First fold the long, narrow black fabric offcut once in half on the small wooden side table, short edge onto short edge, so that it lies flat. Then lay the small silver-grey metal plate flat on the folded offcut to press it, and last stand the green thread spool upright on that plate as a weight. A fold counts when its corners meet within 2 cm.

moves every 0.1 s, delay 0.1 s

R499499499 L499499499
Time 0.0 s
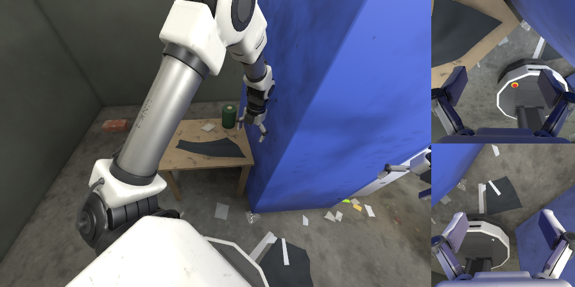C549 R650619309500600500575500434096e604528256 L538619369500600500575500434096e501508327

R499496499 L500496499
R499489499e501494502 L500489499e501493502
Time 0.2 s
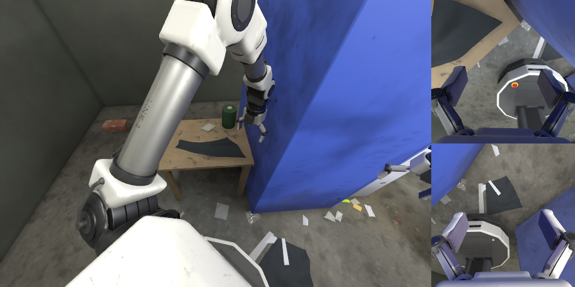C549 R650619309500600500575500434096e604528256 L538619369500600500575500434096e501508327

R500481500e502486502 L500482500e502485502
R500477500e502481502 L499478500e502480503
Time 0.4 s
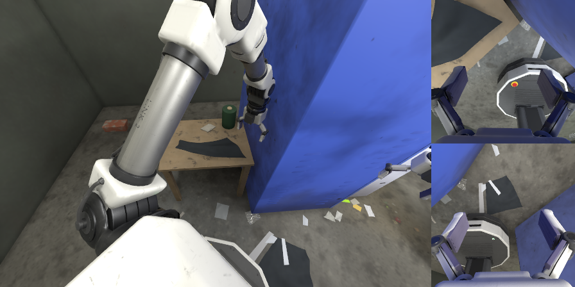C549 R650619309500600500575500434096e604529256 L538619369500600500575500434096e501509326

R499481499e502485502 L499481499e502483503
R499489499e502492502 L499488499e502491502
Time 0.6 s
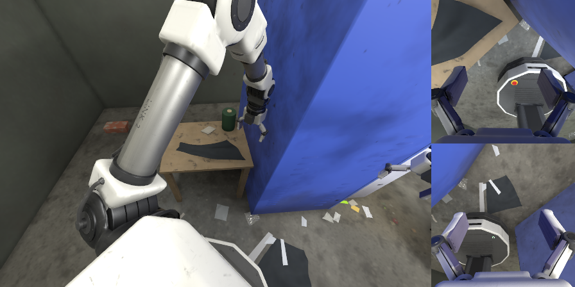C549 R651619309500600500575500434096e604529256 L538619369500600500575500434096e501509327

hold
hold
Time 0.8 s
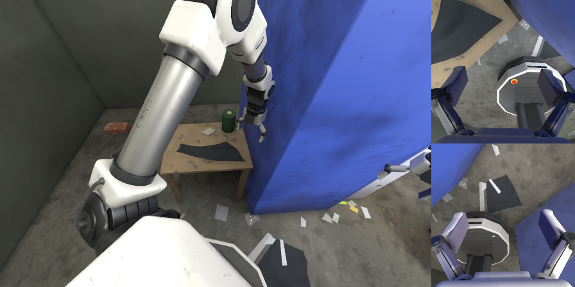C549 R650620309500600500575500434096e604528256 L538619369500600500575500434096e501509327

hold
hold
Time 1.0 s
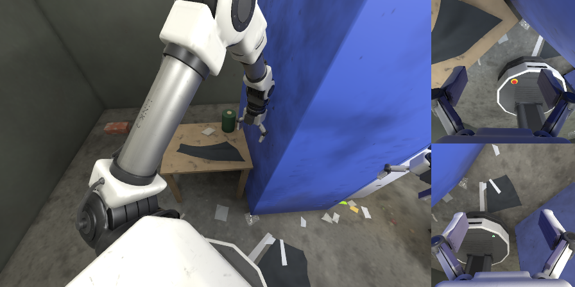C549 R650620309500600500575500434096e604528256 L538619369500600500575500434096e501509327

hold
L494503501500502500500
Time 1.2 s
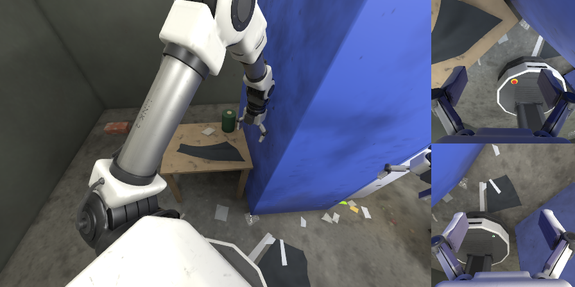C549 R650619309500600500575500434096e604528256 L538619369500600500575500434096e501508327

L486507504501504500493
L473513509501508499500
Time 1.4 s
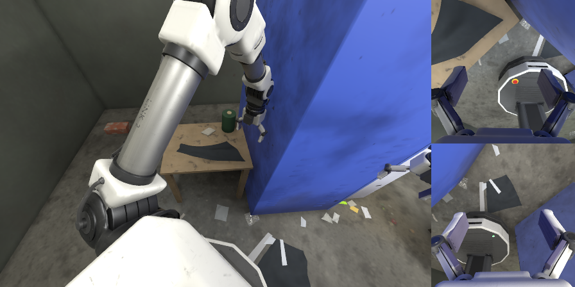C549 R650620309500600500575500434096e604528256 L536620369500600500574500433096e501509327

L463518512500511498500
L455523515500513497500
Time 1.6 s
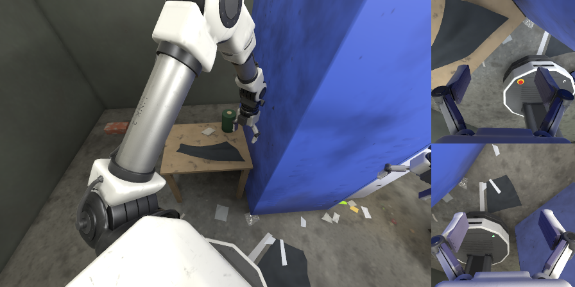C549 R650620309500600500575500434096e604528256 L531623371501600500570500429089e497509331

L452525516500515497494
L450525516500516497500
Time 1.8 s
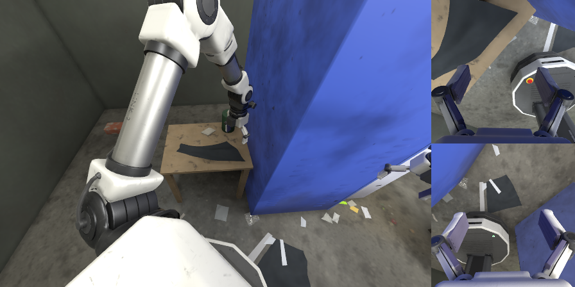C549 R650619309500600500575500434096e604528256 L519629375504600499561497421083e482512342

L451524516500516497500
L450525516500515496500
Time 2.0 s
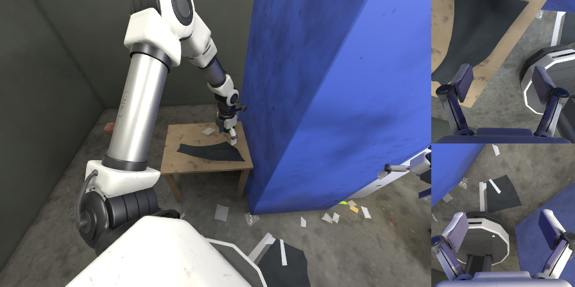C549 R650619309500600500575500434096e604528256 L512633378506600498554495416083e477514346

L450525516501515497493
L450525516501515497500
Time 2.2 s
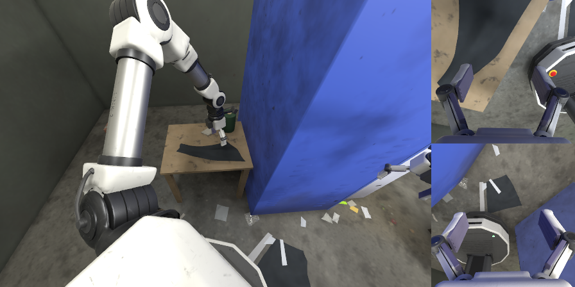C549 R651619309500600500575500434096e605528256 L500640382510599497542493410076e457522354

L451525517502515497500
L451525517502515497500
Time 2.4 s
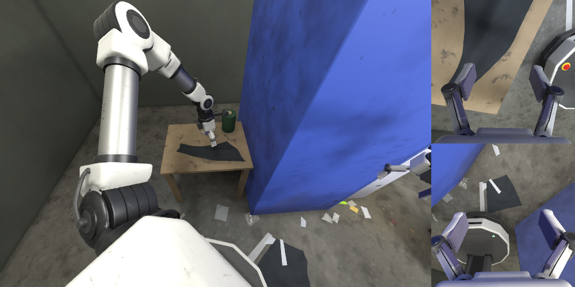C549 R651619309500600500575500434096e605528256 L490645385513599496532492406076e443529357

L450525517502515498494
L451524516502515498500
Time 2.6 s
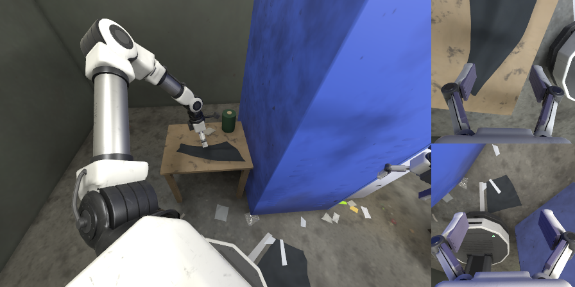C549 R651619309500600500575500434096e605528256 L483649388515599495524492403073e437533358

L451524516503515498500
L450525516503514498500
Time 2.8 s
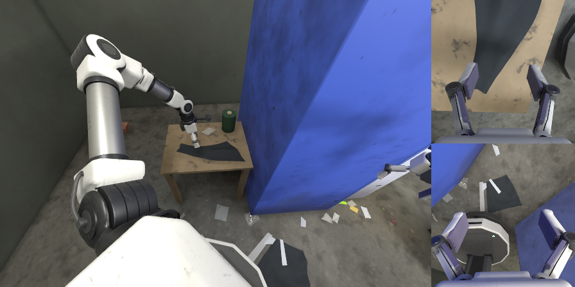C549 R651619309500600500575500434096e605528256 L474654391517598495514492401070e426541358

L450525517503514498496
L452523516504514498500
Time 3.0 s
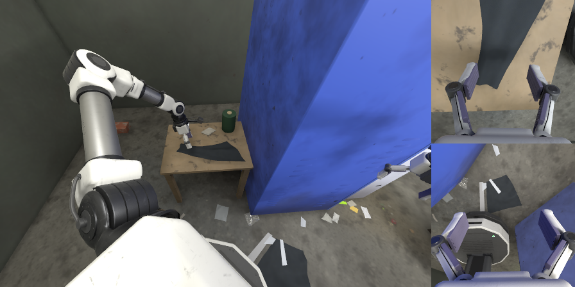C549 R651619309500600500575500434096e605528256 L464659395518598495504494400067e417549357

L456521515505513498500
L467515510504509499500
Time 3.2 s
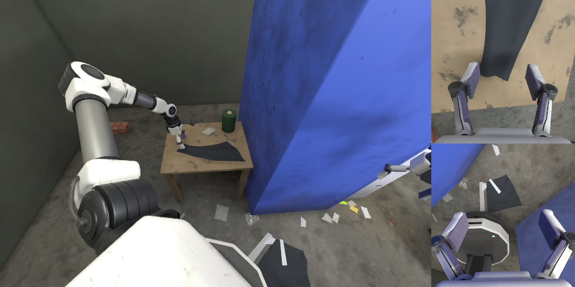C549 R651619309500600500575500434096e605528256 L455664398520598495494496400066e410555355

L477510507503506500500
hold
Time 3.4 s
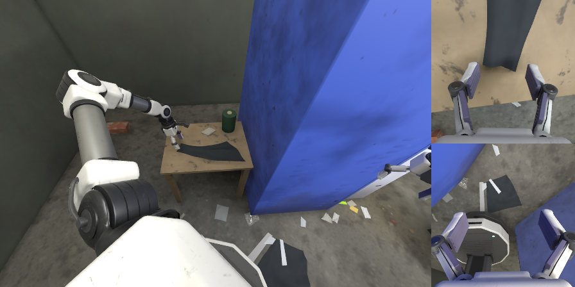C549 R651619309500600500575500434096e605528256 L449667400521598496489499401066e406560353

L495500501
L499498499
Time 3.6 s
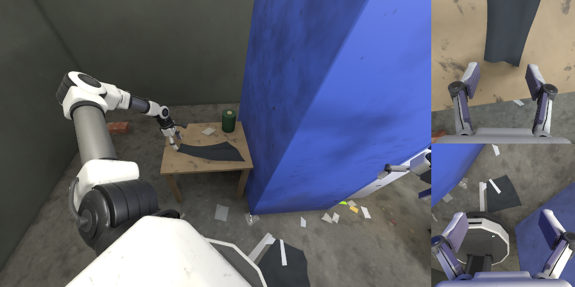C549 R651619309500600500575500434096e605528256 L447668401521598497487499401066e405561353

hold
hold
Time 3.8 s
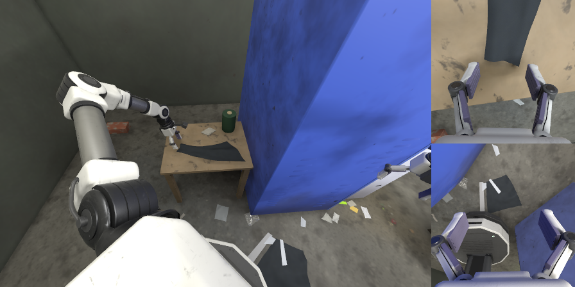C549 R651619309500600500575500434096e605528256 L447668401521598497487500401066e405561353

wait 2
L500496497
hold
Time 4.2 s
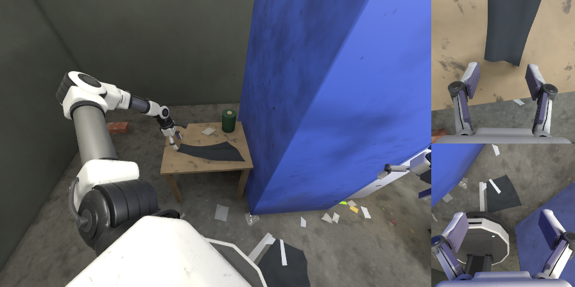C549 R651619309500600500575500434096e605528256 L447668401521598497487500401066e405561353

hold
hold
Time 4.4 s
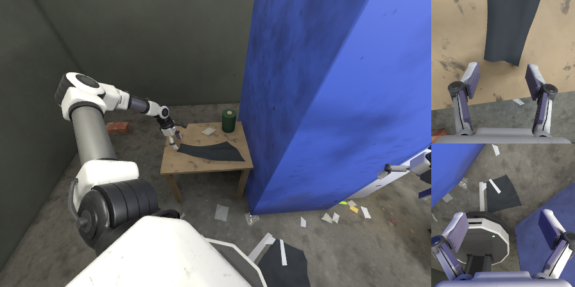C549 R651619309500600500575500434096e605528256 L447668401521598497487500401066e404561353

L500499498500501498500
L500499498499502496491
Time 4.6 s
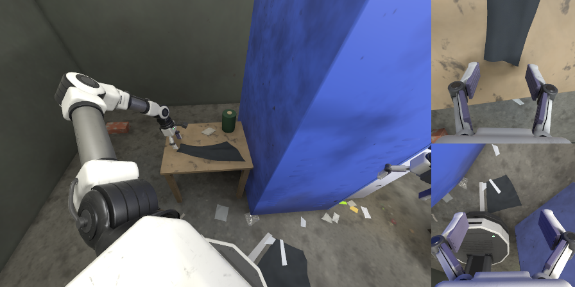C549 R651619309500600500575500434096e605528256 L447668401521598497487500401066e404561353

L501501498497505493500
L502502498496507490485
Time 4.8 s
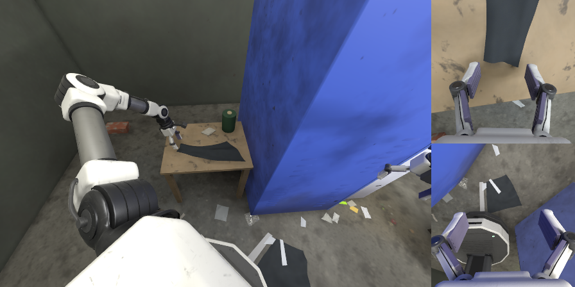C549 R651619309500600500575500434096e605528256 L447668401524597495485499401058e404562353

L503503498496508488500
L504504498497508487489
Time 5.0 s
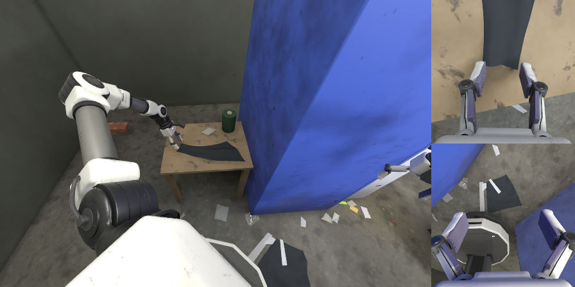C549 R651619309500600500575500434096e605528256 L448669400531595491480497402049e406562354

L504504499497508486500
L504504499498508485500
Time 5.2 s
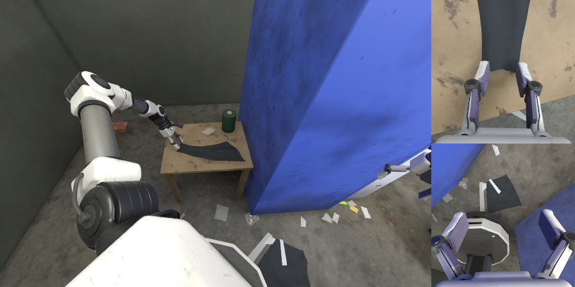C549 R651619309500600500575500434096e605528256 L449670400538591487474497404038e409562356

L503507499499507487500
L503510499500505491500
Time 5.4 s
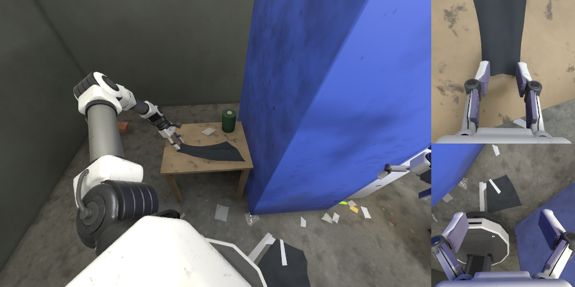C549 R651619309500600500575500434096e605528256 L449672400547587483468498405038e413564358

L502511499
L501510499500501498500
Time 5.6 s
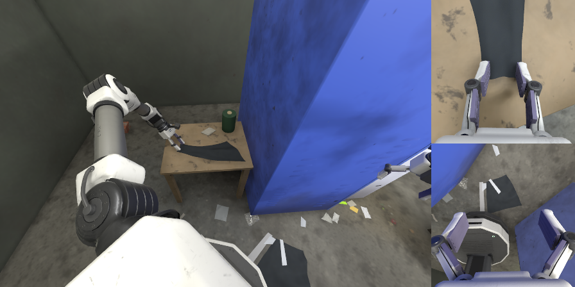C549 R651619309500600500575500434096e605528256 L450674400551584481465500406038e417566361

L500506499
hold
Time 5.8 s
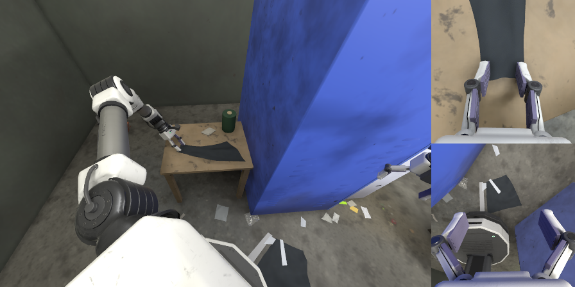C549 R651619309500600500575500434096e605528256 L450676401551583480465500406038e421568363

L500503499500499500490
L500502499
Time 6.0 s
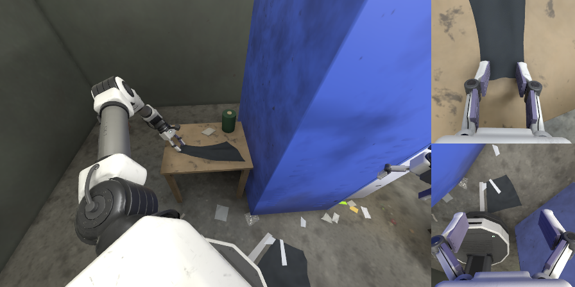C549 R651619309500600500575500434096e605528256 L450676401552583480465500406038e421569363

hold
L500503498501500501500
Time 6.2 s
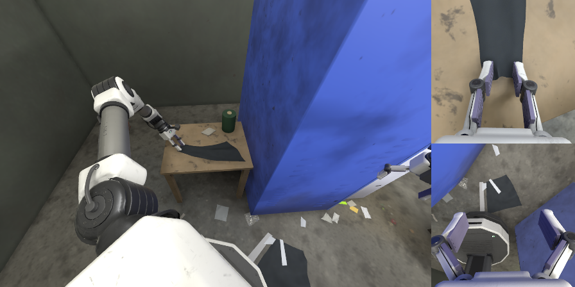C549 R651620309500600500575500434096e605528257 L450676401552583481465500406028e421569363

L500502498501500501490
hold
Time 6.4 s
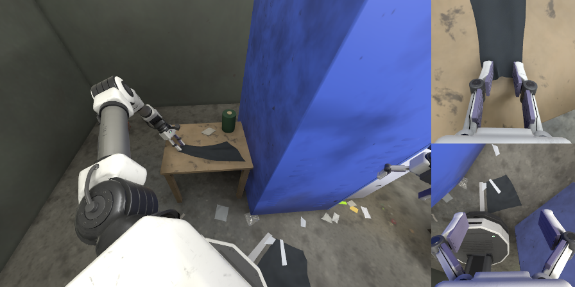C549 R651619309500600500575500434096e605528257 L450676401551584481465500406019e420568363

hold
hold
L500502498500500500491
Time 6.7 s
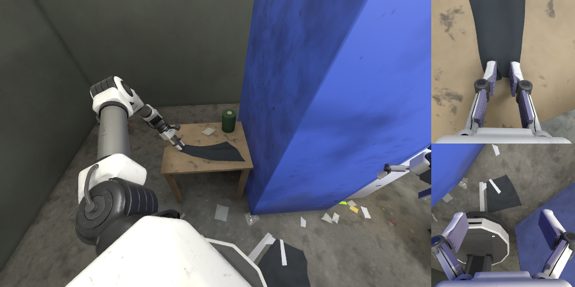C549 R651619309500600500575500434096e605528257 L450676401551584481465500406019e420568363

hold
L500502499500500500497
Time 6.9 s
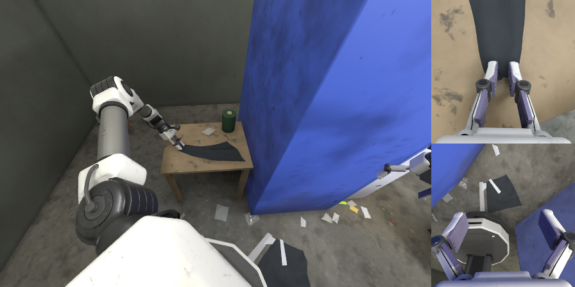C549 R651619309500600500575500434096e605528257 L450676401551584481465500406010e420568363

hold
hold
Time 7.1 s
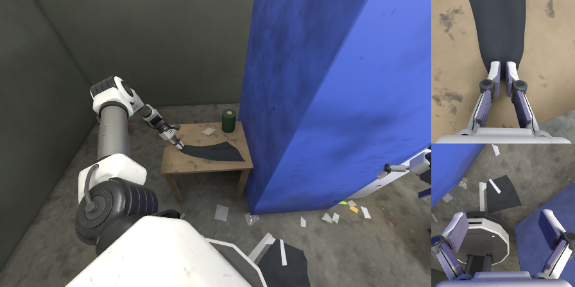C549 R651619309500600500575500434096e605528256 L450676401552583480465500406005e421568363

hold
L500501498501500501495
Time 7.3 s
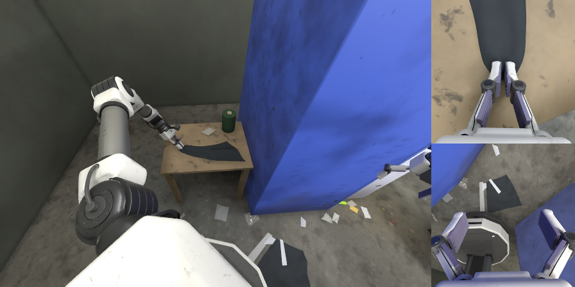C549 R651619309500600500575500434096e605528256 L450676401552583480465500406005e421568363

hold
hold
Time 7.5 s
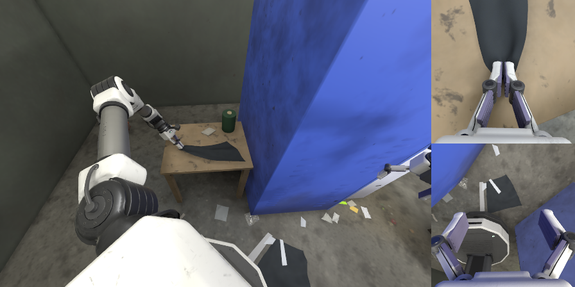C549 R651619309500600500575500434096e605528256 L450676401551584481465500406002e421568363

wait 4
L501495498499500501500
L503487497499500503500
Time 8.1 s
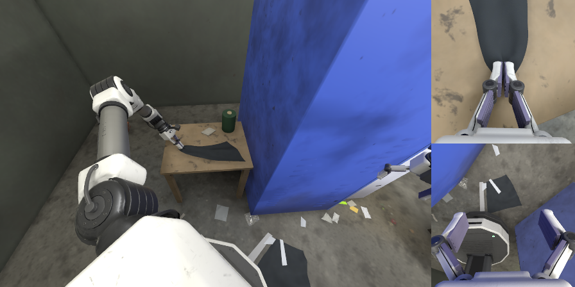C549 R651619309500600500575500434096e605528256 L450676401551584481465500406002e420568362

L508474497499500504500
L513463496498500506500
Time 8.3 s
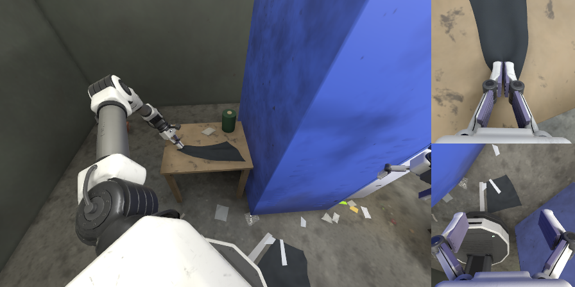C549 R651619309500600500575500434096e605528256 L450674400550584480465499406002e419566361

L520458495498499507500
L525458494498498509500
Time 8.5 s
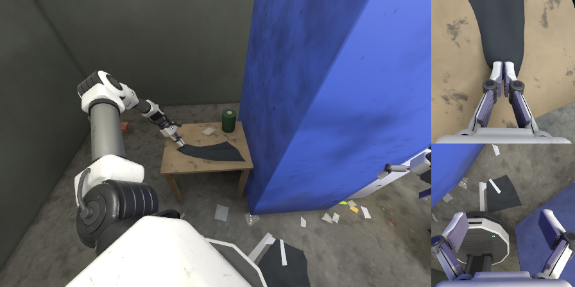C549 R651619309500600500575500434096e605528256 L453667400547586480465497406002e415562359

L530460493500497510500
L534464493501495511500
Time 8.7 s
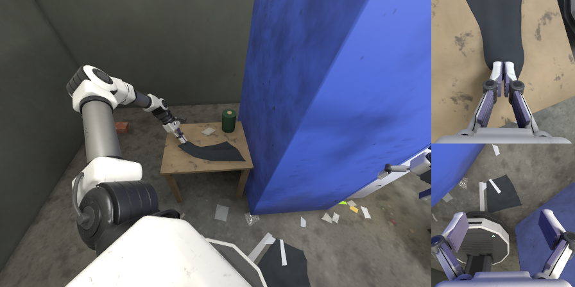C549 R651619309500600500575500434096e605528256 L458659399542589480467494406002e412557357

L539469492503493511500
L543474492503492510500
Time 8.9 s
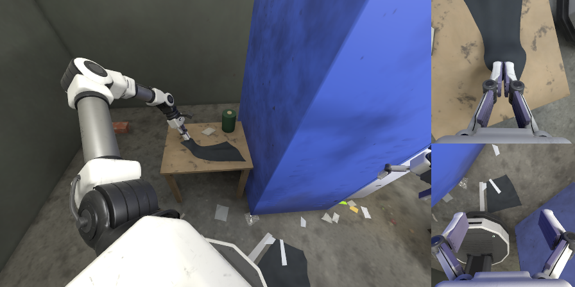C549 R651619309500600500575500434096e605528256 L466651398533593482472492404002e416548356

L545479492504491509500
L546483492504490509500
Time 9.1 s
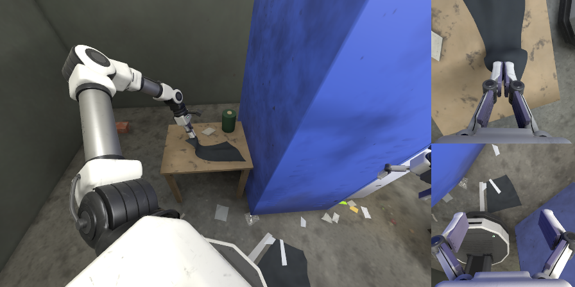C549 R651619309500600500575500434096e605528256 L473647397529595486476493403002e420544357

L548488492504490509500
L549493492503490509500
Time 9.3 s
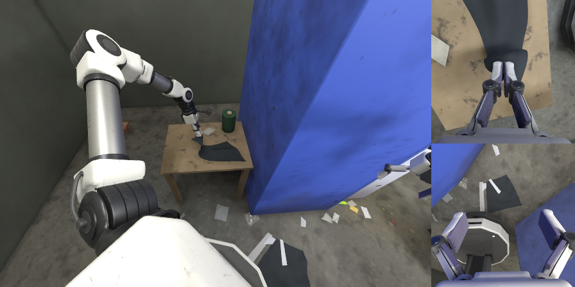C549 R651619309500600500575500434096e605528256 L482644395523597490483494402002e431537358

L549499491502490510500
L548504492502490510500
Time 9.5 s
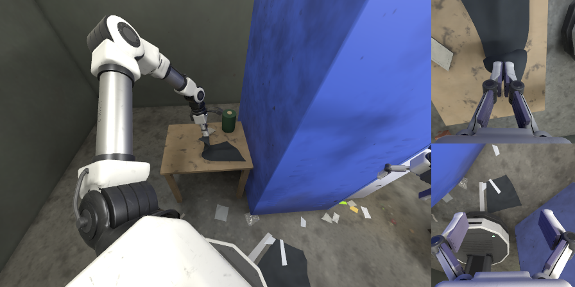C549 R651619309500600500575500434096e605528256 L492642394516598494490495401002e446531358

L548510493503491509500
L547515493502491508500
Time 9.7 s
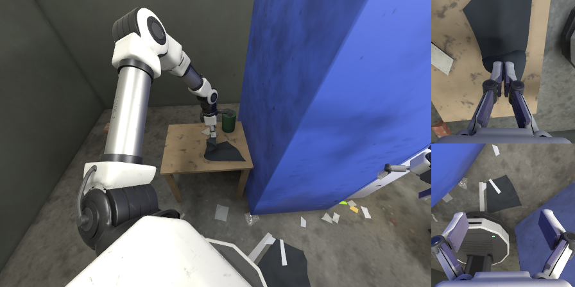C549 R651619309500600500575500434096e605528256 L501643392509600496497496400002e462528357

L543522493502491508500
L539529494501492508500
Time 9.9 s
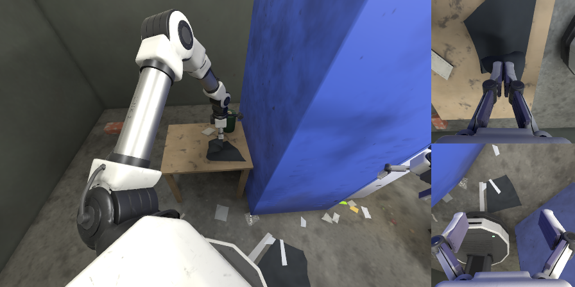C549 R650619309500600500575500434096e604528256 L510646391502600498503498400002e478529356

L534534495500494508500
L529535495500495506500
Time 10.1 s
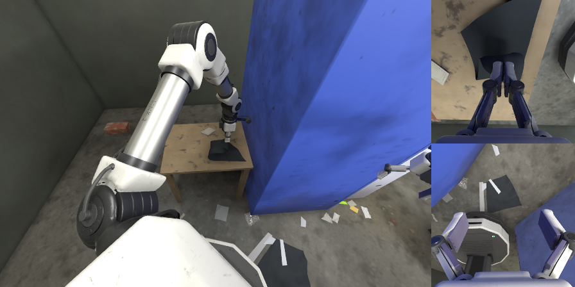C549 R650619309500600500575500434096e604528256 L518651390496600499509499400002e491534354

L521528496500496504500
L514519497500497502500
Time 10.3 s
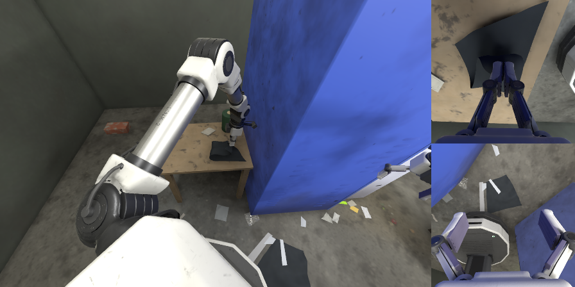C549 R650619309500600500575500434096e604528256 L524658389490600498512499401002e500541352

L507509499
hold
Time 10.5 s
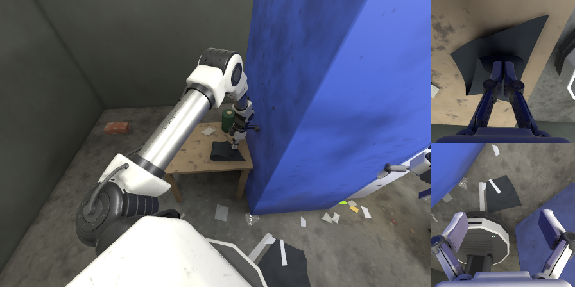C549 R650619309500600500575500434096e604528256 L528663389488599498515500401002e505546352

hold
hold
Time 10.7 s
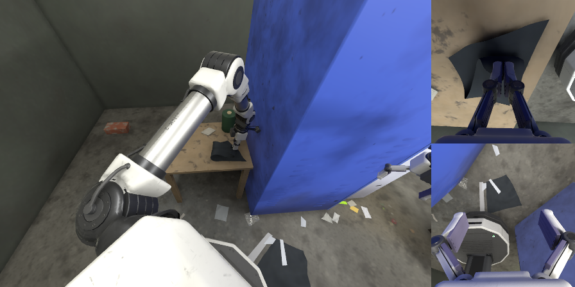C549 R650619309500600500575500434096e604528256 L528664389488599498515500401002e505546352

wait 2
L499500500
L499501501
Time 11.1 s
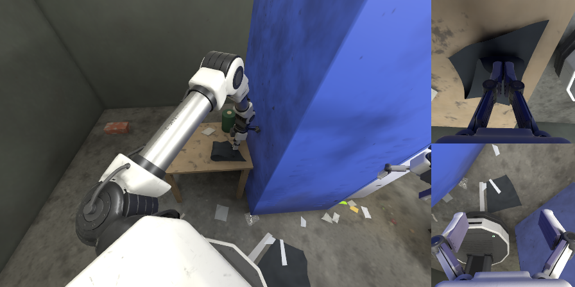C549 R650619309500600500575500434096e604528256 L528664389489599498515500401002e505546352

hold
hold
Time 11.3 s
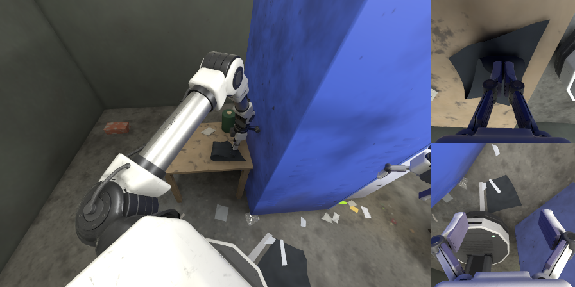C549 R650619309500600500575500434096e604528256 L528664389489599498515500401002e505547352

hold
L502502499
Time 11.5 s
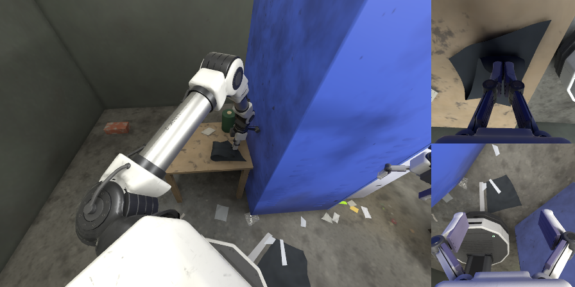C549 R650619309500600500575500434096e604528256 L528664389489599498515500401002e505547352

L505507499
L508512499
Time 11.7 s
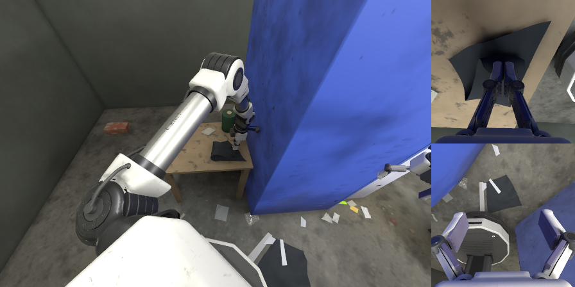C549 R650619309500600500575500434096e604528256 L528665389488599498515500401002e505547352

L509515499
L508514498500499500500
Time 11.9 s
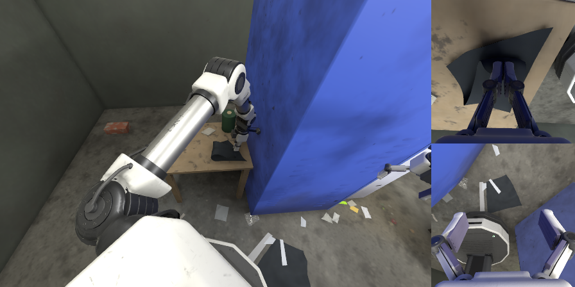C549 R650619309500600500575500434096e604528256 L530668389488599498515499401002e507550352

L507510499
L504505499
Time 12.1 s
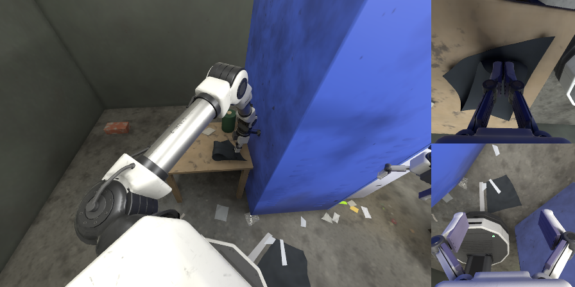C549 R650619309500600500575500434096e604528256 L532671389488599497516499401002e509554351

L501501500501500500540
L499500499501500500540
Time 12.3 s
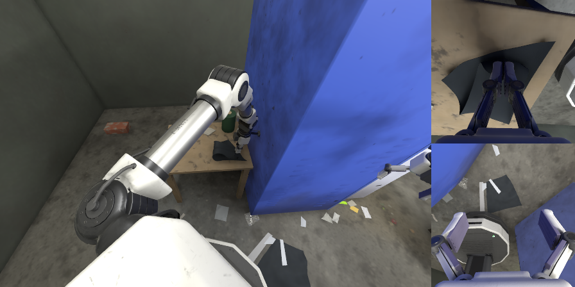C549 R650619309500600500575500434096e604528256 L533671389488599498516499401002e509555351

L499499499500500500540
L500499499500500500540
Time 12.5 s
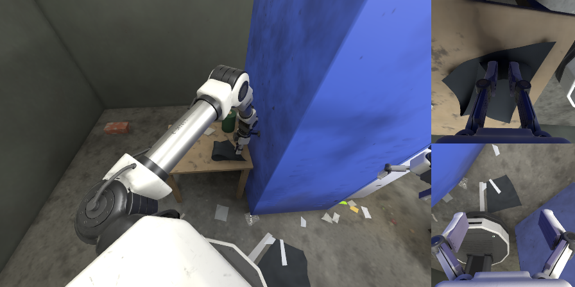C549 R650619309500600500575500434096e604528256 L532672389488599498515500401027e509555351

L500499500500500500540
L500499499500500500531
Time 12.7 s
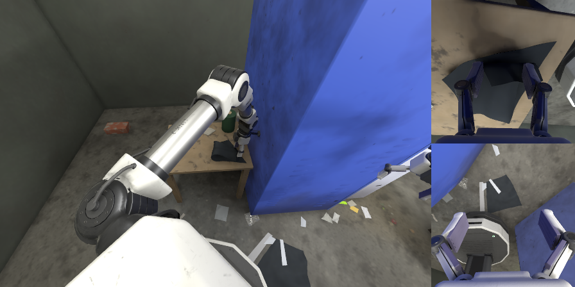C549 R650619309500600500575500434096e604528256 L533672389488599498515500401067e510555351

L499499499
hold
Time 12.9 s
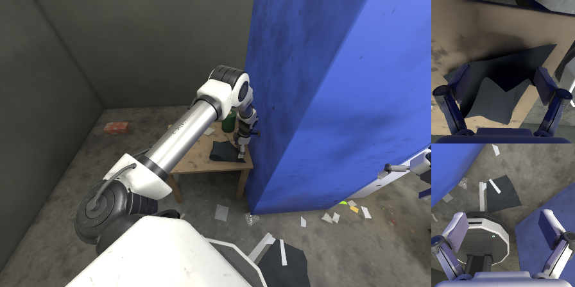C549 R650619309500600500575500434096e604528256 L533672389488599498515500401087e509555351

L499498500
L500492500501500499500
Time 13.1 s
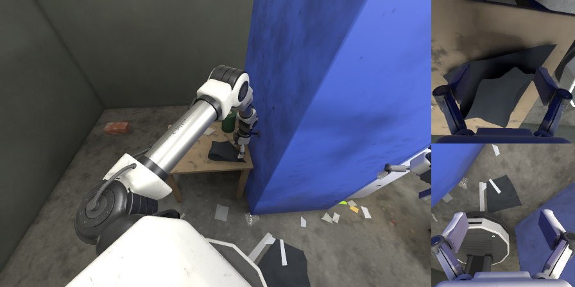C549 R650619309500600500575500434096e604528256 L532672389488599498515500401087e509555351

L499483500
L493469500501501499500
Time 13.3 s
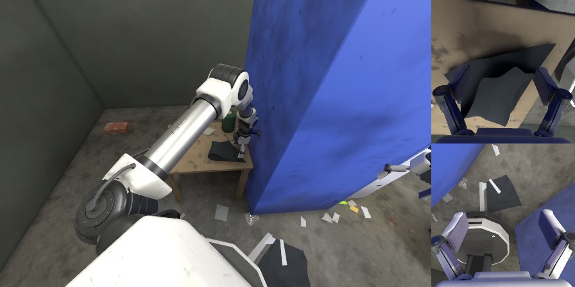C549 R650619309500600500575500434096e604528256 L532670389488599498515500401087e509554351

L485459500501502498491
L469462502501503498500
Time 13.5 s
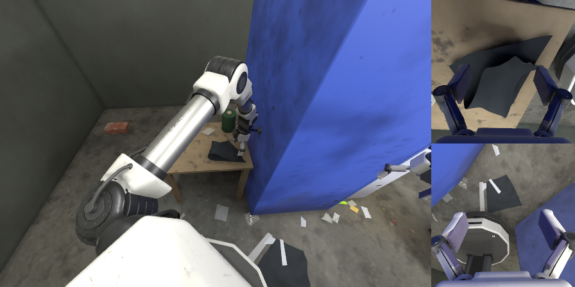C549 R650620309500600500575500434096e604528256 L531663389489599499515501401087e508549351

L454474503501505498485
L444486504499506497500
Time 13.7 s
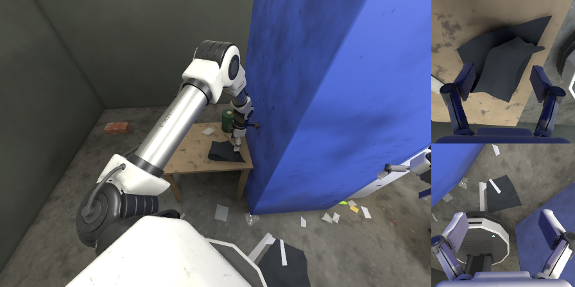C549 R650619309500600500575500434096e604528256 L524656390491600500512502401075e502540351

L441491504499506496491
L443493504499506496500
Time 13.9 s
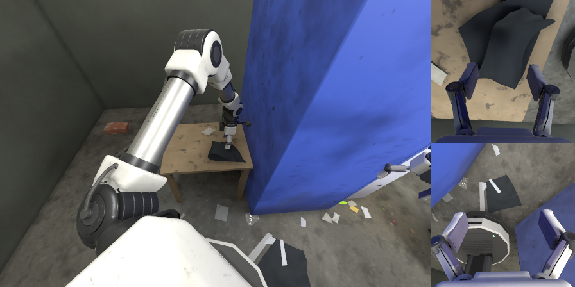C549 R650619309500600500575500434096e604528256 L513654391494600500508501400066e491535354

L448494503500506496500
L460495502500505497500
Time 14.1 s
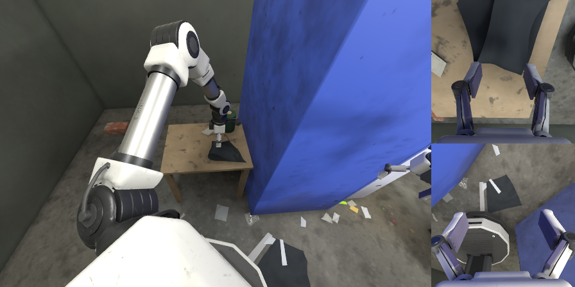C549 R651619309500600500575500434096e605528256 L502653392498600500504500400060e477533358

L473496501500503499500
L486498500
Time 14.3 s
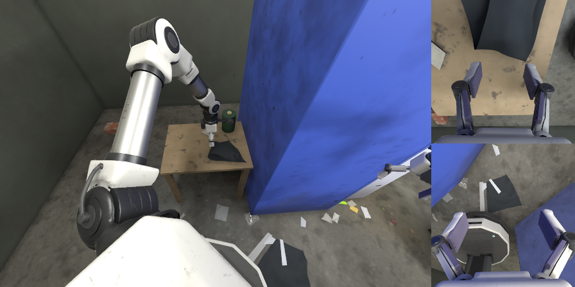C549 R651619309500600500575500434096e605528256 L495652392501600500501500400060e465532360

hold
L499499499
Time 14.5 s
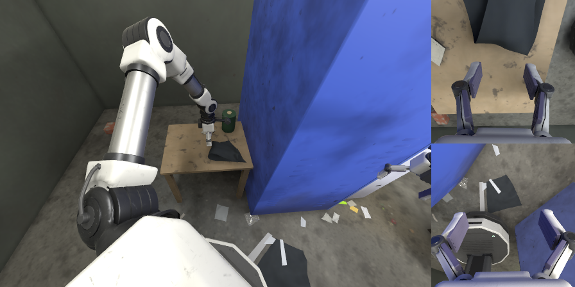C549 R651619309500600500575500434096e605528256 L493652392501600500500500400060e461532360

hold
hold
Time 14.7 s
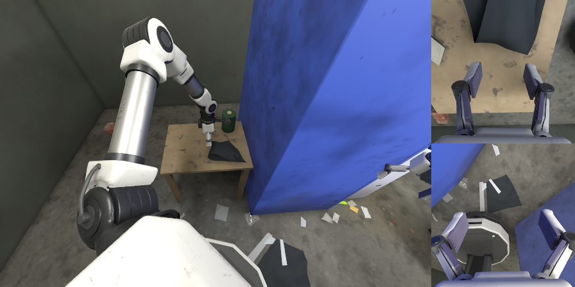C549 R651619309500600500575500434096e605528256 L493652392500600500500500400060e461533360

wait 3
L500498498
hold
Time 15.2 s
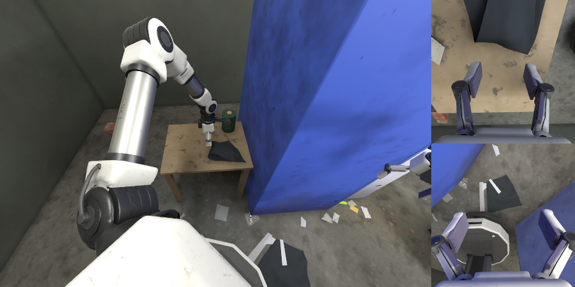C549 R651619309500600500575500434096e604528256 L493652392500600500500500400060e461533360

hold
hold
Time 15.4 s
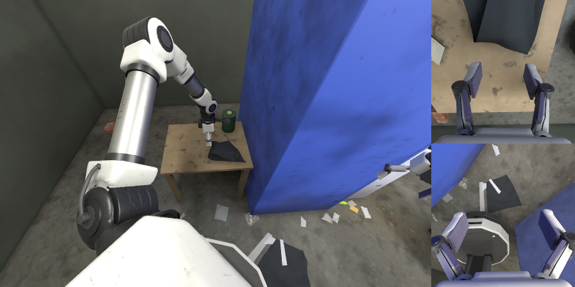C549 R651619309500600500575500434096e605528256 L493652392500600500500500400060e461532360

L502503499500503500510
L504509499500506500500
L508518499500511500500
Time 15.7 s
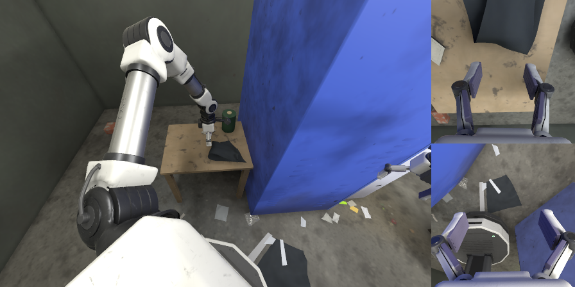C549 R651619309500600500575500434096e605528256 L493652392500600500499500400061e462533360

L511525499501514500500
L511530499501513499500
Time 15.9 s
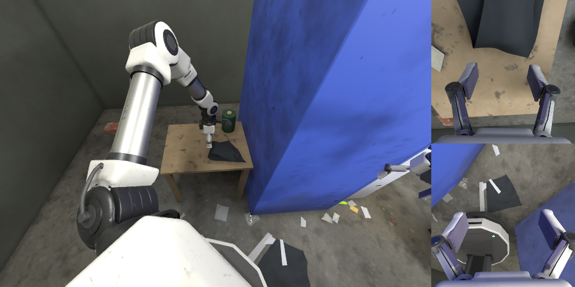C549 R651619309500600500575500434096e605528256 L494656392500600499492499400070e465535361

L508532498500509499500
L503533499
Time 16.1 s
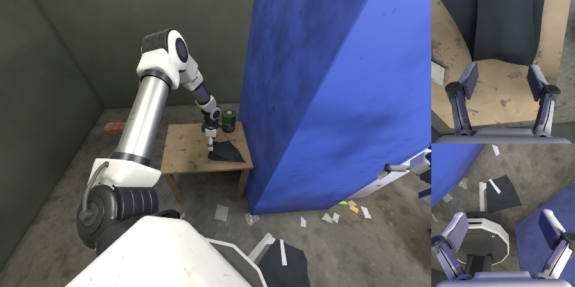C549 R651619309500600500575500434096e604528256 L497662392500600500483500402070e470539362

L501532499
L500526499
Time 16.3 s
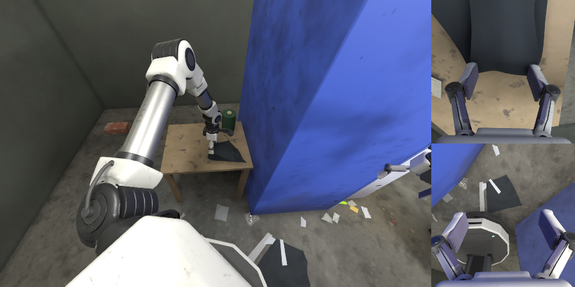C549 R650619309500600500575500434096e604528256 L498669392500600499479499402070e474544363

L500520499
L500510499
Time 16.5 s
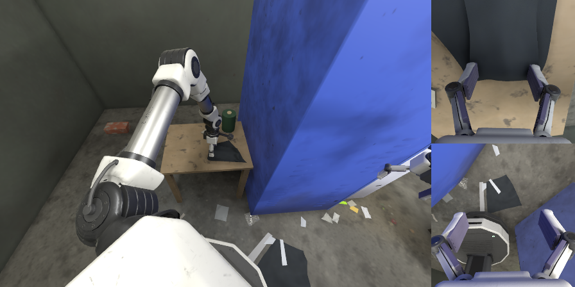C549 R650619309500600500575500434096e604528256 L498675392500600499479499402070e477549364

L499501499
L499488499
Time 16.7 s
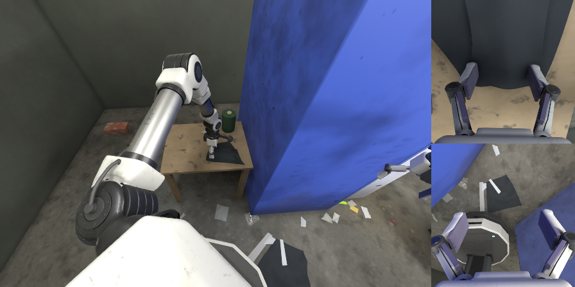C549 R650619309500600500575500434096e604528256 L498677392500600499479499402070e478552365

L499478499
L496474500
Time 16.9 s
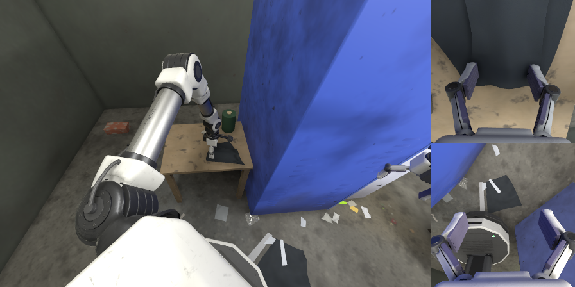C549 R650619309500600500575500434096e604528256 L498676392500600499479500402070e477550365

L491480500
L491496501
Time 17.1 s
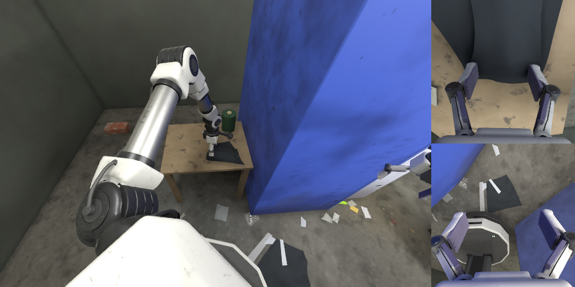C549 R650619309500600500575500434096e604528256 L497671392500600500479500402070e474546364

L494512500
L498522500
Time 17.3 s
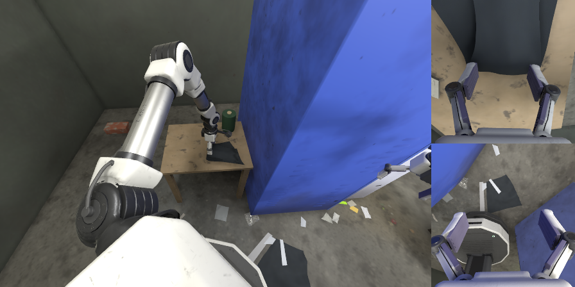C549 R651619309500600500575500434096e605528256 L495669393501600500479500402070e472545364

L500522499
L500513499
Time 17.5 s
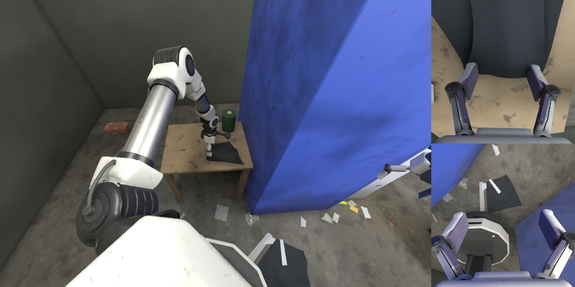C549 R651619309500600500575500434096e605528256 L495674393500600499479499402070e473549365

L499504499501501500500
hold
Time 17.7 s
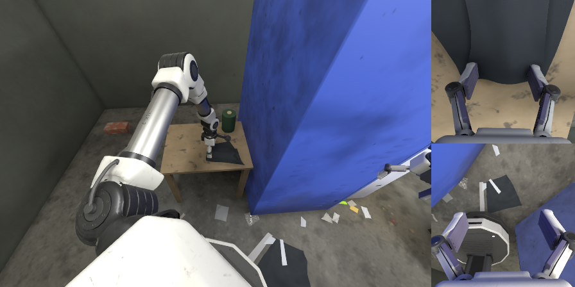C549 R650619309500600500575500434096e604528256 L495678393500600499479499402070e475552365

hold
hold
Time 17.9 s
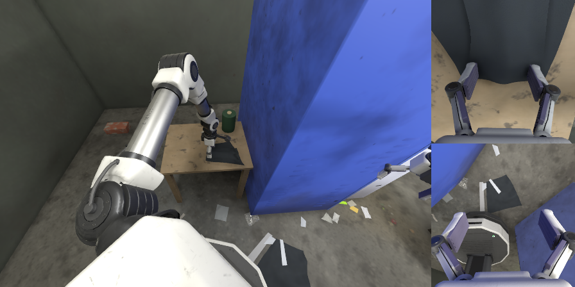C549 R650619309500600500575500434096e604528256 L495678393500600500478500402070e475552365

L500492499
L500484499499499500500
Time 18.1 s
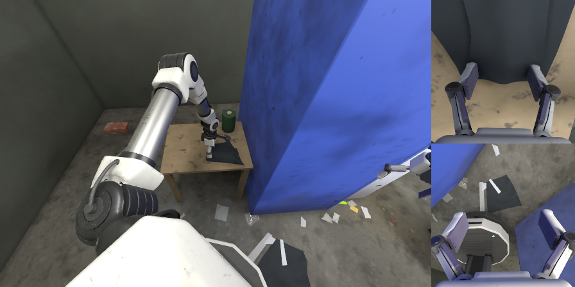C549 R650619309500600500575500434096e604528256 L495677393500600500478500402070e475552365

L500469502498497500500
L499461506498494500500
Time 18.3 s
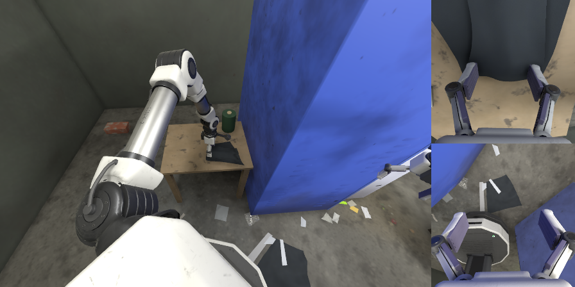C549 R650619309500600500575500434096e604528256 L495672393500600499480499402070e472547365

L497467516499489500500
L496482524500484501500
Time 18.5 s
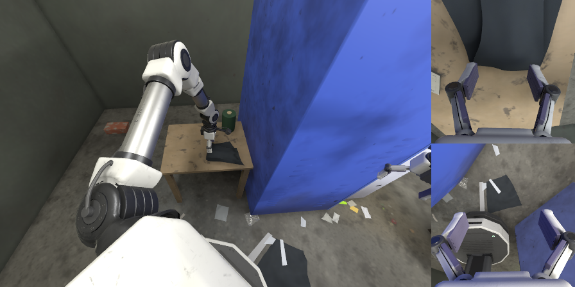C549 R651619309500600500575500434096e604528256 L495666395501600498484498401070e470544364

L496494529501481501500
L497498530501480501500
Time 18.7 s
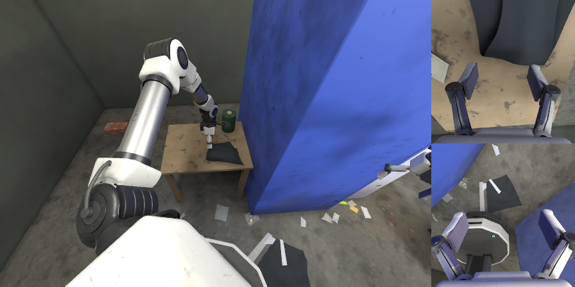C549 R651619309500600500575500434096e605528256 L494663400500600498496498400070e468543364

L497499529501480501500
L497499528501480501500
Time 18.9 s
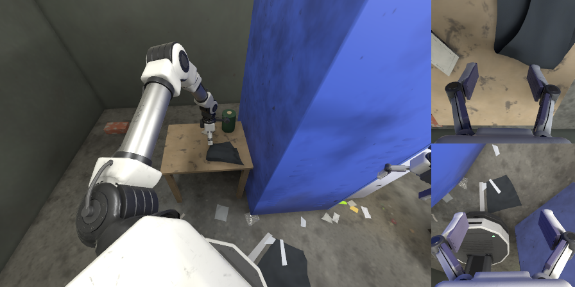C549 R651619309500600500575500434096e604528256 L493663406500600498510498401070e469545365

L497500528501481500500
L496500528501481500500
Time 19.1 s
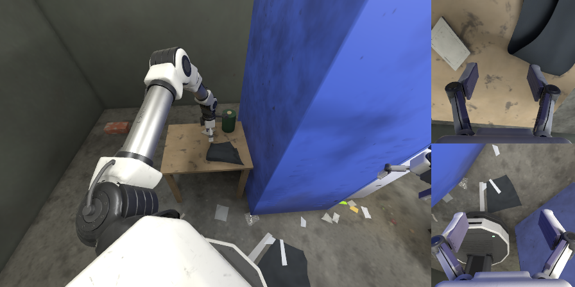C549 R651619309500600500575500434096e604528256 L493663412500600499524499403070e470548365

L496500529501480500500
L496499529501480500500
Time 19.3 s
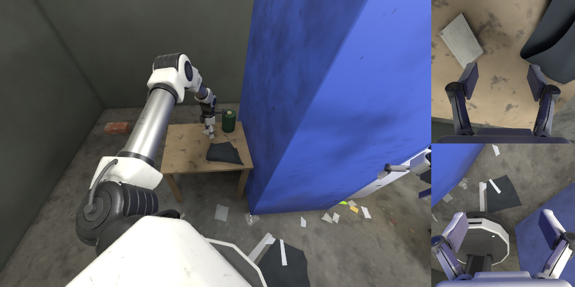C549 R651619309500600500575500434096e604528256 L492664419500600499540499408070e471554367

L497499529501481500500
L497501529501482500500
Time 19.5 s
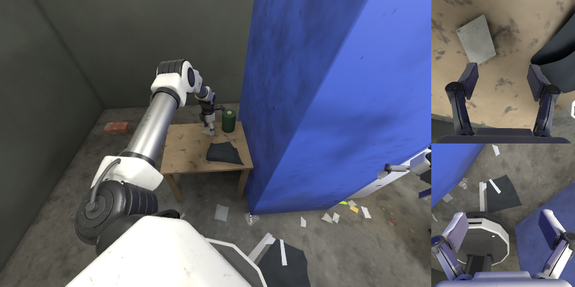C549 R651619309500600500575500434096e604528256 L491664426500600499552499415070e472559367

L497509526502483500500
L497518521502486500500
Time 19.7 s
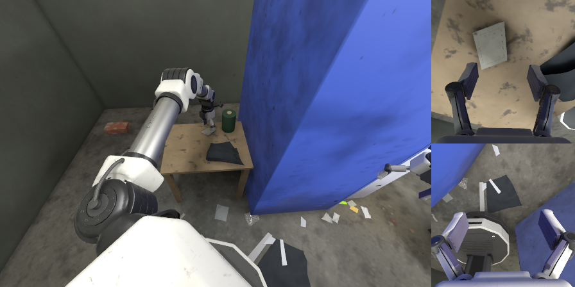C549 R651619309500600500575500434096e604528256 L491664430501600499560499420070e473562368

L499521511501491500500
L500518504
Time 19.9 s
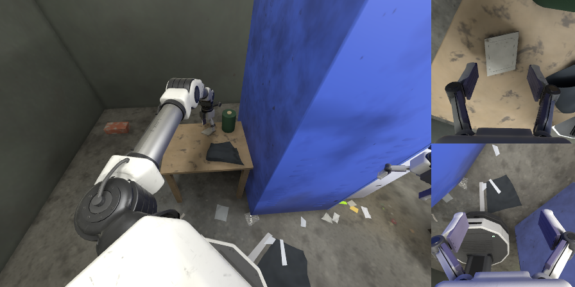C549 R651619309500600500575500434096e604528256 L490670434500600499568499426070e475575368

L500509500501499500500
hold
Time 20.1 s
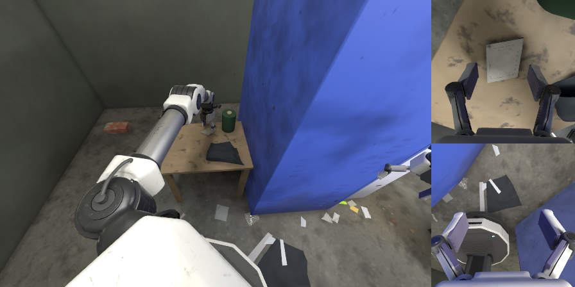C549 R651619309500600500575500434096e604528256 L490672435500600499568499427070e475577368

L500499498
hold
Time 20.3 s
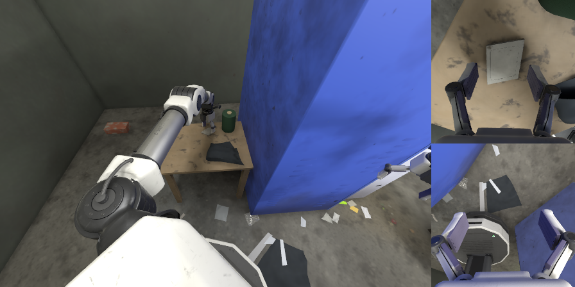C549 R651619309500600500575500434096e604528256 L490672435500600500568499427070e475578368

hold
L499503498
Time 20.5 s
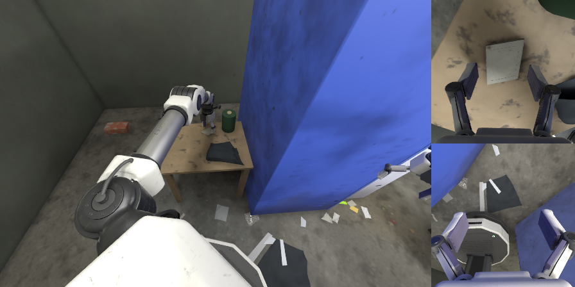C549 R651619309500600500575500434096e604528256 L490673435500600500568500427070e475578368

L499507498500501500500
L499510498500502500500
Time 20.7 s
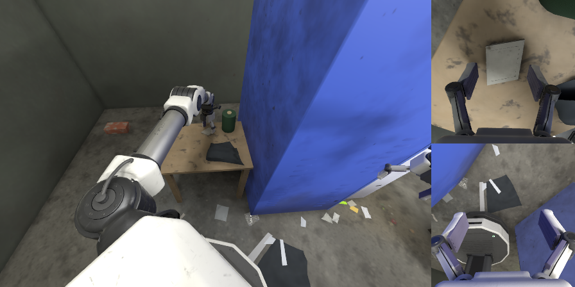C549 R651619309500600500575500434096e604528256 L490673435501600500568500427070e475578368

L500510498
L500505498
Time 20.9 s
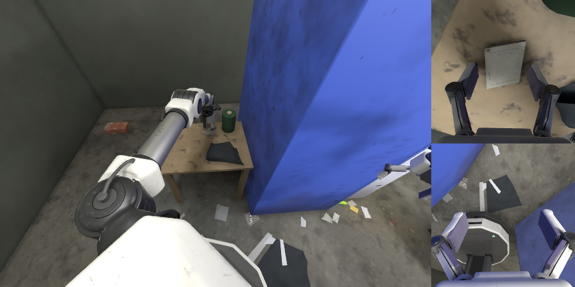C549 R651619309500600500575500434096e604528256 L490676434500600500567499426070e476581368

L500501498
hold
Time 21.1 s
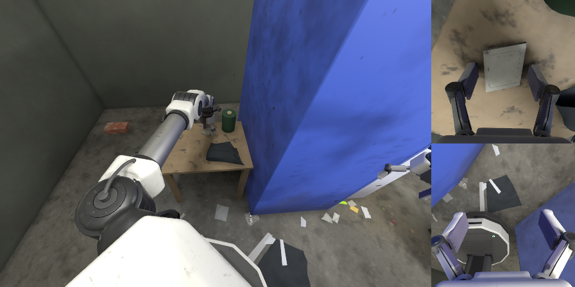C549 R651619309500600500575500434096e604528256 L490677434500600500567499426070e476583367

hold
L500498498501500500460
L500498498501500500460
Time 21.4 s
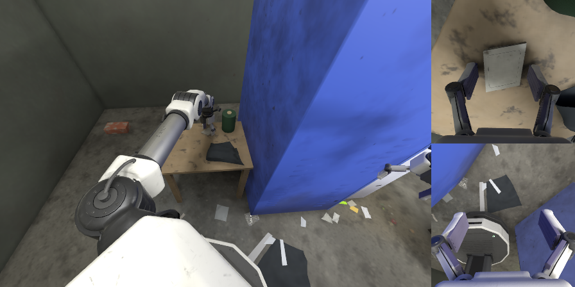C549 R651619309500600500575500434096e604528256 L490677434501600500567499426070e476583367

L499498498500500500460
L499499498500500500490
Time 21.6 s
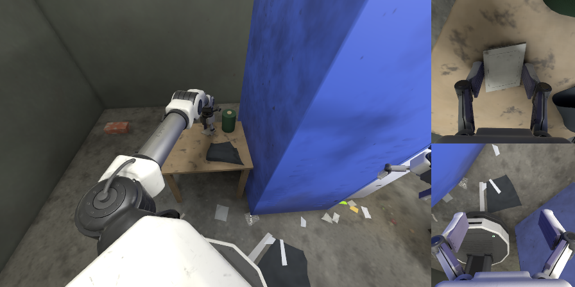C549 R651619309500600500575500434096e604528256 L490677434501600501567500426053e476582368

L500499499500500500490
L500499498500500500490
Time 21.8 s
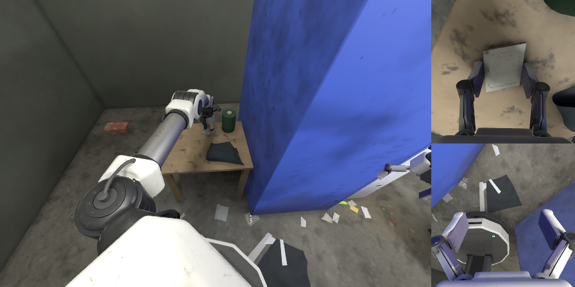C549 R651619309500600500575500434096e604528256 L490677434501600500567500426052e476582368

L500497498
L500493498
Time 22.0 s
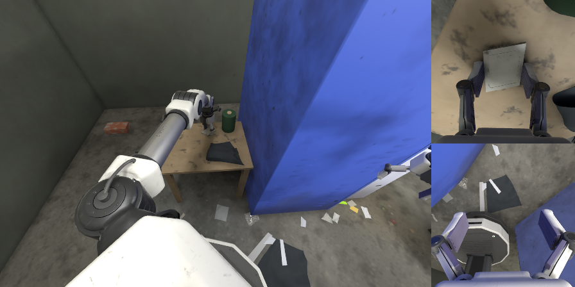C549 R651619309500600500575500434096e604528256 L490677435501600500567500426052e476582368

L500486498
L499479498
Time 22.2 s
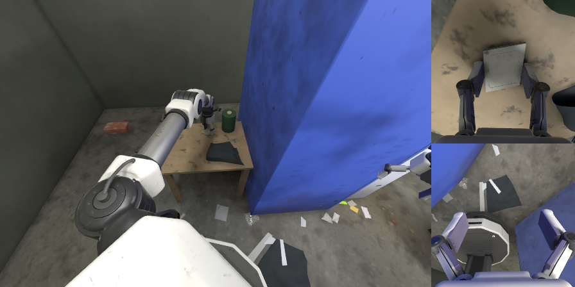C549 R651619309500600500575500434096e604528256 L490676434501600500567500426052e476579368

L499477499
L500482499
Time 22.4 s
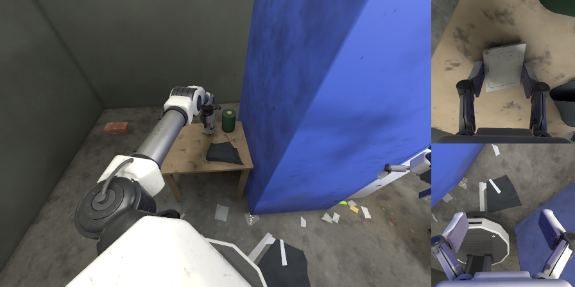C549 R651619309500600500575500434096e604528256 L490672434501600501567500426052e475575368

L500489499
hold
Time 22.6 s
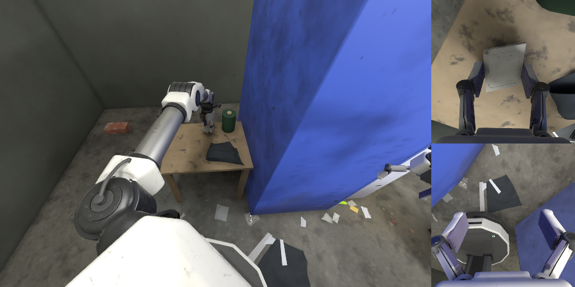C549 R651619309500600500575500434096e605528256 L490669434501600500567500426052e475574368

L500497498
hold
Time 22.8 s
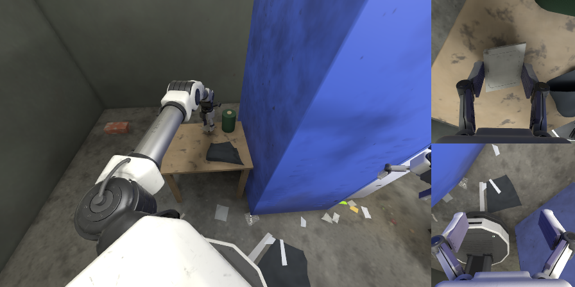C549 R651619309500600500575500434096e604528256 L490668434501600500567500426052e474573368

hold
hold
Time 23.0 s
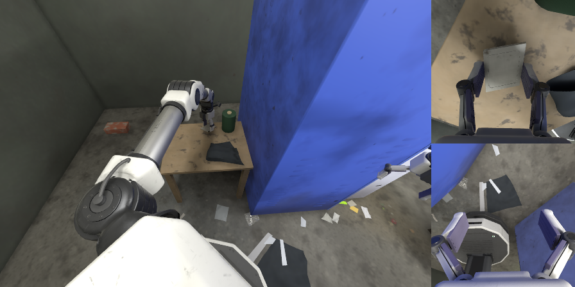C549 R651619309500600500575500434096e604528256 L490668434501600500567500426052e475573368

hold
L503496494
L506493487499500500500
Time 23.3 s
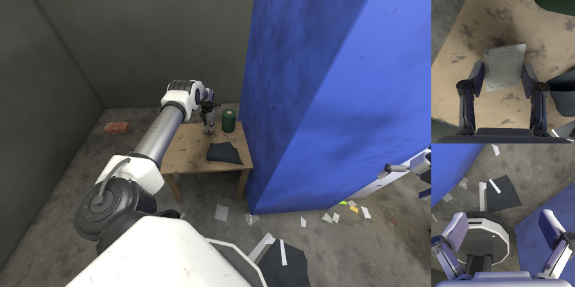C549 R651619309500600500575500434096e604528256 L490668434501600500567500426052e475573368

L513488475
L519486464498500501500
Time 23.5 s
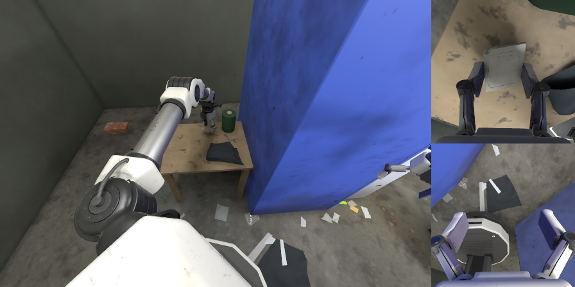C549 R651619309500600500575500434096e604528256 L492667431501600500567499426052e475569368

L524487455
L525491451498500500500
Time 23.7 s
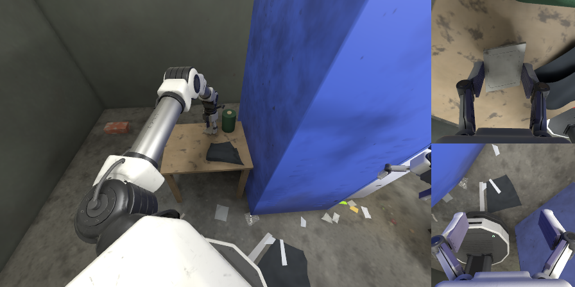C549 R651619309500600500575500434096e605528256 L496665424500600499567499426052e475561367

L526495450
L527498450
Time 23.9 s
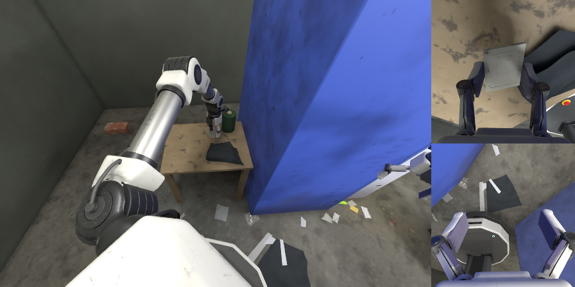C549 R650619309500600500575500434096e604528256 L501663414500600499567499426052e477554365

L527500450499501500500
L526502451
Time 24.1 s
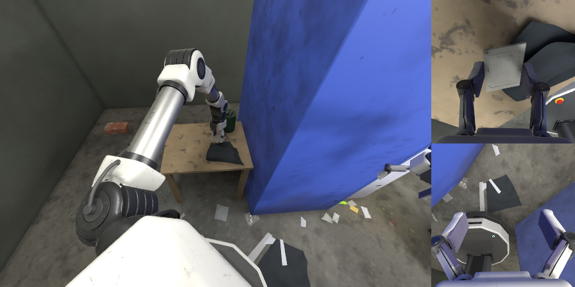C549 R650619309500600500575500434096e604528256 L507663404500600499567499426052e480548363

L521512460
L515521472501499500500
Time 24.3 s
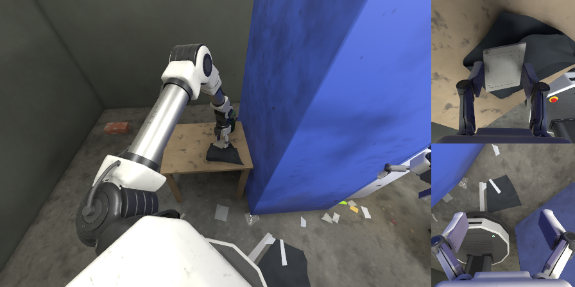C549 R650619309500600500575500434096e604528256 L512664395500600499566499425052e485545361

L507525485
L502522494501500499500
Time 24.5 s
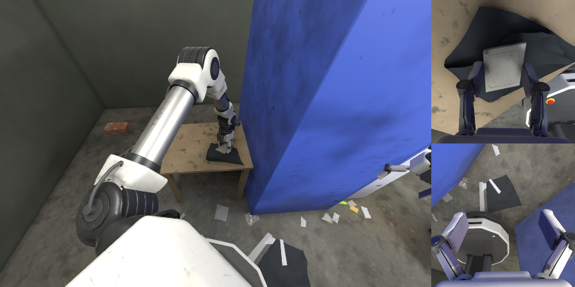C549 R650619309500600500575500434096e604528256 L514669391499600499567500426052e490546359

L500517498501500499500
L499513499
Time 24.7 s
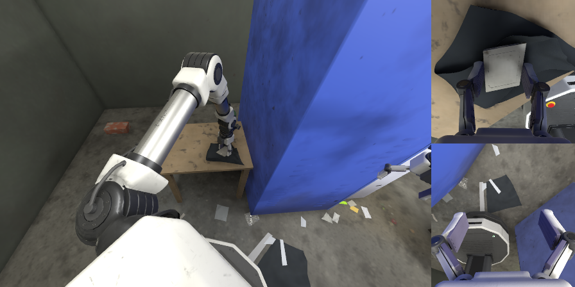C549 R650619309500600500575500434096e604528256 L514674390500600500567500425052e492549359

L499507499
L500502499500500500516
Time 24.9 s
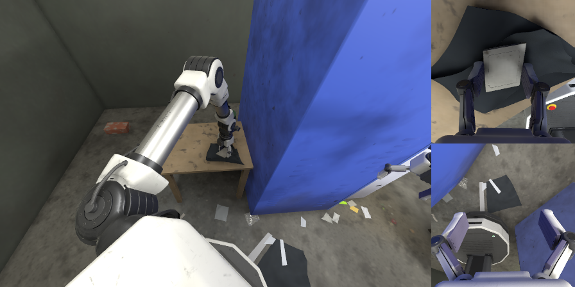C549 R650619309500600500575500434096e604528256 L514676390500600500567500426052e493551360

hold
hold
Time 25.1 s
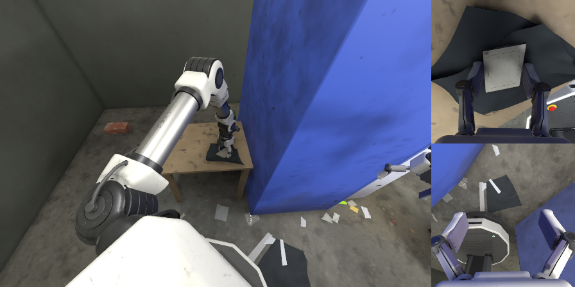C549 R650619309500600500575500434096e604528256 L514677390500600500567500426069e493552360

hold
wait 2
L499492500
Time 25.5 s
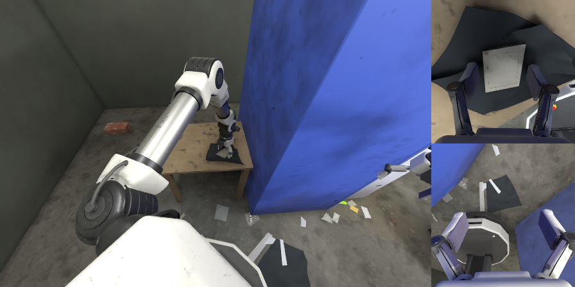C549 R650619309500600500575500434096e604528256 L514677390500600500567500426068e493552360

L499484500500500499507
L500471503499500498500
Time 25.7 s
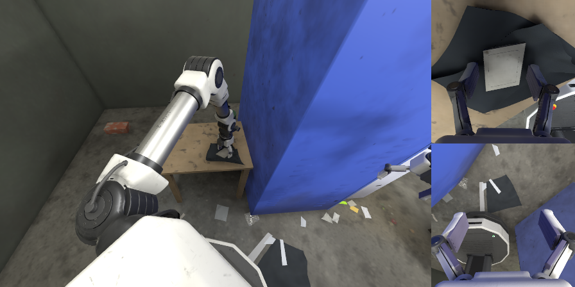C549 R650619309500600500575500434096e604528256 L514675390500600500567500426068e493551360

L501462508500501497515
L503458520502501496500
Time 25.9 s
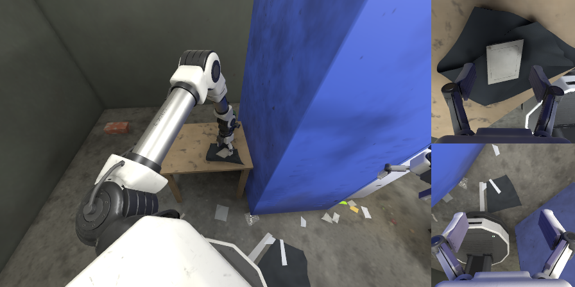C549 R650619309500600500575500434096e604528256 L514669391502600499567498426079e490547359

L504459531504500495507
L505462538505500494500
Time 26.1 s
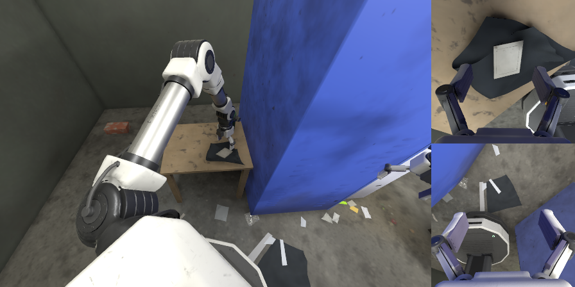C549 R650619309500600500575500434096e604528256 L515661396505600501566498425086e487542359

L505464540506500493505
L506468544507500493500
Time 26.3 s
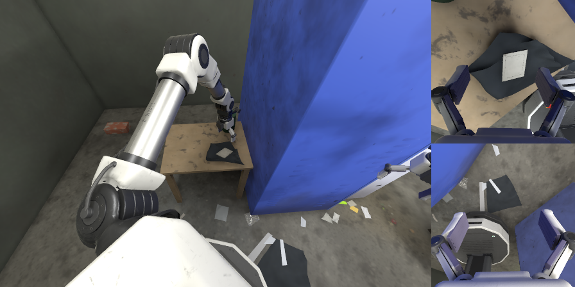C549 R650619309500600500575500434096e604528256 L516653404510599505566497425093e483539359

L505474547507499493500
L506481550507499494500
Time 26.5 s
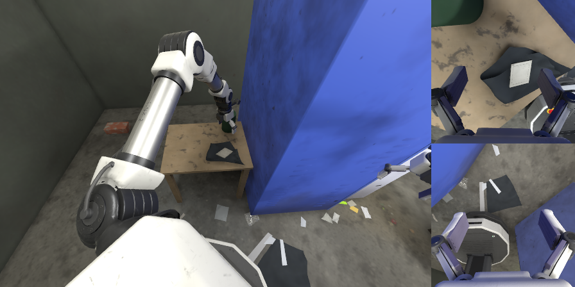C549 R651619309500600500575500434096e604528256 L517647413515599509566497425096e480538359

L506488551508499494500
L506494550508499494500
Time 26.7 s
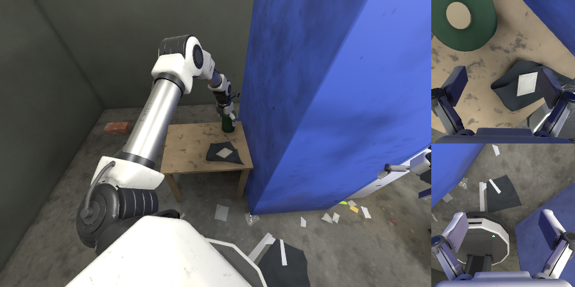C549 R651619309500600500575500434096e604528256 L519644423519597513566497425096e479540361

L506497546507499495500
L504498534506500496500
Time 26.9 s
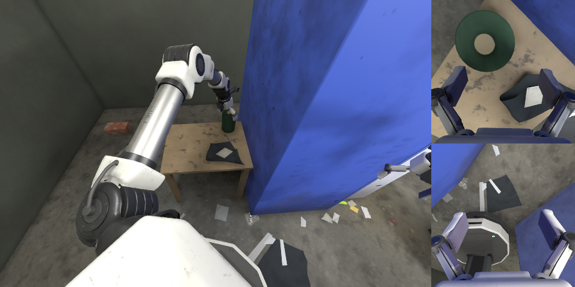C549 R650619309500600500575500434096e604528256 L520643433522596518567498426096e480545362

L503499521505500497500
L502499510
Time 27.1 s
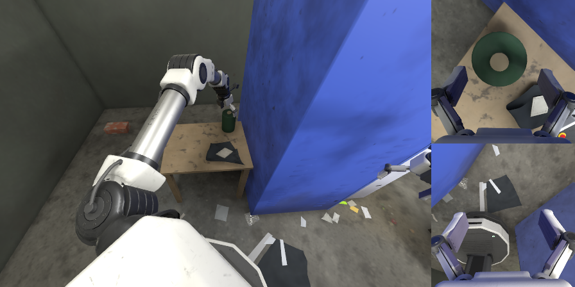C549 R650619309500600500575500434096e604528256 L521643439525595521567499425096e481552364

L501499503
hold
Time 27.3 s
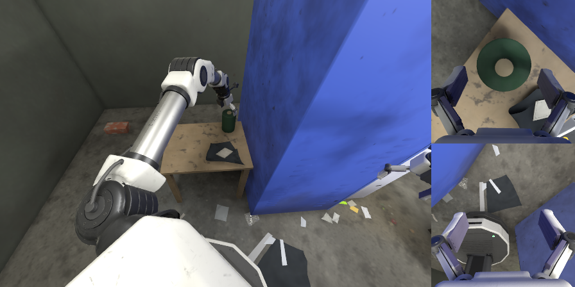C549 R650619309500600500575500434096e604528256 L521643441525594522567499426096e481554364

hold
L502502499
L504507500
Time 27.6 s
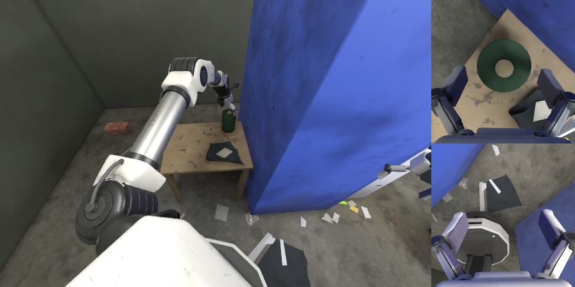C549 R650619309500600500575500434096e604528256 L521643441525594522567500426096e482554364

L504515501
L502520501
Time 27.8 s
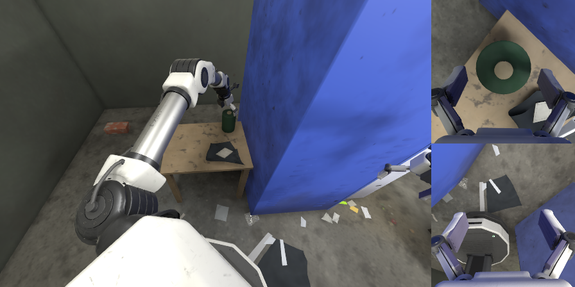C549 R650619309500600500575500434096e604528256 L522644442525594523567500426096e482555364

L501523500
L500522499
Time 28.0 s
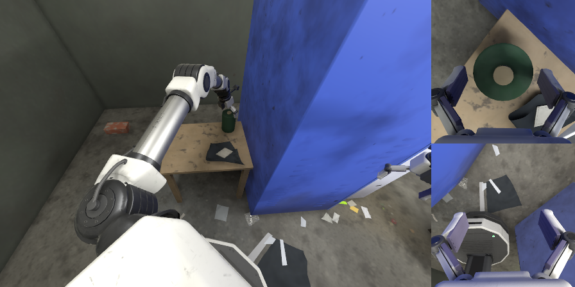C549 R650619309500600500575500434096e604528256 L522648442525594522567500426096e484559365

L500518498
L500512498
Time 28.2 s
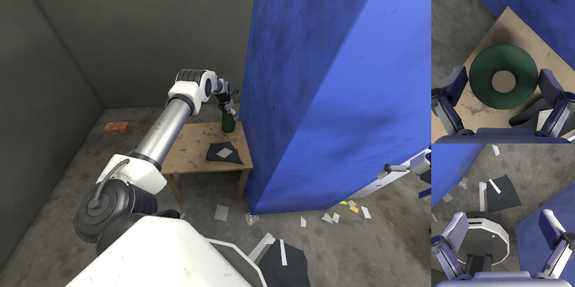C549 R650619309500600500575500434096e604528256 L522654442525594522567500426096e485565365

L500505498
L500501499
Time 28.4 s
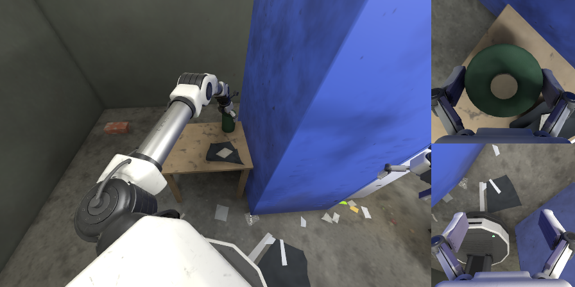C549 R650619309500600500575500434096e604528256 L523656442525594522567500426096e485566365

hold
hold
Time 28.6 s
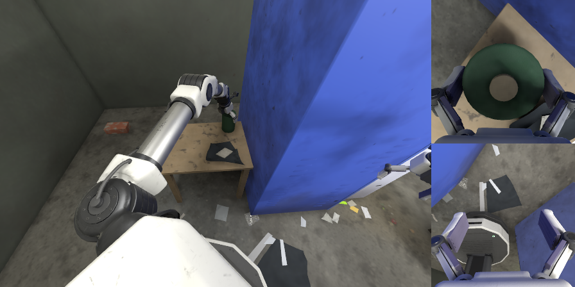C549 R650619309500600500575500434096e604528256 L523657442525594522567500426096e485566365

hold
L500498498501500500460
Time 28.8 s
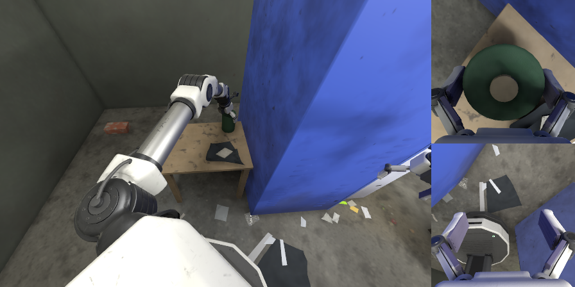C549 R650619309500600500575500434096e604528256 L523657442525594522567500426096e485566365

L500498498501500500460
L499498499500500500460
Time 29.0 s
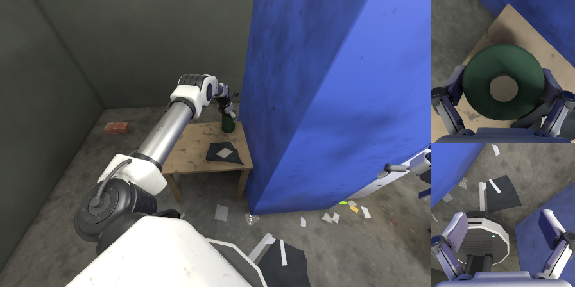C549 R650619309500600500575500434096e604528256 L523657442525594523567500426086e485566365

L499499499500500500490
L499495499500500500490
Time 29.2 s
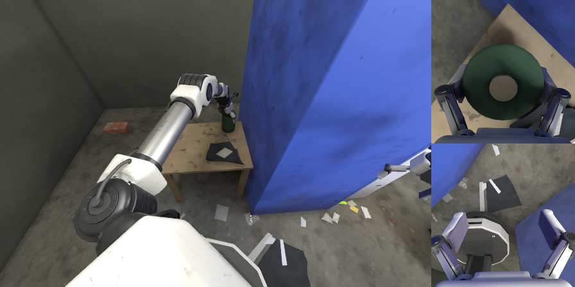C549 R650619309500600500575500434096e604528256 L523657442526594523567500426085e485566365

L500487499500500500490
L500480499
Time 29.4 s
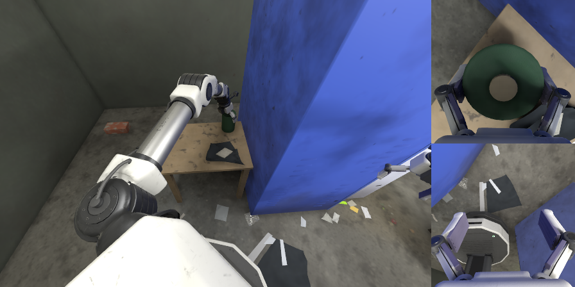C549 R650619309500600500575500434096e604528256 L523655442526594523567500425085e485565365

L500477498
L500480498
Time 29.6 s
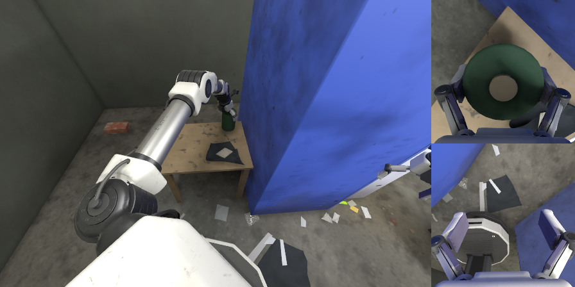C549 R650619309500600500575500434096e604528256 L523651442526594523567500426086e484561365

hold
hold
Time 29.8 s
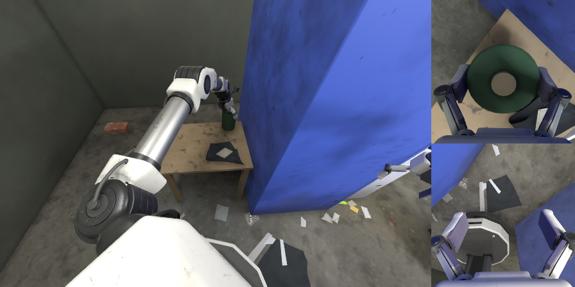C549 R650619309500600500575500434096e604528256 L523649442526594523567500425086e484559365

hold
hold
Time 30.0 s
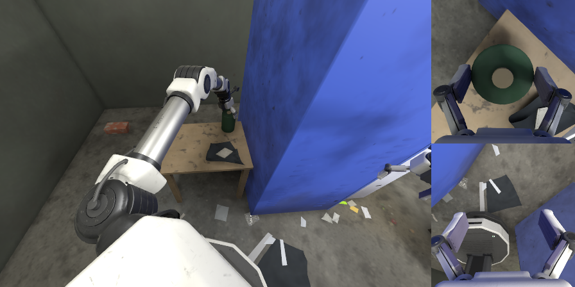C549 R650619309500600500575500434096e604528256 L523649442526594523567500425086e484560365

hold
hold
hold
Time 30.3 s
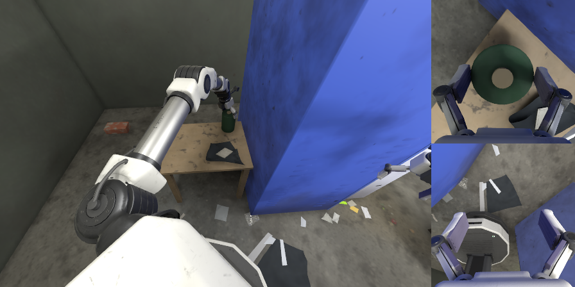C549 R650619309500600500575500434096e604528256 L523649442526594523567500425087e484560365

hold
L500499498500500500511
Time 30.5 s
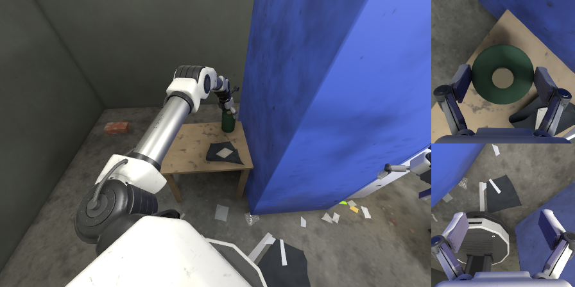C549 R650619309500600500575500434096e604528256 L523649442526594523567500426085e484559365

hold
hold
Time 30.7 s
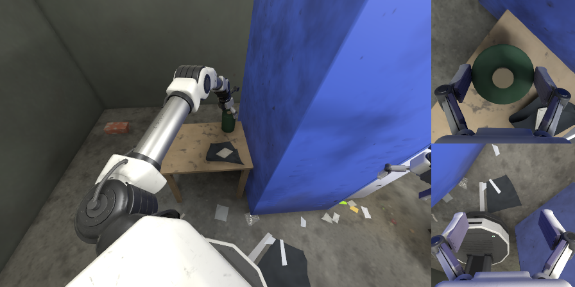C549 R650619309500600500575500434096e604528256 L523649442526594523567500426089e484559365

hold
L499499499
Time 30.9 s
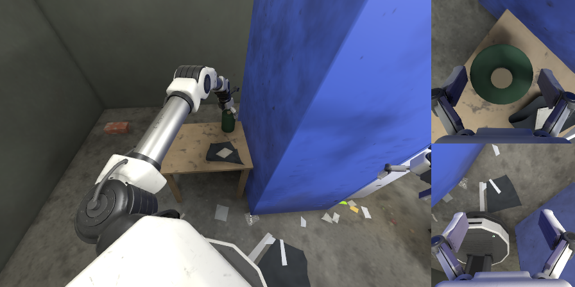C549 R650619309500600500575500434096e604528256 L523649442526594523567500425096e484559365

L499503499
L499507499
L500514499
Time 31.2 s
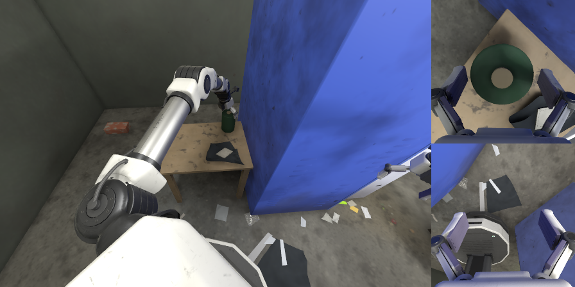C549 R650619309500600500575500434096e604528256 L523649442526594523567500426096e484560365

L500519499
L500519499
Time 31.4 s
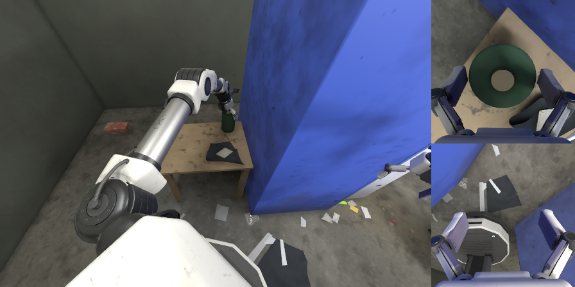C549 R650619309500600500575500434096e604528256 L523653442526594523567500426096e485564365

L500513499
L499506498
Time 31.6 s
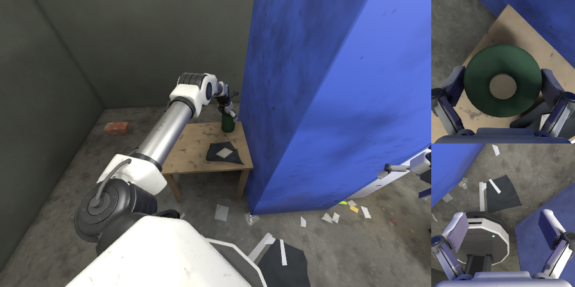C549 R650619309500600500575500434096e604528256 L522657442526594522567500426096e485566365

hold
hold
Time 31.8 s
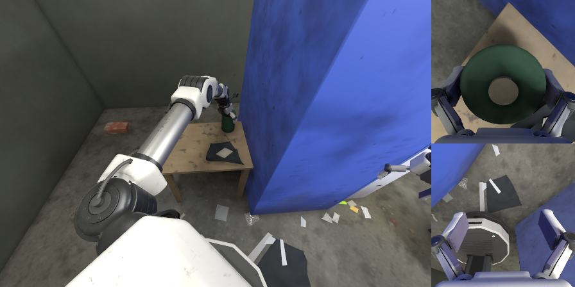C549 R650619309500600500575500434096e604528256 L522658442526594523567500425096e485568365

L500498499
L500498499500500500460
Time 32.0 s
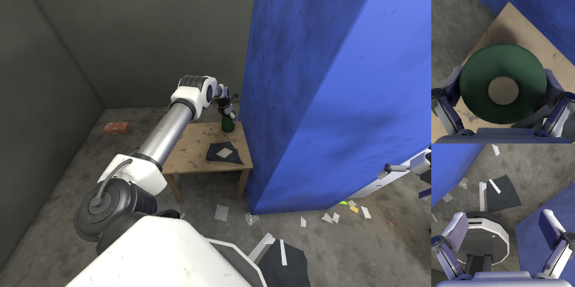C549 R650619309500600500575500434096e604528256 L522659442526594523567500426096e485567365

L500498499500500500460
L500498498500500500460
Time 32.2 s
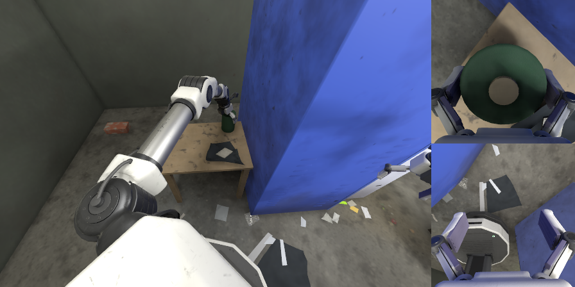C549 R650619309500600500575500434096e604528256 L522658442526594523567500426092e485568365

L500499498500500500460
L500499499501500500490
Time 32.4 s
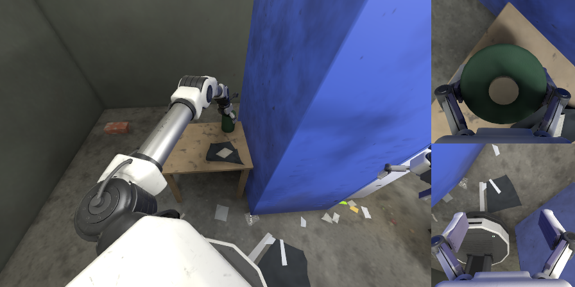C549 R650619309500600500575500434096e604528256 L522658442526594523567500426085e485568365

L500499499500500500490
L500498499500500500490
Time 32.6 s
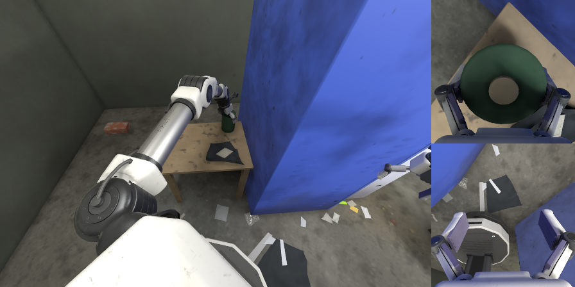C549 R650619309500600500575500434096e604528256 L522658442526594523567500425085e485567365

L500492499
L500484499
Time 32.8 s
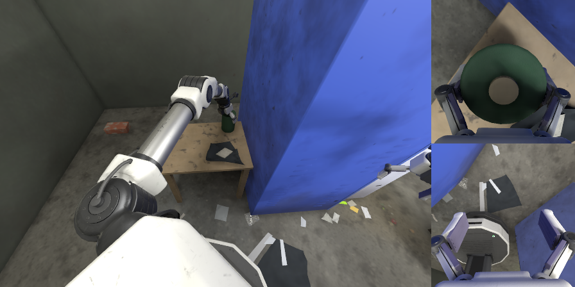C549 R650619309500600500575500434096e604528256 L522658442526594523567500426084e485568365

L500478499
L499476498
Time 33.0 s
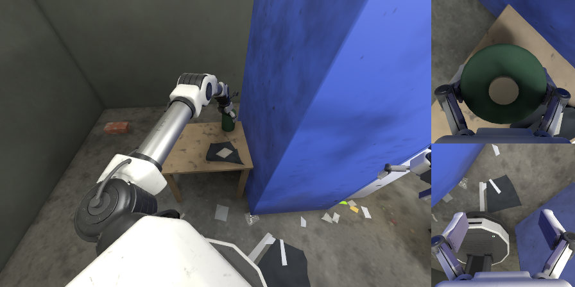C549 R650619309500600500575500434096e604528256 L522655442526594523567500425084e485565365

L499484498
hold
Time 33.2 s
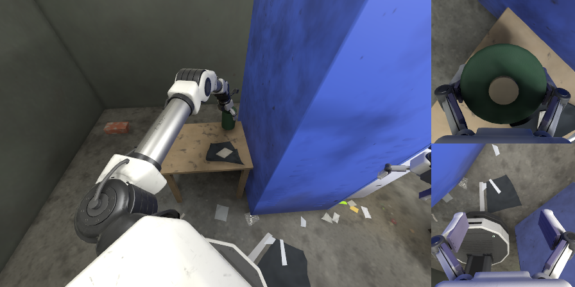C549 R650619309500600500575500434096e604528256 L522651442526594523567500426084e484561365

L500497499
hold
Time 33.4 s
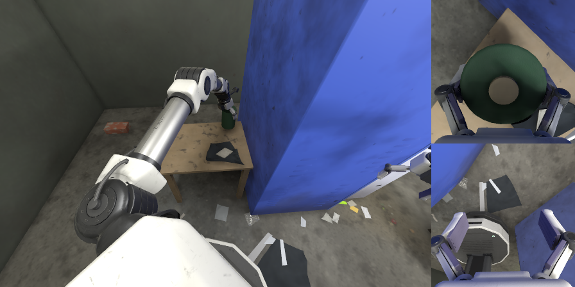C549 R650619309500600500575500434096e604528256 L522651442526594523567500426084e484561365

L500497498
L499496496500501500500
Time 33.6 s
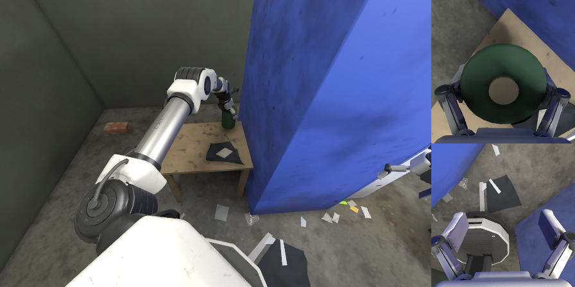C549 R650619309500600500575500434096e604528256 L522650442526594523567500426084e484561365

L499495491500503500500
L498492483500507500500
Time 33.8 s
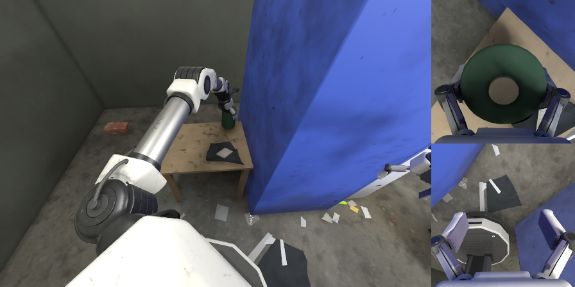C549 R650619309500600500575500434096e604528256 L522650441526594522565500424084e483559365

L496488471500513500500
L494487462500517500500
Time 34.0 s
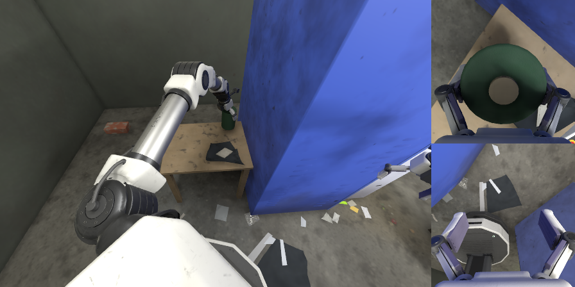C549 R650619309500600500575500434096e604528256 L522649438527594521562500421084e482557364

L493489456500519500500
L493494455499520500500
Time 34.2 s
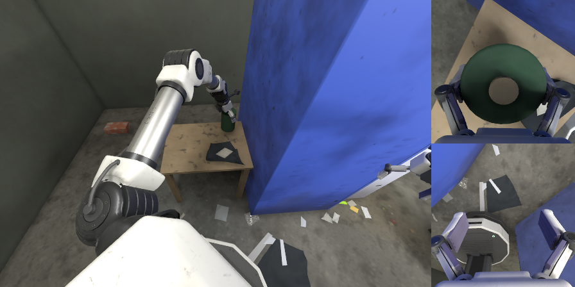C549 R650619309500600500575500434096e604528256 L521647430530594518551500414084e479549363

L494497454499521500500
L494499454499521501500
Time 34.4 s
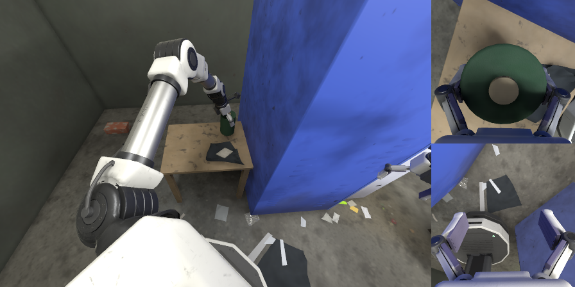C549 R650619309500600500575500434096e604528256 L519646421532594514539500408084e475543362

L493499454499520501500
L493498454499520500500
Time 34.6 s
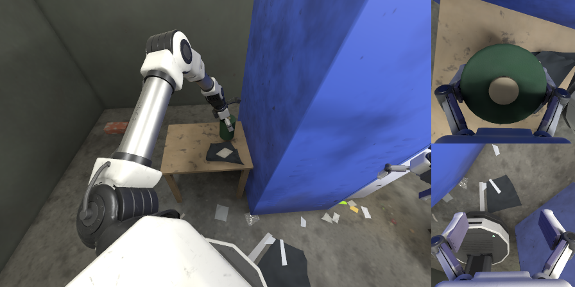C549 R651619309500600500575500434096e604528256 L518646412533594510526501403084e472538361

L493498455499521500500
L493502456499520500500
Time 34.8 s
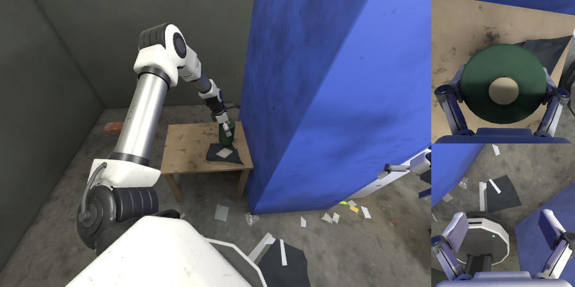C549 R651619309500600500575500434096e604528256 L517646401535594504509501400084e467534360

L494508460499518500500
L496514470499514500500
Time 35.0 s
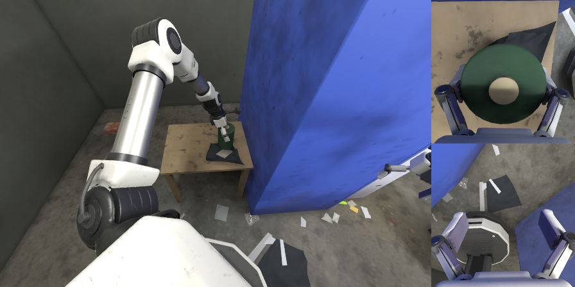C549 R651619309500600500575500434096e605528256 L515648393535594499496500400084e466532360

L497518484
L498519494
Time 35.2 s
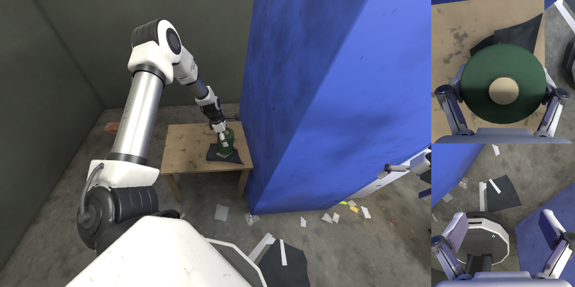C549 R651619309500600500575500434096e605528256 L515651390535594496490500401084e466533360

L499514499
L500508499
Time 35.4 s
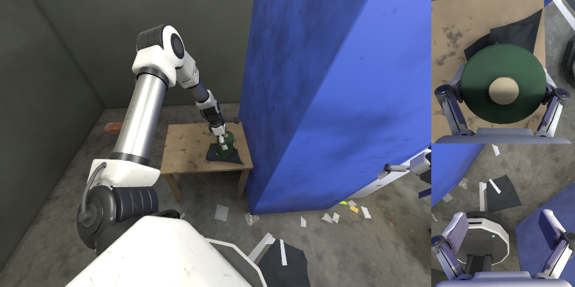C549 R651619309500600500575500434096e604528256 L515655389534594496489499401084e467536361

L500502499
hold
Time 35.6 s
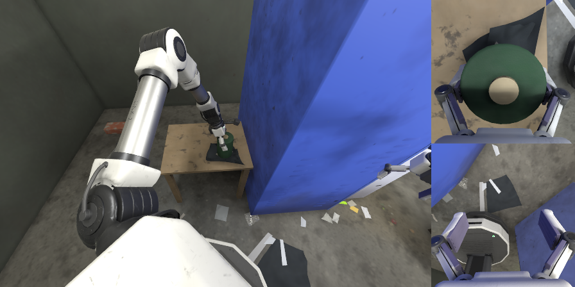C549 R650619309500600500575500434096e604528256 L515656389534594496490499401084e468537362

hold
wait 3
L500499499501500500511
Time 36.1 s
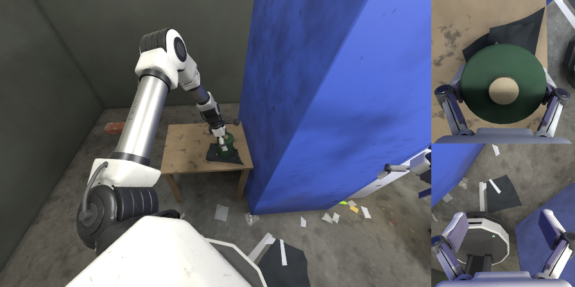C549 R651619309500600500575500434096e604528256 L515656390534594496490499401084e468537362

hold
hold
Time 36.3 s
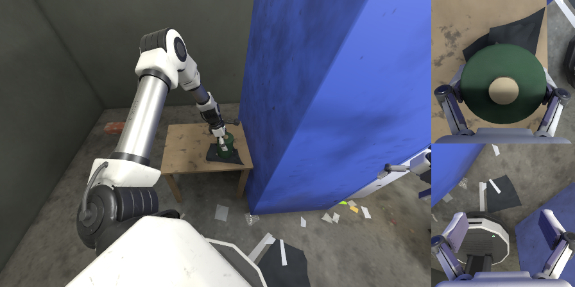C549 R651619309500600500575500434096e604528256 L515656390535594496490500401090e468537362

hold
hold
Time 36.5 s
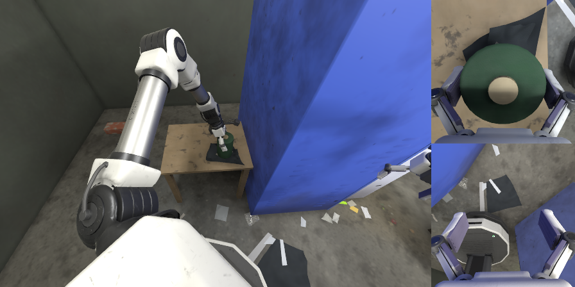C549 R651619309500600500575500434096e604528256 L515656390535594496490500401096e468537362

L500492499
L499483499
L499468499500500502500
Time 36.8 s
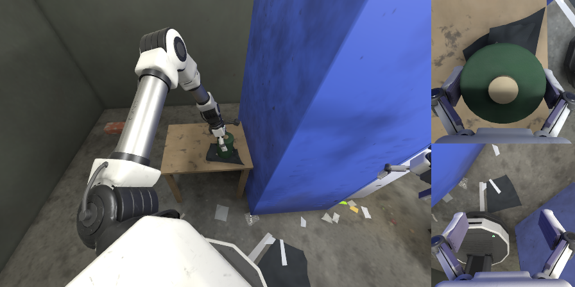C549 R651619309500600500575500434096e604528256 L515655389535594497490500401096e467535361

L498456499500501504500
L496456499500501510500
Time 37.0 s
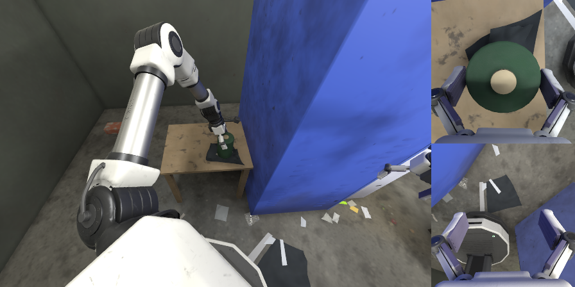C549 R651619309500600500575500434096e604528256 L515651389534594497490500401096e466533360

L492466499500501516500
L491474501501500520500
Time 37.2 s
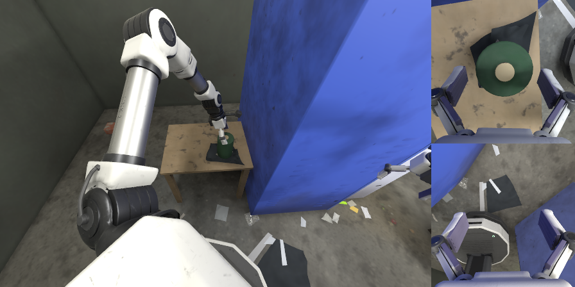C549 R651619309500600500575500434096e605528256 L514640390527596496489499401096e466524355

L491478501502500520500
L493483500503499516500
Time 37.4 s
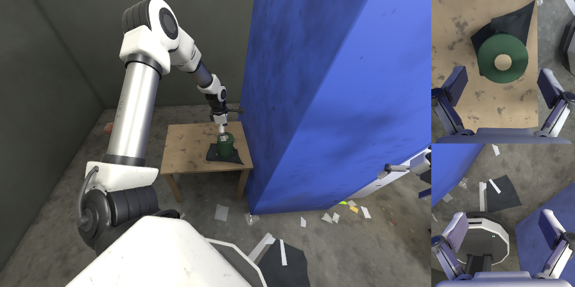C549 R651619309500600500575500434096e605528256 L512636390517599497489499401096e468523354

L495489500502499511500
L497495500501500506500
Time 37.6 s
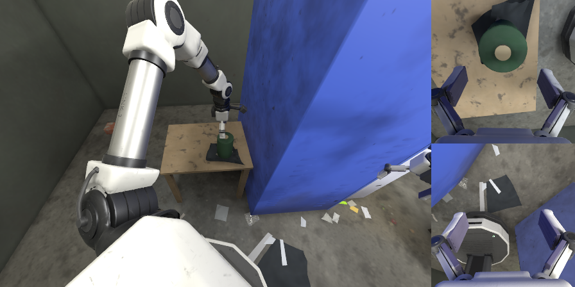C549 R650620309500600500575500434096e604528256 L511633390505600499489500401096e472520351

L499498500
hold
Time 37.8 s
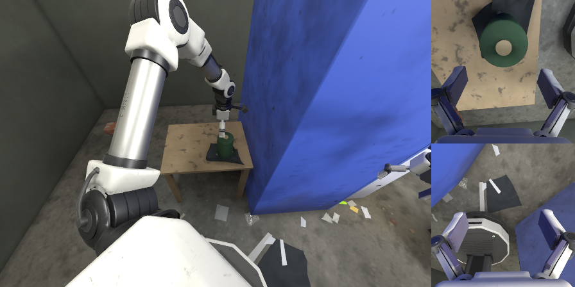C549 R650619309500600500575500434096e604528256 L510632390501600500489500401096e474519350

hold
hold
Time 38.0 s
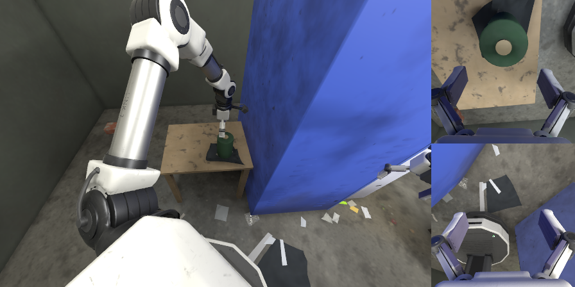C549 R651619309500600500575500434096e604528256 L510632390500600500489500401096e474519350

hold
hold
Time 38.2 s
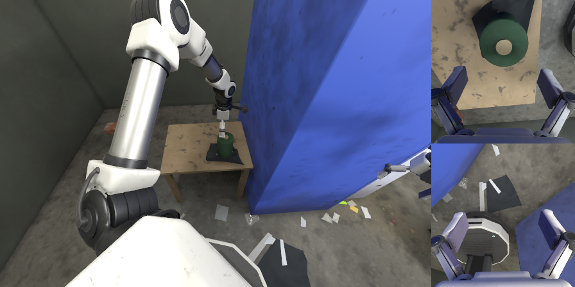C549 R651619309500600500575500434096e604528256 L510632390500600500489500401096e474519350

hold
hold
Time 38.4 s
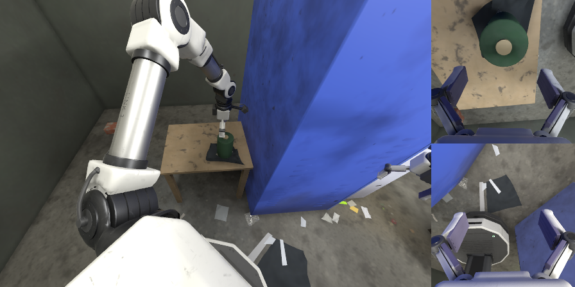C549 R651619309500600500575500434096e604528256 L510632390500600500489500401096e474519350

hold
hold
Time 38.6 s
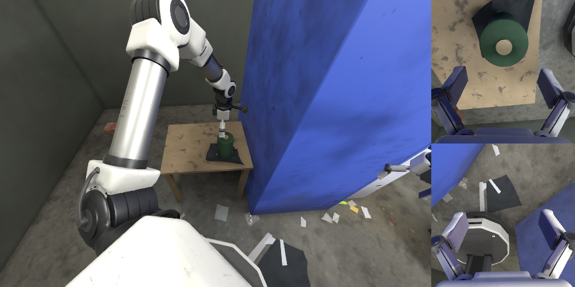C549 R651619309500600500575500434096e604528256 L510632390500600500489500401096e474519350

hold
hold
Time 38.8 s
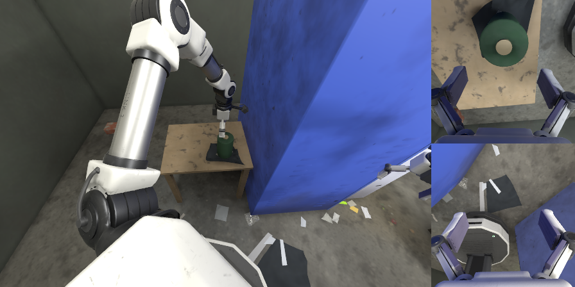C549 R651619309500600500575500434096e604528256 L510632390500600500489500401096e474519350

done
